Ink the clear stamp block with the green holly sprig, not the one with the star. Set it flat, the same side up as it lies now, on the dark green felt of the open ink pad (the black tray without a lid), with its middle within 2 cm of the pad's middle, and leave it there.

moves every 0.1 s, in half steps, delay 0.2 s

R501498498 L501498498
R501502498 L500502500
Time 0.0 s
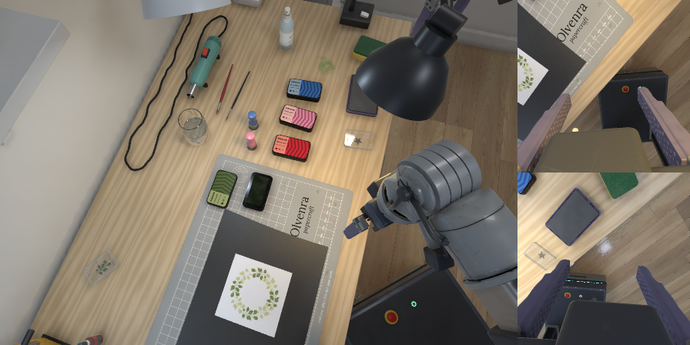C570 R586642378500600500589500546080e598579356 L544642276500600500589500546080e555579254

R500512500e500514500 L500512500e500514500
R500526500e500528500 L500526500e500528500
R500540500e500540500 L501540498e501540498
R501550498e500548500 L501552498e501548498
R501560498e500550500 L501560498e500550500
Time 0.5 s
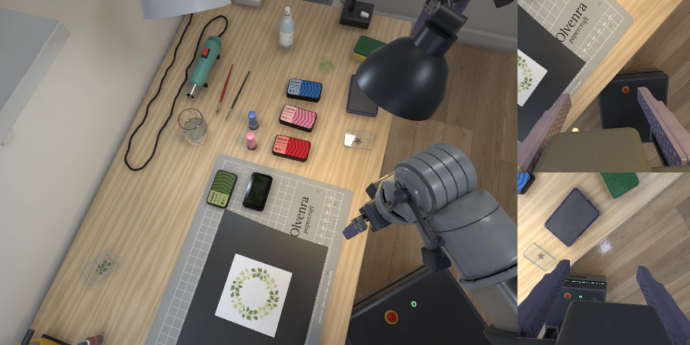C570 R586645378500600500589500546080e598584356 L544645276500600500589500546080e555584254

R500560500e500548500 L500560500e500548500
R500558500e500548500 L500558500e500548500
R500560500e500548500 L502560501e500548500
R501560498e500548500 L502560499e500548500
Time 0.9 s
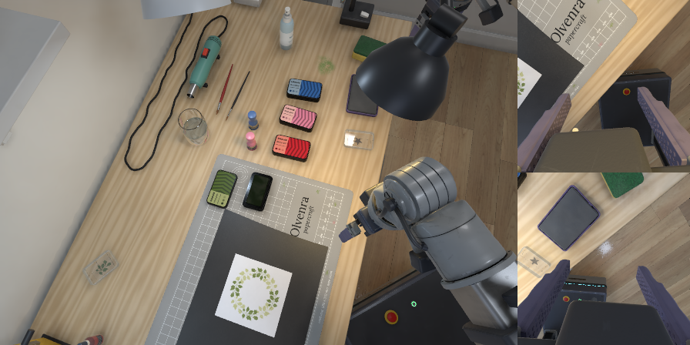C570 R586655378500600500589500546080e598594356 L544656276500600500589500546080e555594254

R501560498e500548500 L501560498e500548500
R501560498e500548500 L500560500e500548500
R500558500e500548500 L500558500e500548500
R500558500e500548500 L500558500e500548500
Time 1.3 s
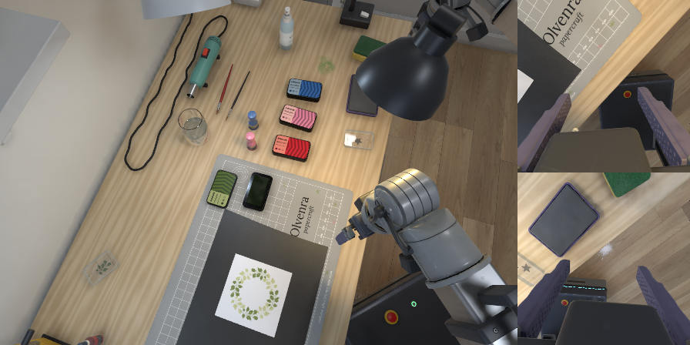C570 R586665378500600500589500546080e598604356 L544666276500600500589500546080e555604254

R500556500e500548500 L501558498e500548500
R501550498e500548500 L501550498e500548500
R501536498e500538500 L501536498e500538500
R501518498e500520500 L500518500e500520500
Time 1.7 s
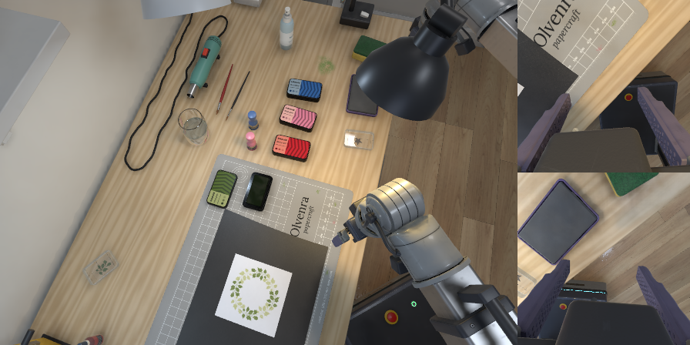C570 R586675378500600500589500546080e598614356 L544676276500600500589500546080e555614254

hold
hold
L498498499500498500496
R502498499 L492498498500496500500
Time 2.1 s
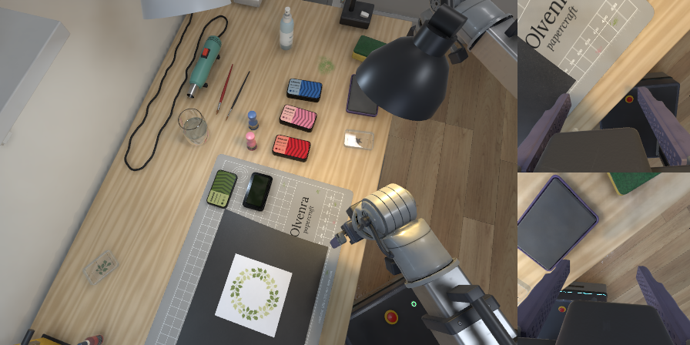C570 R586679378500600500589500546080e598617356 L544679276500600500589500546080e555617254

R503498495 L482498497500494500500
R504498493 L472498497500492500500
R505498489 L462498496500488500500
R507498487 L456498495500484500500
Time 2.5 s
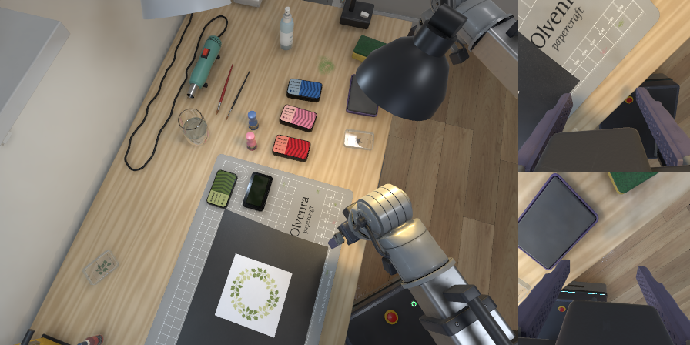C570 R587679378500600500589500546080e598617356 L541679276500600500588500548076e553617254

R508498486 L448498495500480500500
R510498484 L439498495500478500500
R511498482 L432498493500476500500
R511498480 L426498491499474502500
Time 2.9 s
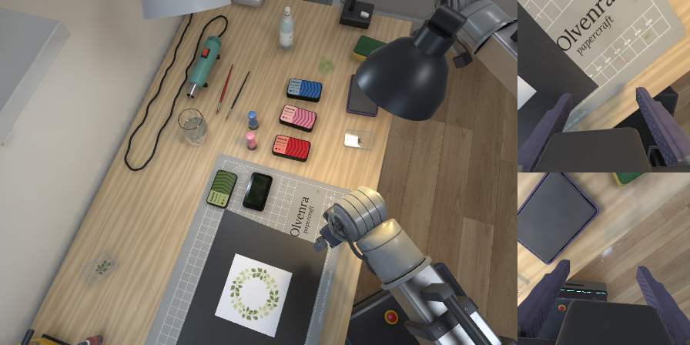C570 R588679375500600500589500546080e600617353 L530679275501600500580500560076e543617254

R512498478 L420498490499472502500
R512498478 L416498490499470502500
R510498476 L410498489500468500500
R511498474 L406498490500466500500
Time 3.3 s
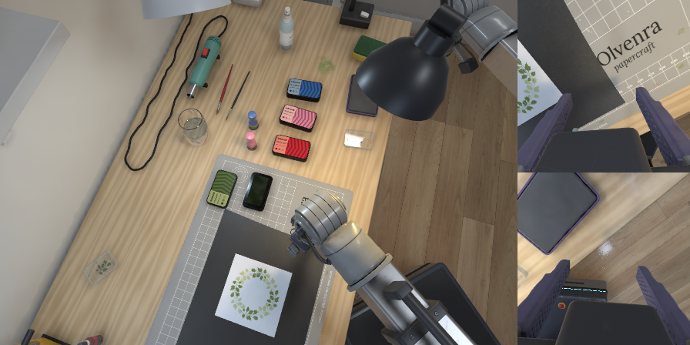C570 R591679371500600500589500546080e602617349 L514679273500600500567500574076e530617254

R511498472 L400498486500464500500
R513498472 L396498485499464502500
R514498471 L394498485499464502500
R516498471 L394498487499462502500
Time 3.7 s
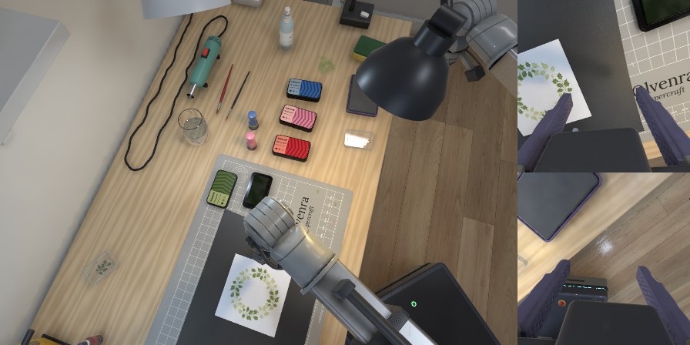C570 R593679366500600500589500546080e604617343 L495679271501600500547500588076e512617254

R516498471 L391498488500462500500
R516498471 L391498488500462500500
R516498471 L390498488499462502500
R516498471 L390498488499460502500
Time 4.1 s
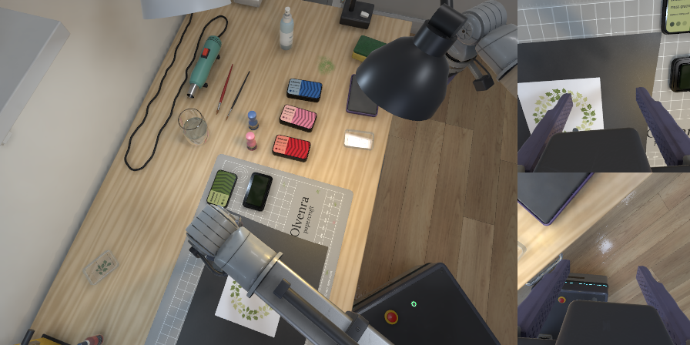C570 R595679361500600500589500546080e606617339 L475679269501600500526500597076e497617253

R518498472 L391498488499460502500
R515498473 L395498489500462500500
R515498473 L395498489499464502500
R513498472 L393498489499464502500
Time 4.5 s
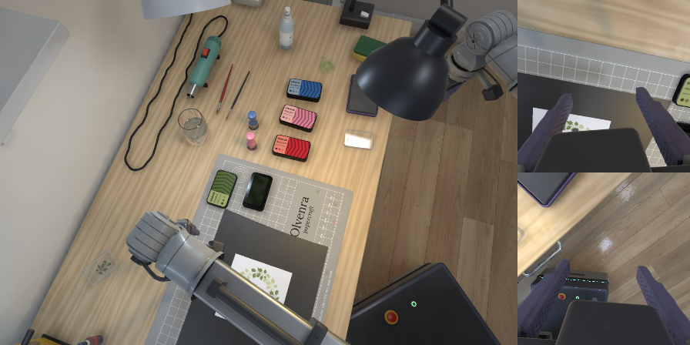C570 R599679354500600500589500546080e610617332 L451679267501600500496500600076e472617253

R513498474 L400498488499464502500
R513498474 L402498489502464501500
R512498476 L407498490502468501500
R512498476 L409498491500468500500
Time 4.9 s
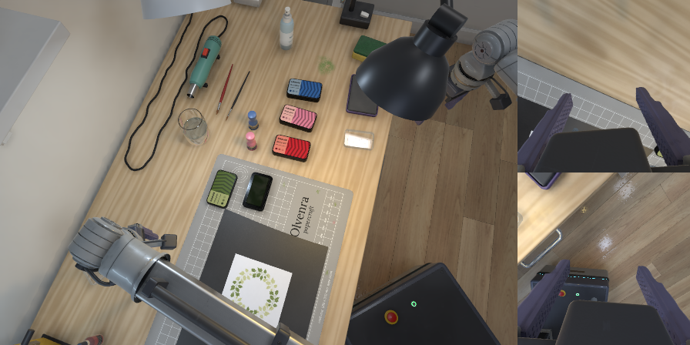C570 R601679349500600500589500546080e613617327 L430680265500600500471500596076e452617252

R512498478 L416498490499470502500
R514498479 L420498491499472502500
R511498480 L427498493500476500500
R511498482 L436496494500478500500
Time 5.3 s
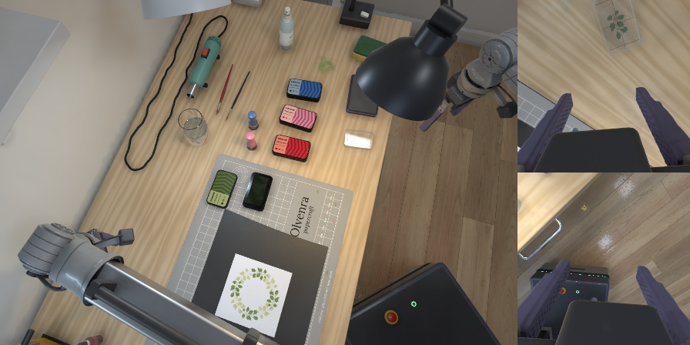C570 R603679345500600500589500546080e615617323 L412680263500600500452500587076e435617251

R508498486 L444496494500480500500
R507498487 L452496494499482502500
R506498491 L462498496499486502500
R506498493 L469498498499488502500
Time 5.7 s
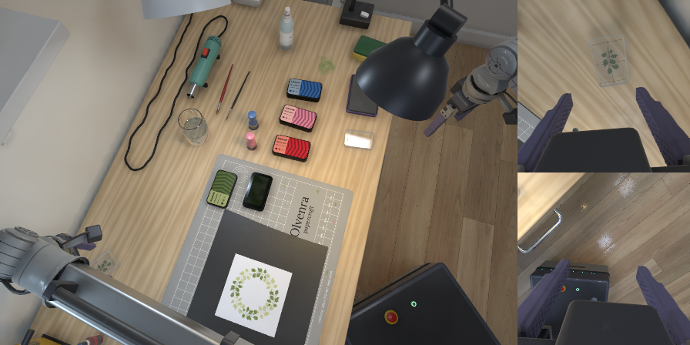C570 R605679342500600500589500546080e617617320 L400680262500600500439500580076e423617251

R503498495 L480496499500492500500
R503498495 L488496497502494501500
hold
hold
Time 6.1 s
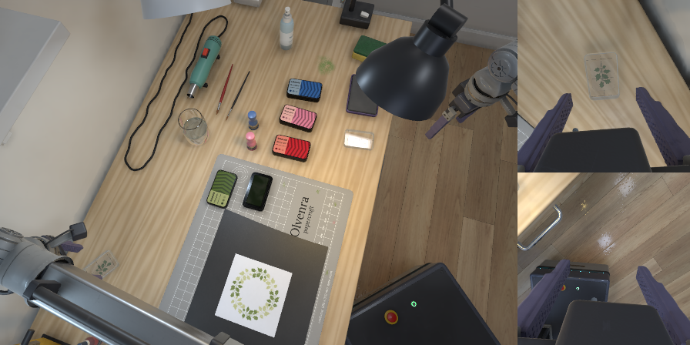C570 R605679341500600500589500546080e617617318 L395680261500600500435500576076e418617251

hold
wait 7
R502500501 L502498501
hold
R502502501 L502500501
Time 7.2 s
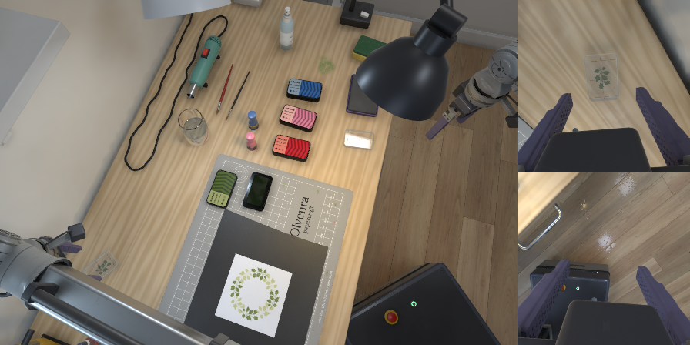C570 R606679340500600500589500546080e617617318 L395680261500600500434500575076e419617250

R502502499 L500500500
R502504499 L500502500
L502502499
R502504501 L502502499
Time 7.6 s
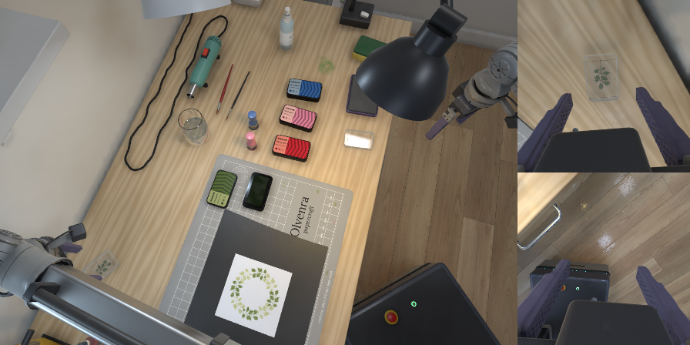C570 R606680340500600500589500546080e617617318 L395680261500600500434500575076e418617251

R502504501 L502504499
R502508501 L500506500
R500506500 L502506501
R500506500 L502504501
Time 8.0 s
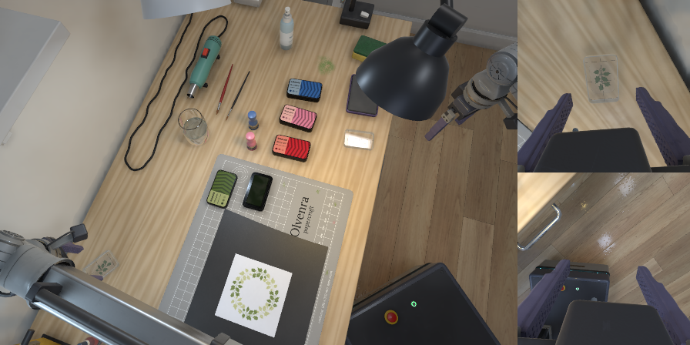C570 R606681341500600500589500546080e617619318 L395682261500600500434500575076e419619250

R502506499 L502506501
R502508499 L500506500
R502508499 L501508498
R500508500 L502508499
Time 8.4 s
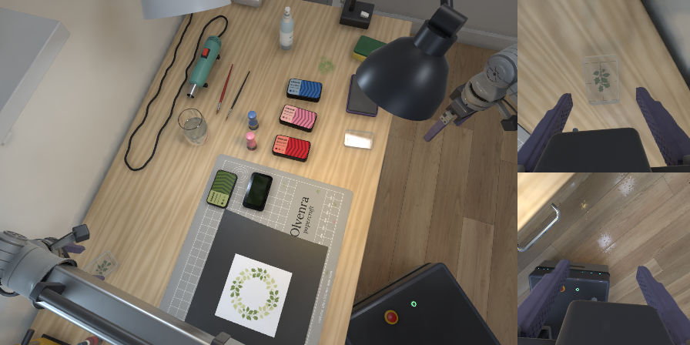C570 R606683340500600500589500546080e617621318 L395684261500600500434500575076e419621251

R502508501 L502508499
R502510501 L502508501
R502510501 L502508501
R500510500 L502508501
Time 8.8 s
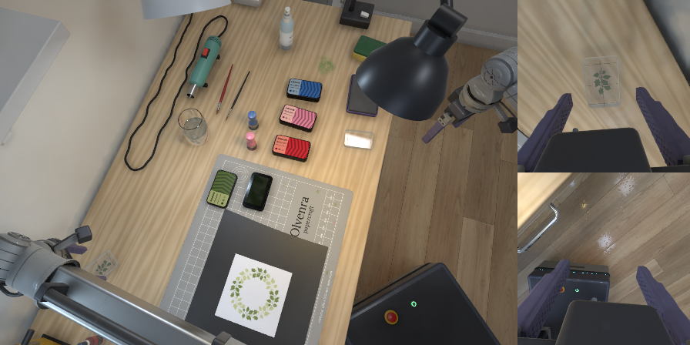C570 R606685341500600500589500546080e617623318 L395686261500600500434500575076e419623250

R500510500 L502508501
R502510499 L500508500
R502510499 L500508500
R502510499 L502508499
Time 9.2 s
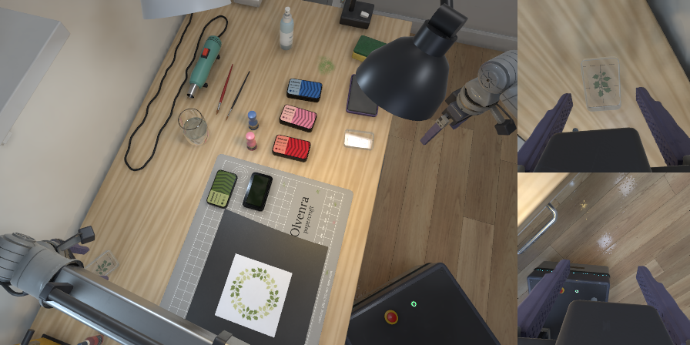C570 R606688341500600500589500546080e617625318 L395688261500600500434500575076e419625251

R502510501 L502508499
R502510501 L502508499
R502508501 L500508500
R500508500 L502508501
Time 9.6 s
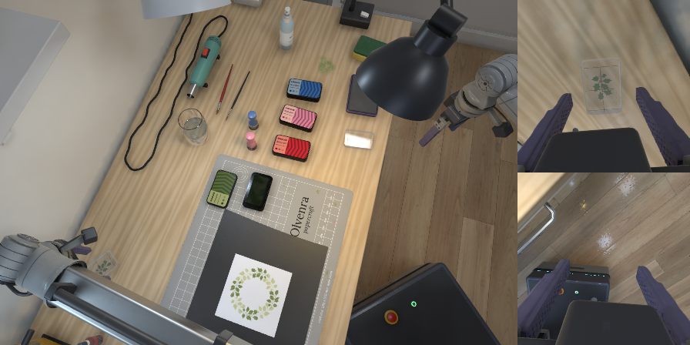C570 R606690341500600500589500546080e617627318 L395690261500600500434500575076e419627250

R500508500 L502506501
R502508501 L502506501
R502508499 L500506500
R502508499 L500506500
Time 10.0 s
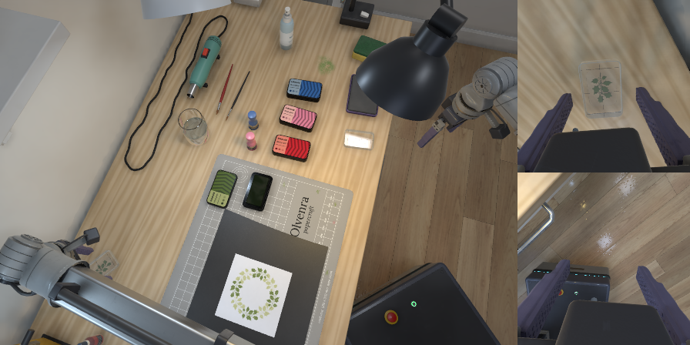C570 R606692341500600500589500546080e617629318 L395692261500600500434500575076e419629251

R501508498 L502506499
R502506501 L502504499
R502506501 L502504499
R502504501 L500504500
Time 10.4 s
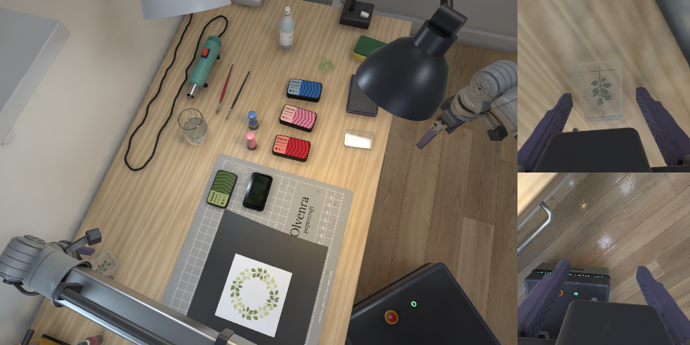C570 R606694340500600500589500546080e617631318 L395694261500600500434500575076e419631250

R500504500 L502504501
R500504500 L502502501
L502502501
R502502499
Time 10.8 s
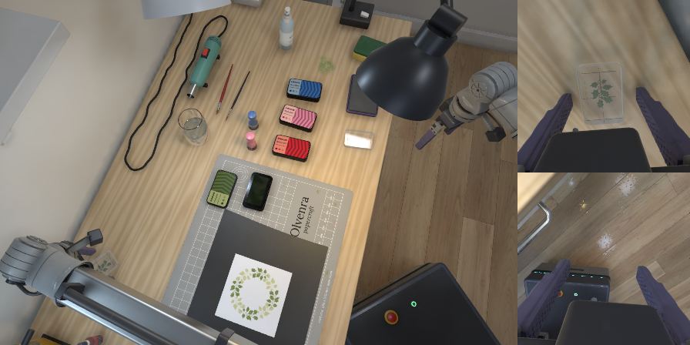C570 R606695341500600500589500546080e617632318 L395695261500600500434500575076e419632250

L500500500
R502502501
R502500501
L502498499
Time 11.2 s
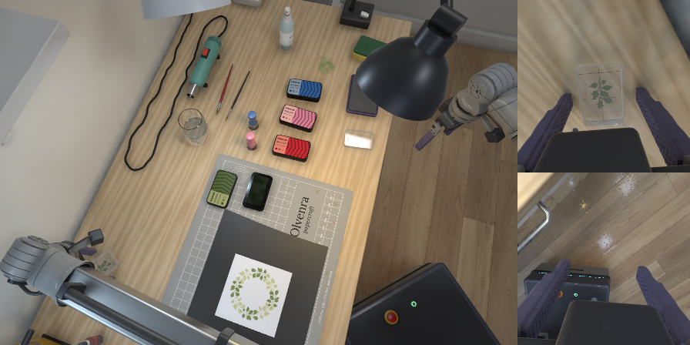C570 R606696340500600500589500546080e617633318 L395696261500600500434500575076e418633251

hold
hold
hold
L502498501500500500495
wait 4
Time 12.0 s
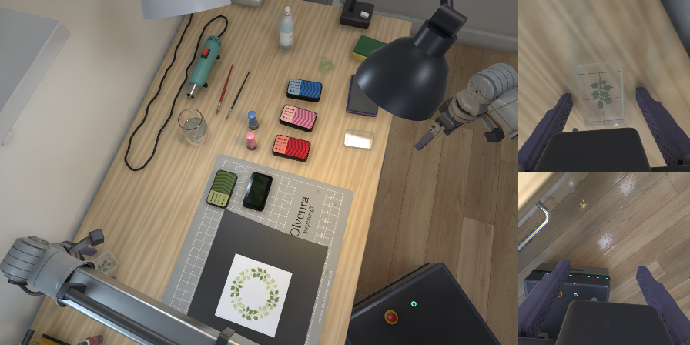C570 R606696340500600500589500546080e617633318 L395696261500600500434500575076e419633251

L500498500500500500495
hold
L502498499500500500495
L502496499
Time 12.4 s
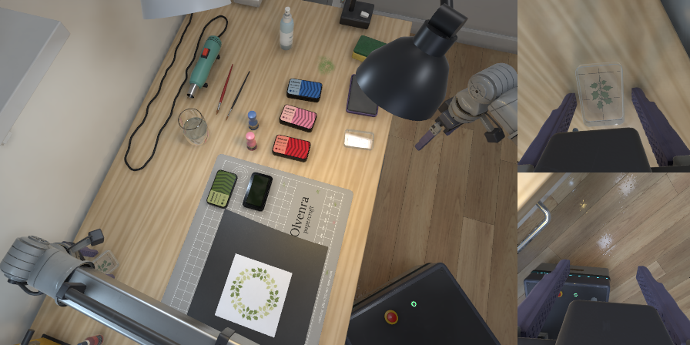C570 R606696340500600500589500546080e617633318 L395696261500600500434500575066e418633251

L502496499499500502495
hold
L502498501500500500495
hold
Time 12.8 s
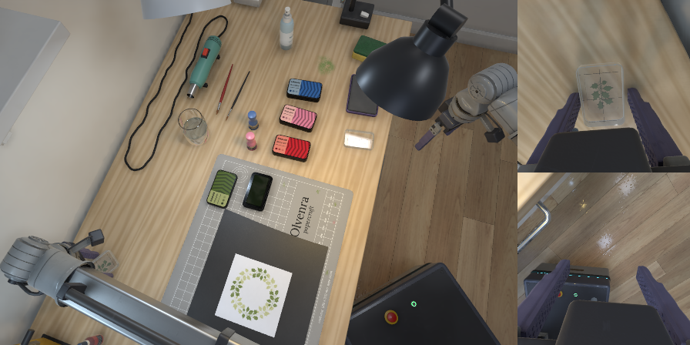C570 R606696340500600500589500546080e617633318 L395696261499600500434499575056e419633251

L500498500500500500495
hold
hold
hold
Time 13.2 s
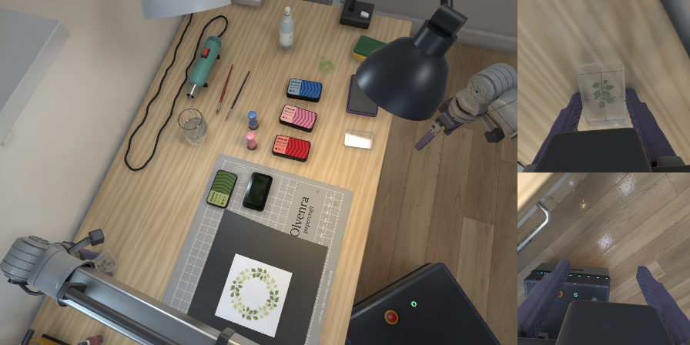C570 R606696340500600500589500546080e617633318 L395696261500600500434500575049e419633251

L502498501500500500495
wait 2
R500494500 L502494501
R500482500e500484500 L502480501e500484500
R502464501e500466500 L502464499e500466500
R502450499e500456500 L502448499e500456500
R502446499e500452500 L501442498e500452500
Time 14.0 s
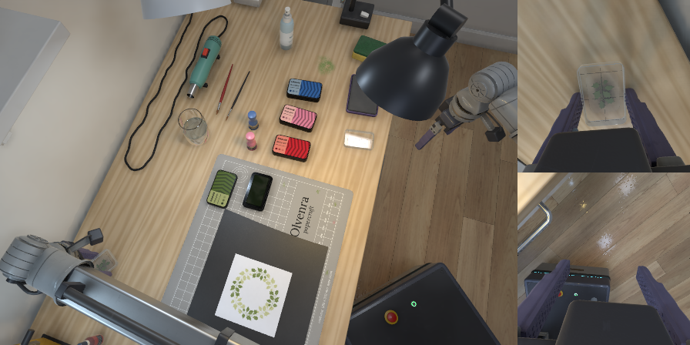C570 R606693341500600500589500546080e617630318 L395693261500600500434500575049e419630251

R502450499e500452500 L500448500e498452499
R502464501e500466500 L500462500e500466500
R502482501 L502480501
hold
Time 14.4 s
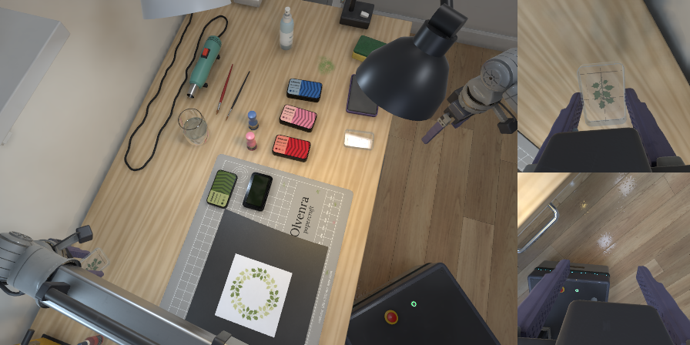C570 R606684340500600500589500546080e617621318 L395684261500600500434500575049e419621251

hold
L506498502
L512496503500498500500
L520496509500496500500
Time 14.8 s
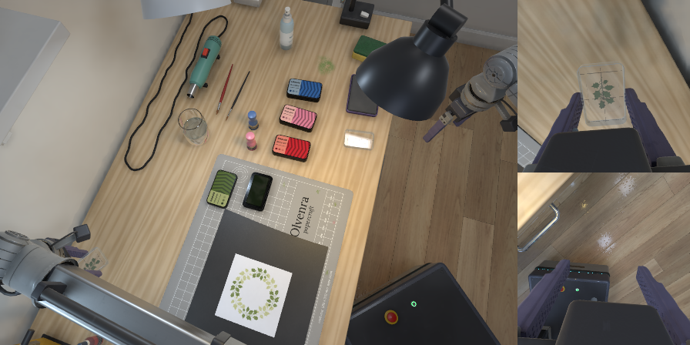C570 R606683341500600500589500546080e617621318 L395684261500600500434500575049e419621251

L528496513500496500500
L537496518500494500500
L546496520500492500500
L556496525500492500500
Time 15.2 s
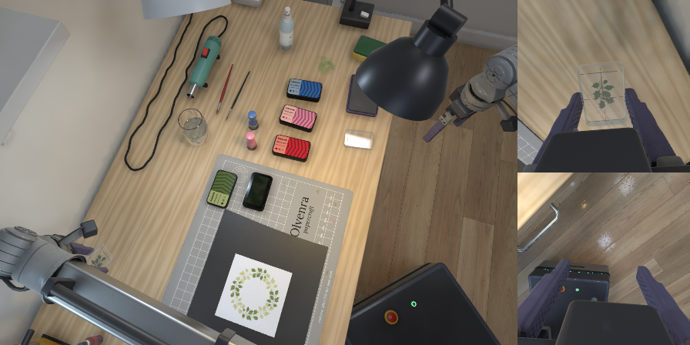C570 R606683341500600500589500546080e617621318 L400684264500600500432500573049e423621253

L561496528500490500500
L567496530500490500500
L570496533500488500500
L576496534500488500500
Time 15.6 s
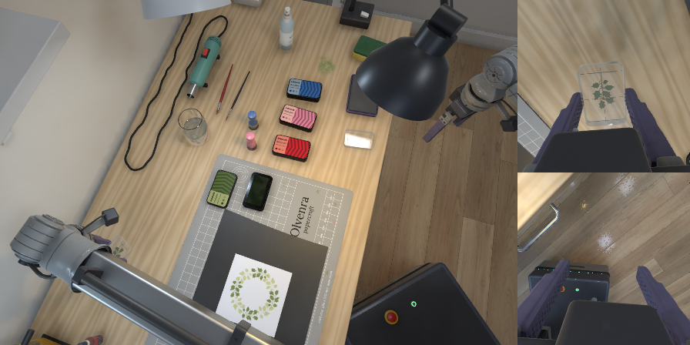C570 R606683341500600500589500546080e617621318 L412684269500600500427500569049e434621257

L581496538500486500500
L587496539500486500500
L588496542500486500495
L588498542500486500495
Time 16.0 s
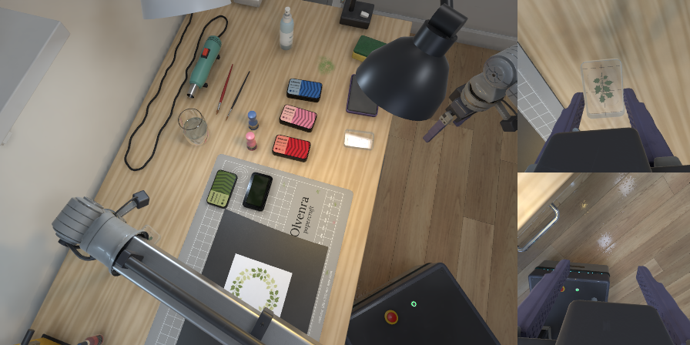C570 R606683341500600500589500546080e617621318 L427684277500600500421500562044e449621263

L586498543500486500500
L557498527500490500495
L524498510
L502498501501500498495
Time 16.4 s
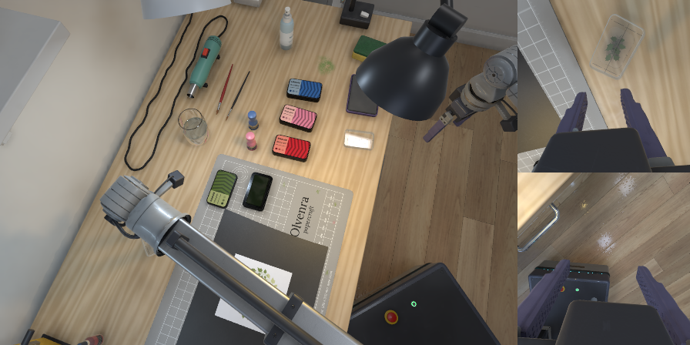C570 R606683341500600500589500546080e617621318 L443684284499600499416500554035e464621269

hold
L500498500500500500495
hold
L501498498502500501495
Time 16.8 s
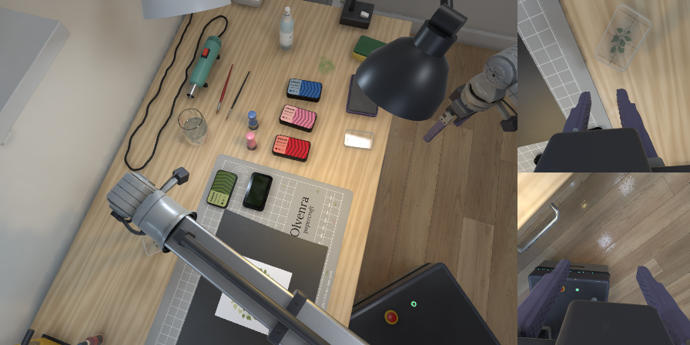C570 R606683341500600500589500546080e617621318 L443684284500600500416500554025e464621270

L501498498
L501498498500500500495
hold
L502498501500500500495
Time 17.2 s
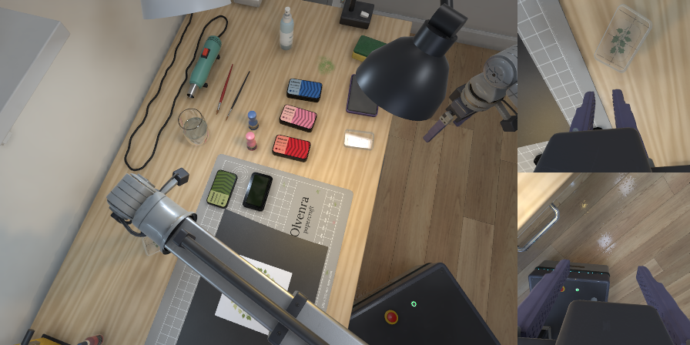C570 R606683341500600500589500546080e617621318 L443684284500600500416500554015e464621269

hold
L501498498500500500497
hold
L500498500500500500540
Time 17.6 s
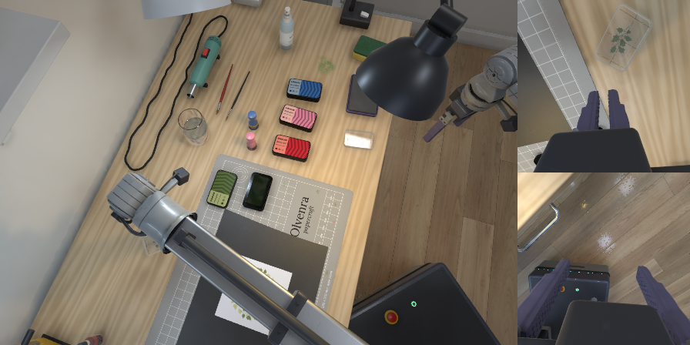C570 R606683341500600500589500546080e617621318 L443684284500600500416500554004e464621269

L500498500500502500540
L497498497500506500540
L491498494500512500540
L486498490500518500540
L483498487500526500540
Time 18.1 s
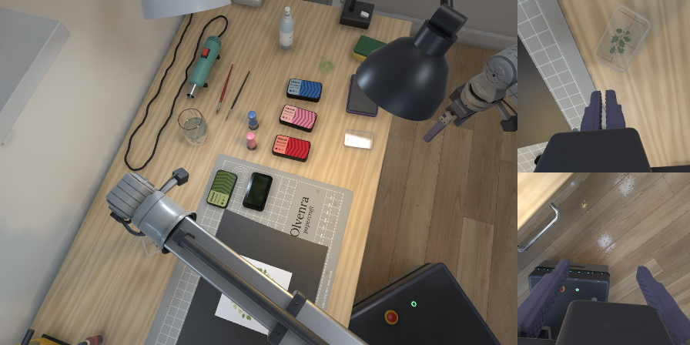C570 R606683341500600500589500546080e617621318 L443684284500600500417500556009e463621269

L477498484500530500540
L473498483500532500539
L472498482500534500500
L473498485500536500500
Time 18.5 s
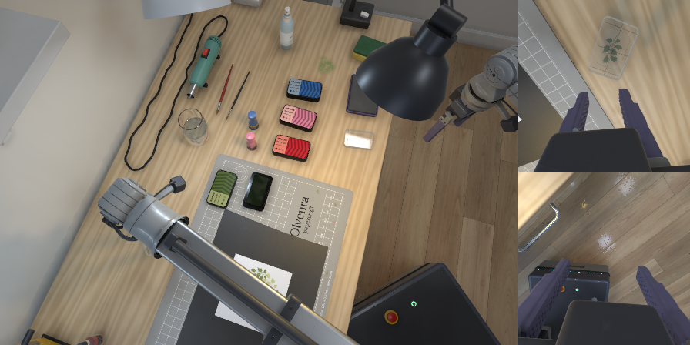C570 R606683341500600500589500546080e617621318 L439684281500600500429500570045e459621267

L475498485500536500500
L479498486500532500500
L481498487499526502500
L484498490499520502500
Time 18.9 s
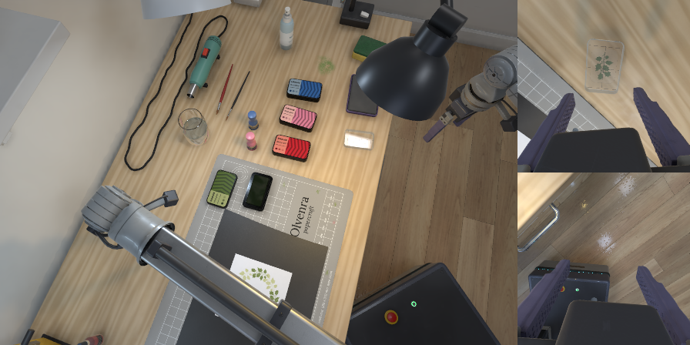C570 R606683341500600500589500546080e617621318 L433684278500600500448500585070e454621264

L489498493500516500500
L495498495
L499498498500504500500
hold
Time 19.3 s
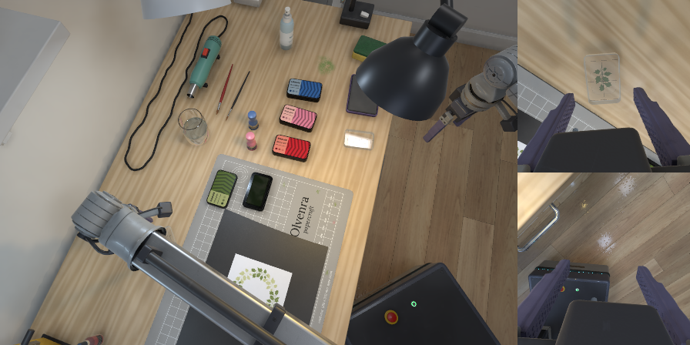C570 R606683341500600500589500546080e617621318 L430684276500600500460500592070e451621263

hold
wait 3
R502500501 L502500501
R502502501 L502502501
R500504500 L502502501
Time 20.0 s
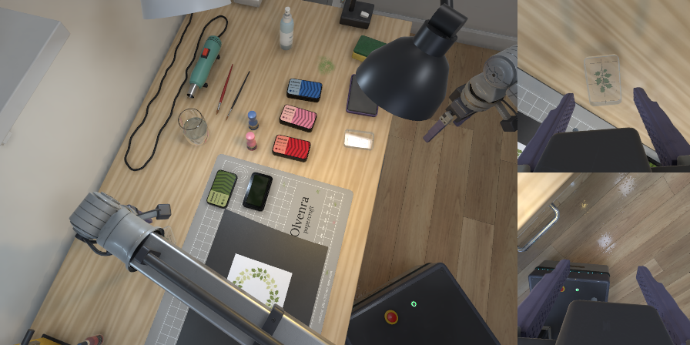C570 R606683341500600500589500546080e617621318 L430684276500600500460500592070e451621263

R501504498 L502502499
R501504498 L502502499
R502504499 L501504498
R502506501 L500504500
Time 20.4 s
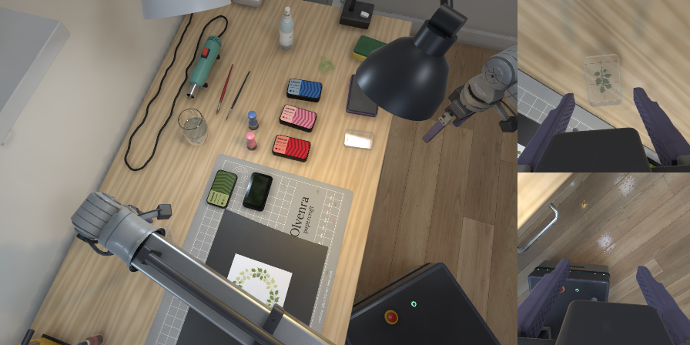C570 R606684340500600500589500546080e617622318 L430685276500600500460500592070e452622263

R502508501 L500506500
R500508500 L502506501
R500508500 L502506501
R500508500 L502508501
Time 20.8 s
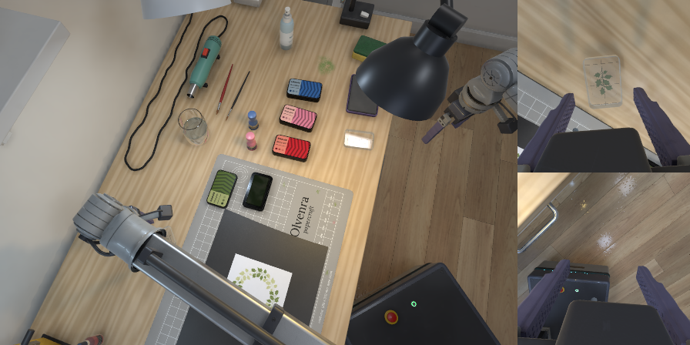C570 R606686341500600500589500546080e617624318 L430686276500600500460500592070e451624263

R502508499 L500508500
R502510499 L501508498
R502508499 L501508498
R500510500 L502508499
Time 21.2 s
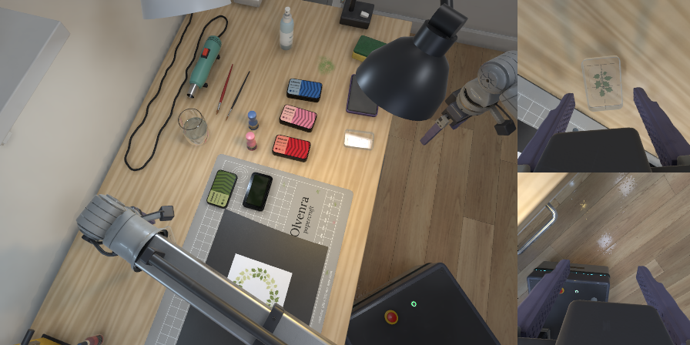C570 R606688340500600500589500546080e617626318 L430688276500600500460500592070e451626263

R500510500 L502508501
R500510500 L502510501
R502510501 L500508500
R502510501 L500508500
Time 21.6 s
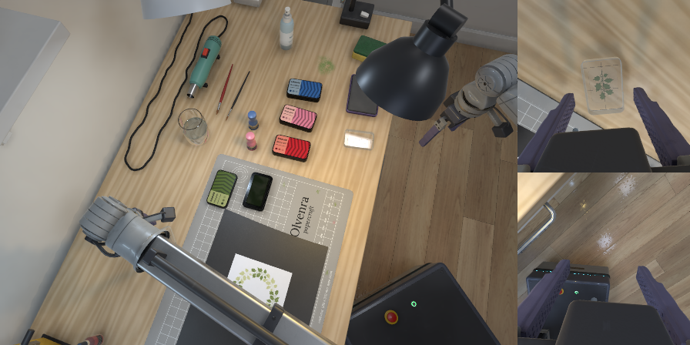C570 R606690341500600500589500546080e617628318 L430691276500600500460500592070e452628263

R502508501 L502508501
R501508498 L502508499
R501508498 L502508499
R502508499 L501508498
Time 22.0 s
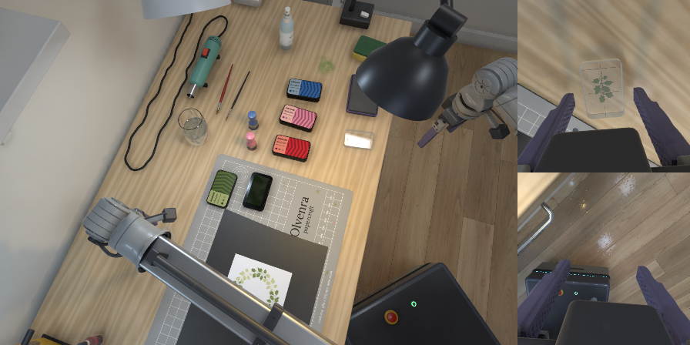C570 R606692341500600500589500546080e617630318 L430693276500600500460500592070e452630263

R502508501 L500506500
R502506501 L500506500
R500506500 L502504501
R500506500 L502504501
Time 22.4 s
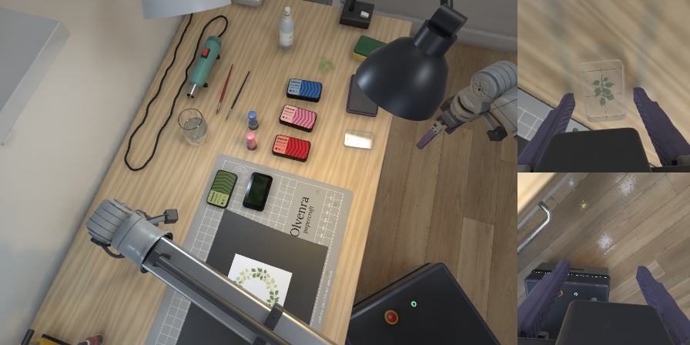C570 R606694341500600500589500546080e617632318 L430695276500600500460500592070e451632263

R500504500 L502504501
R502504499
R502502499 L501502498
R502502499
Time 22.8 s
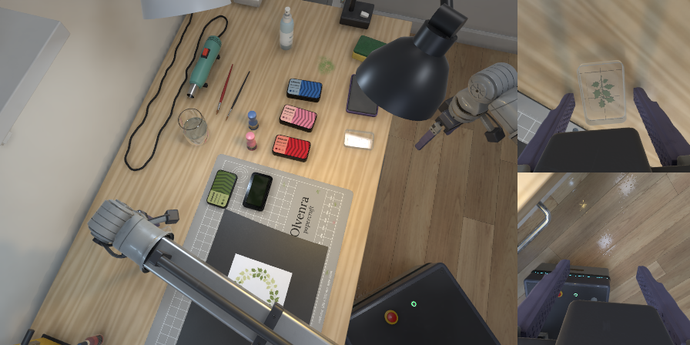C570 R606696341500600500589500546080e617633318 L430696276500600500460500592070e452633263

R500502500 L500502500
L502500501
hold
hold
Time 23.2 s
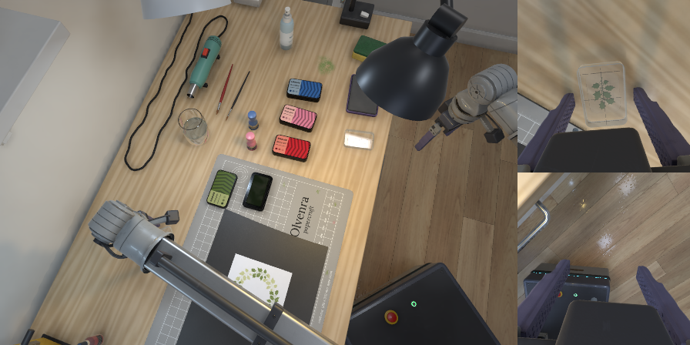C570 R606696340500600500589500546080e617634318 L430697276500600500460500592070e451634263

hold
L500498500500500500460
L500498500500500500460
L500498500500500500460
L502498499
L502498499502500501460
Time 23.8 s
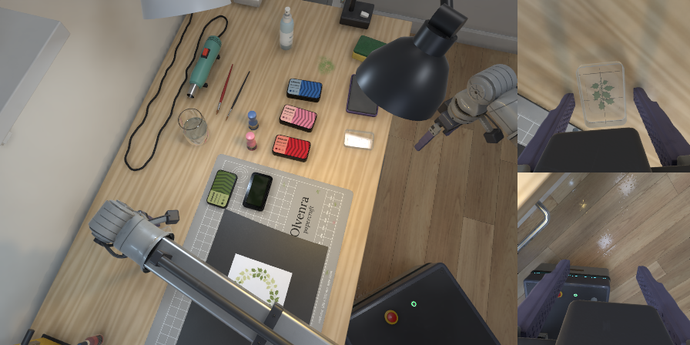C570 R606697341500600500589500546080e617634318 L430697276500600500460500592067e451634263

L502498499502500501460
L500498500500500500460
L500498500500500500490
L502498501500500500490
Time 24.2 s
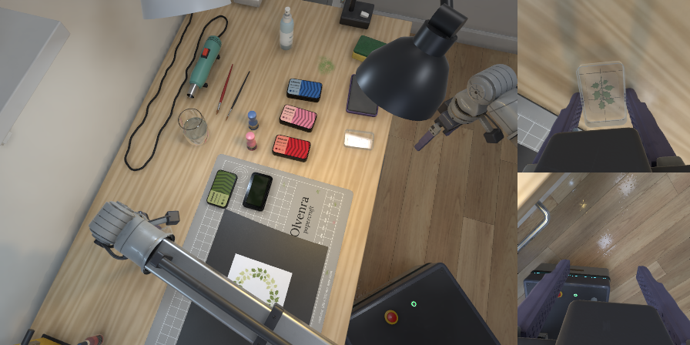C570 R606696340500600500589500546080e617634318 L430697276500600500460500592049e452634263

L502498501500500500490
hold
hold
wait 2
R502494501 L501492498
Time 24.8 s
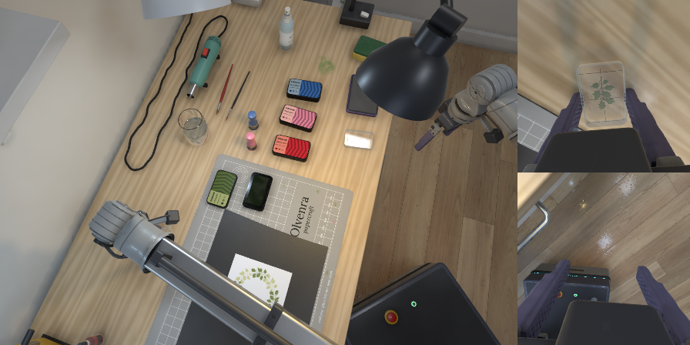C570 R606697340500600500589500546080e617634318 L430697276500600500460500592049e451634263

R502480501e500482500 L501480498e501482498
R502462501e500466500 L501462498e500466500
R501450498e500454500 L502450501e502454501
R501452498e500454500 L502450501e502454501
R501464498e500466500 L502464501e502466501
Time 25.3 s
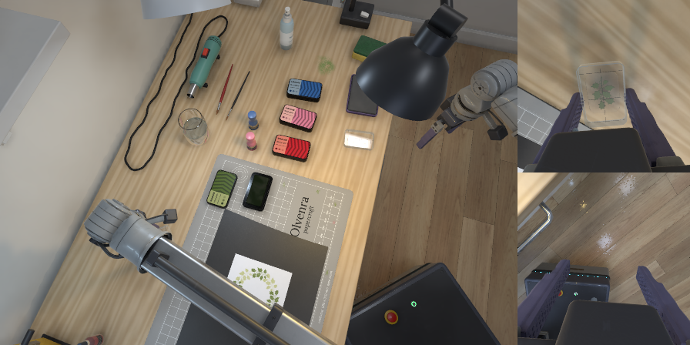C570 R606691341500600500589500546080e617628318 L430691276500600500460500592049e451628263

hold
R502496501
hold
hold
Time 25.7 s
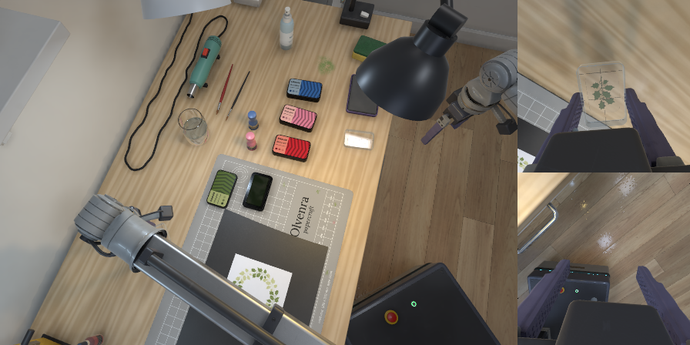C570 R606686340500600500589500546080e617624318 L430687276500600500460500592049e451624263

hold
L504496501
L506496502500498500500
L511496505500496500500
L515496506500494500500
L520496509500492500500
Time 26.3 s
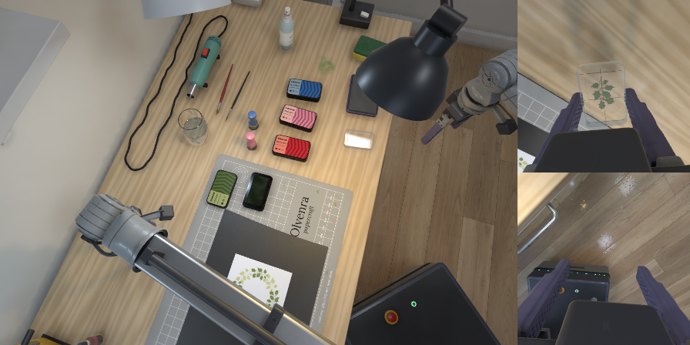C570 R606687341500600500589500546080e617624318 L431687277500600500460500592049e452624263

L522496510500490500500
L528496511500488500500
L531496514500488500500
L535496515500486500500
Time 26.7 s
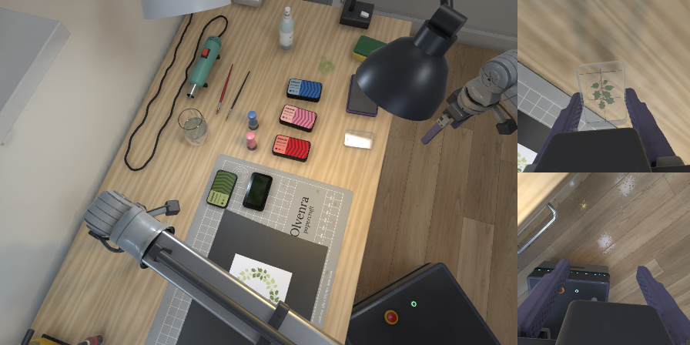C570 R606687341500600500589500546080e617624318 L435687279500600500454500589049e456624265

L539496518500486500500
L543496519500484500500
L542496521500482500500
L544496522500482500500
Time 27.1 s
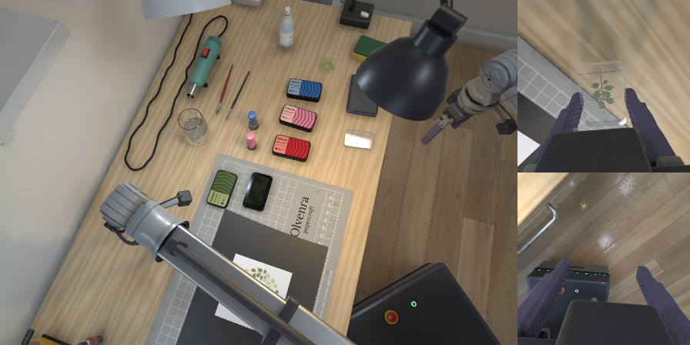C570 R606687341500600500589500546080e617624318 L442687282500600500446500584049e463624268

L545496524500482500500
L550496523500480500500
L552496524502480501500
L552496522502480501500
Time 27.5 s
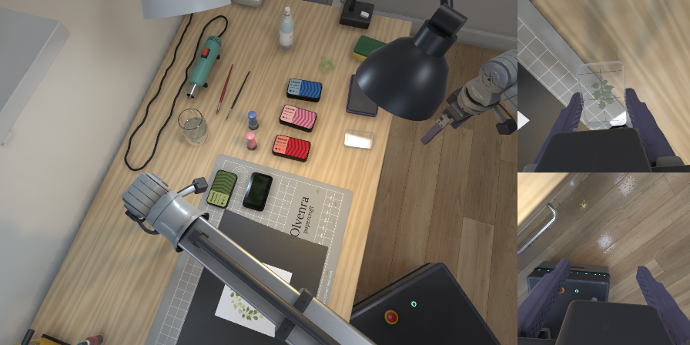C570 R606687341500600500589500546080e617624318 L450687287500600500436500577049e471624272

L550496523500480500500
L551496526500480500500
L551498526500480500500
L551496526500478500500
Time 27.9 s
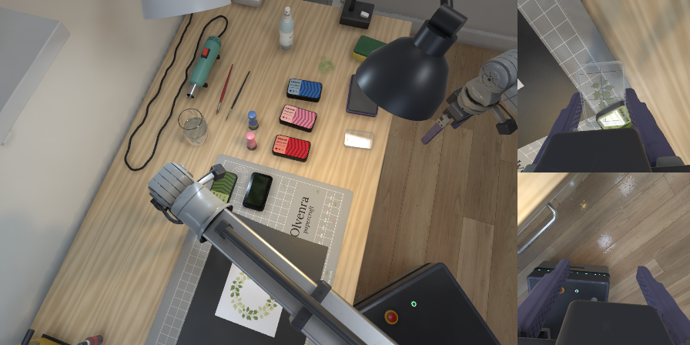C570 R606687341500600500589500546080e617624318 L460687291500600500426500567049e481624275

L550496523500480500500
L550498523500480500500
L548496523500480500500
L548496523500482500500
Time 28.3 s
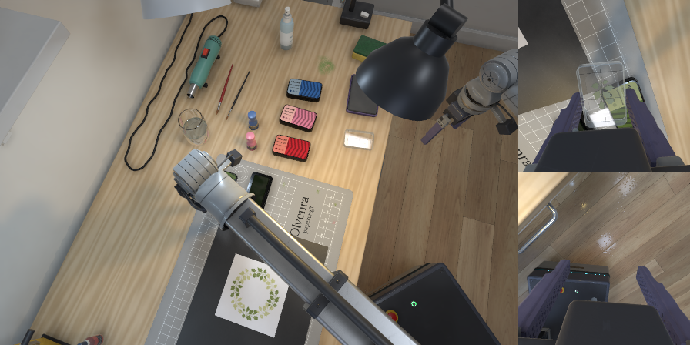C570 R606687341500600500589500546080e617624318 L470687297500600500417500556049e490624279

L544498522500482500500
L542498521500484500500
L538498520500484500500
L537498518501486498500
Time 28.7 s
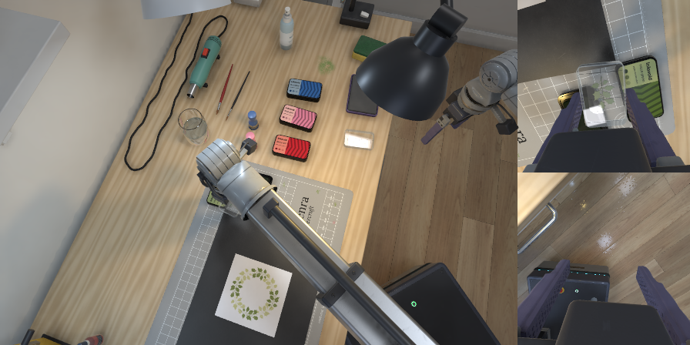C570 R606687341500600500589500546080e617624318 L479687301499600500410500544049e497624283

L535498517501486498500
L529498516500488500500
L525498515500490500500
L520498509502492501500
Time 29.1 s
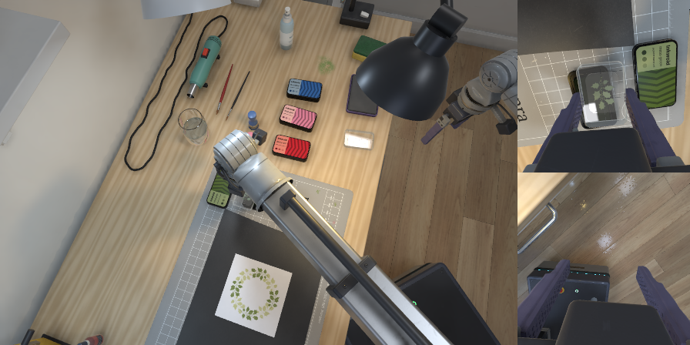C570 R606687341500600500589500546080e617624318 L486687305500600500406500535049e503624286

L517498505502492501500
L514498504
hold
L503498503
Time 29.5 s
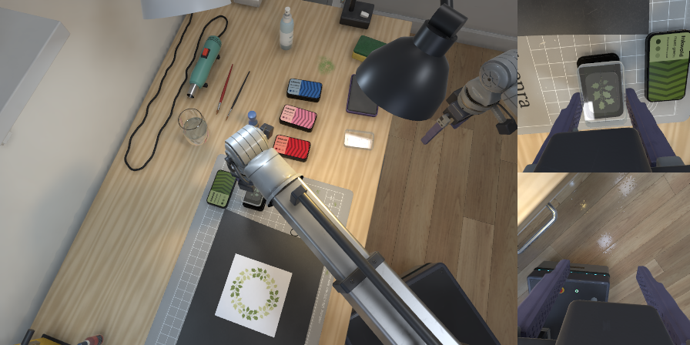C570 R606687341500600500589500546080e617624318 L490687307500600500404500530049e506624287

hold
hold
L501498498500498500500
hold
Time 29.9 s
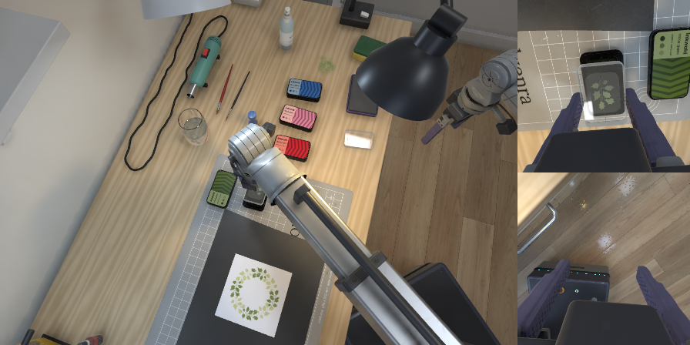C570 R606687341500600500589500546080e617624318 L491687307500600500404500529049e507624287

hold
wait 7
R501502498 L502500499
R501504498 L502502499
R500506500 L502504501
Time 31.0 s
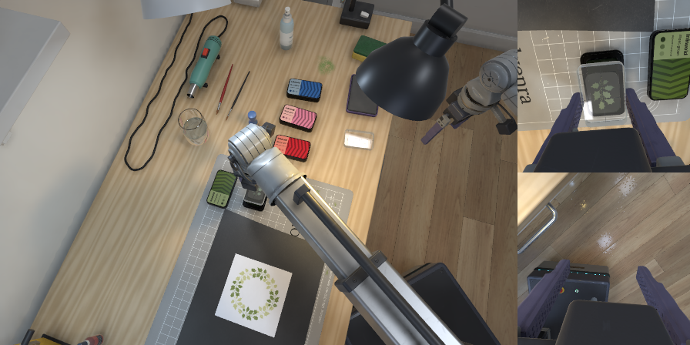C570 R606687341500600500589500546080e617624318 L490687307500600500404500529049e507624287

R500506500 L500506500
R500508500 L500506500
R501508498 L501506498
R502508499 L501506498
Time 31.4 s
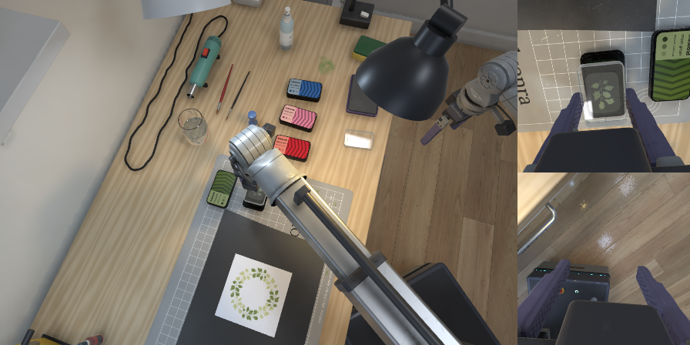C570 R606688341500600500589500546080e617626318 L491688307500600500404500529049e507626287

R502508501 L501508498
R500508500 L500508500
R500508500 L500508500
R501508498 L500506500
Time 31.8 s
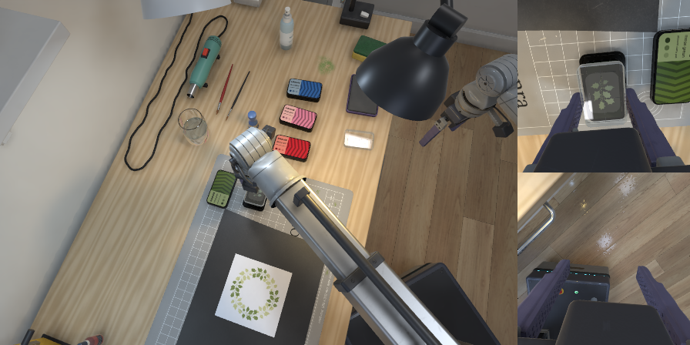C570 R606690341500600500589500546080e617628318 L491690307500600500404500529049e507628287

R502506499 L502506499
R500506500 L502504499
R500504500 L502502501
R500498500 L500496500
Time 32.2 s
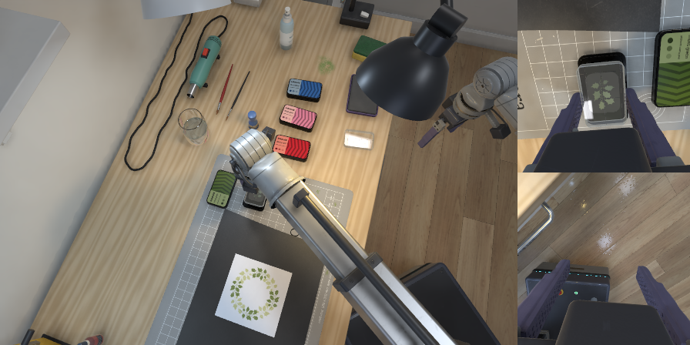C570 R606692340500600500589500546080e617629318 L491692307500600500404500529049e507629287

hold
hold
hold
R501498498
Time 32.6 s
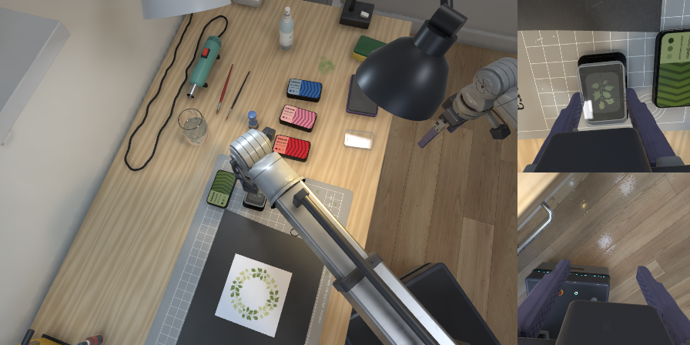C570 R606692341500600500589500546080e617629318 L490692307500600500404500529049e506629287

L501498498500500500527
hold
hold
hold
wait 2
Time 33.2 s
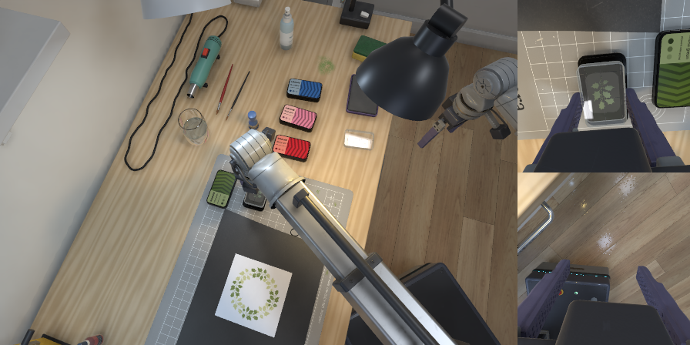C570 R606692340500600500589500546080e617629318 L490692307500600500404500529055e506629287

hold
L502498501
hold
hold
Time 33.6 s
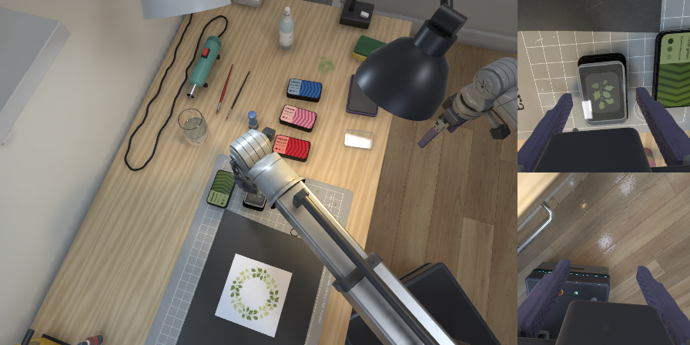C570 R606692340500600500589500546080e617629318 L491692307500600500404500529076e506629287

hold
R502496501 L500496500
R502486501e500488500 L500486500e500488500
R500470500e500472500 L501470498e501472498
R501454498e500460500 L501452498e501460498
R501440498e500452500 L501440498e501452498
R501434498e500452500 L500434500e500452500
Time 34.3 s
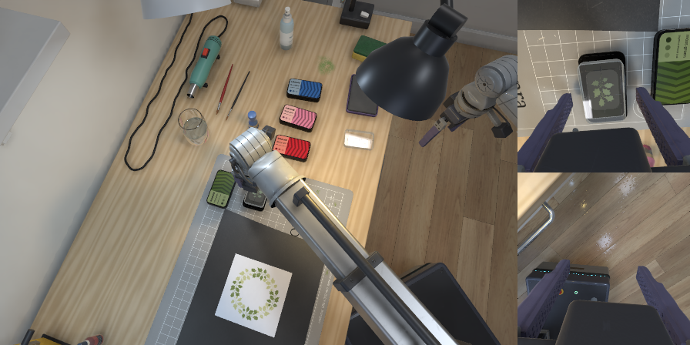C570 R606688341500600500589500546080e617624318 L491688307500600500404500529076e507624287

R500436500e500452500 L500436500e500452500
R500438500e500452500 L500438500e500452500
R500436500e500452500 L502436499e502452499
R501436498e500452500 L502436499e502452499
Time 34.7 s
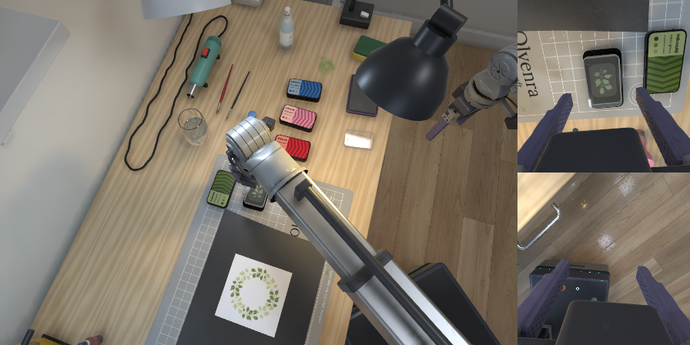C570 R606678340500600500589500546080e617614318 L490678307500600500404500529076e506614287

R502444499e500452500 L502444501e500452500
R502458499e500460500 L500456500e500460500
R500478500
R500494500
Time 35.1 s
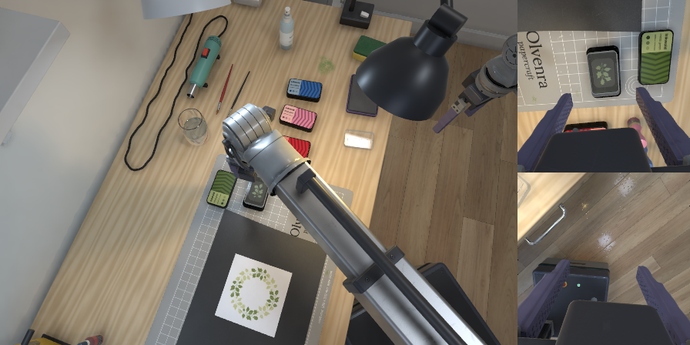C570 R606668340500600500589500546080e617605318 L491668307500600500404500529076e507605287

hold
hold
hold
hold
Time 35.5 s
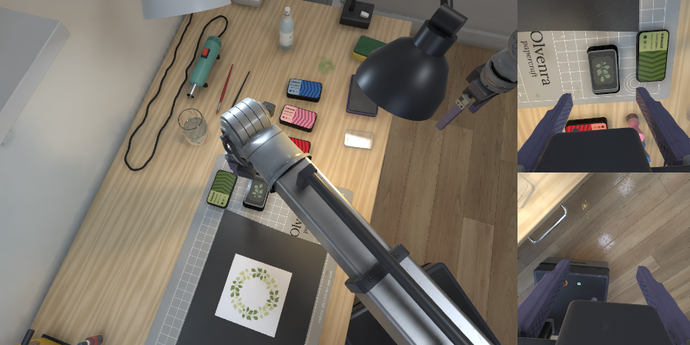C570 R606667340500600500589500546080e617604318 L491667307500600500404500529076e506604287

hold
hold
hold
hold
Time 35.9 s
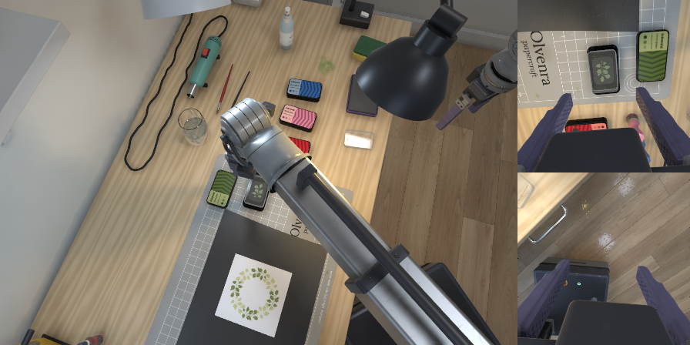C570 R606667340500600500589500546080e617604318 L491667307500600500404500529076e506604287

hold
hold
hold
hold
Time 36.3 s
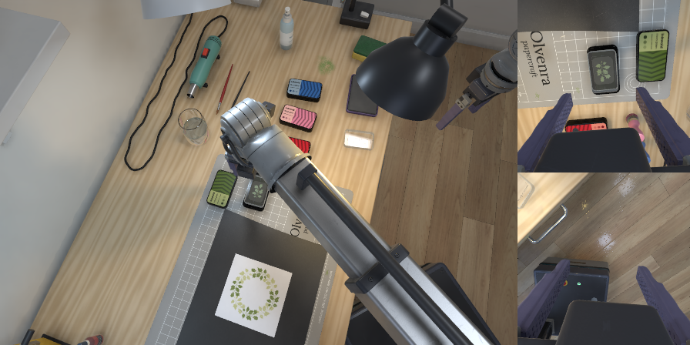C570 R606667340500600500589500546080e617604318 L491667307500600500404500529076e506604287

done
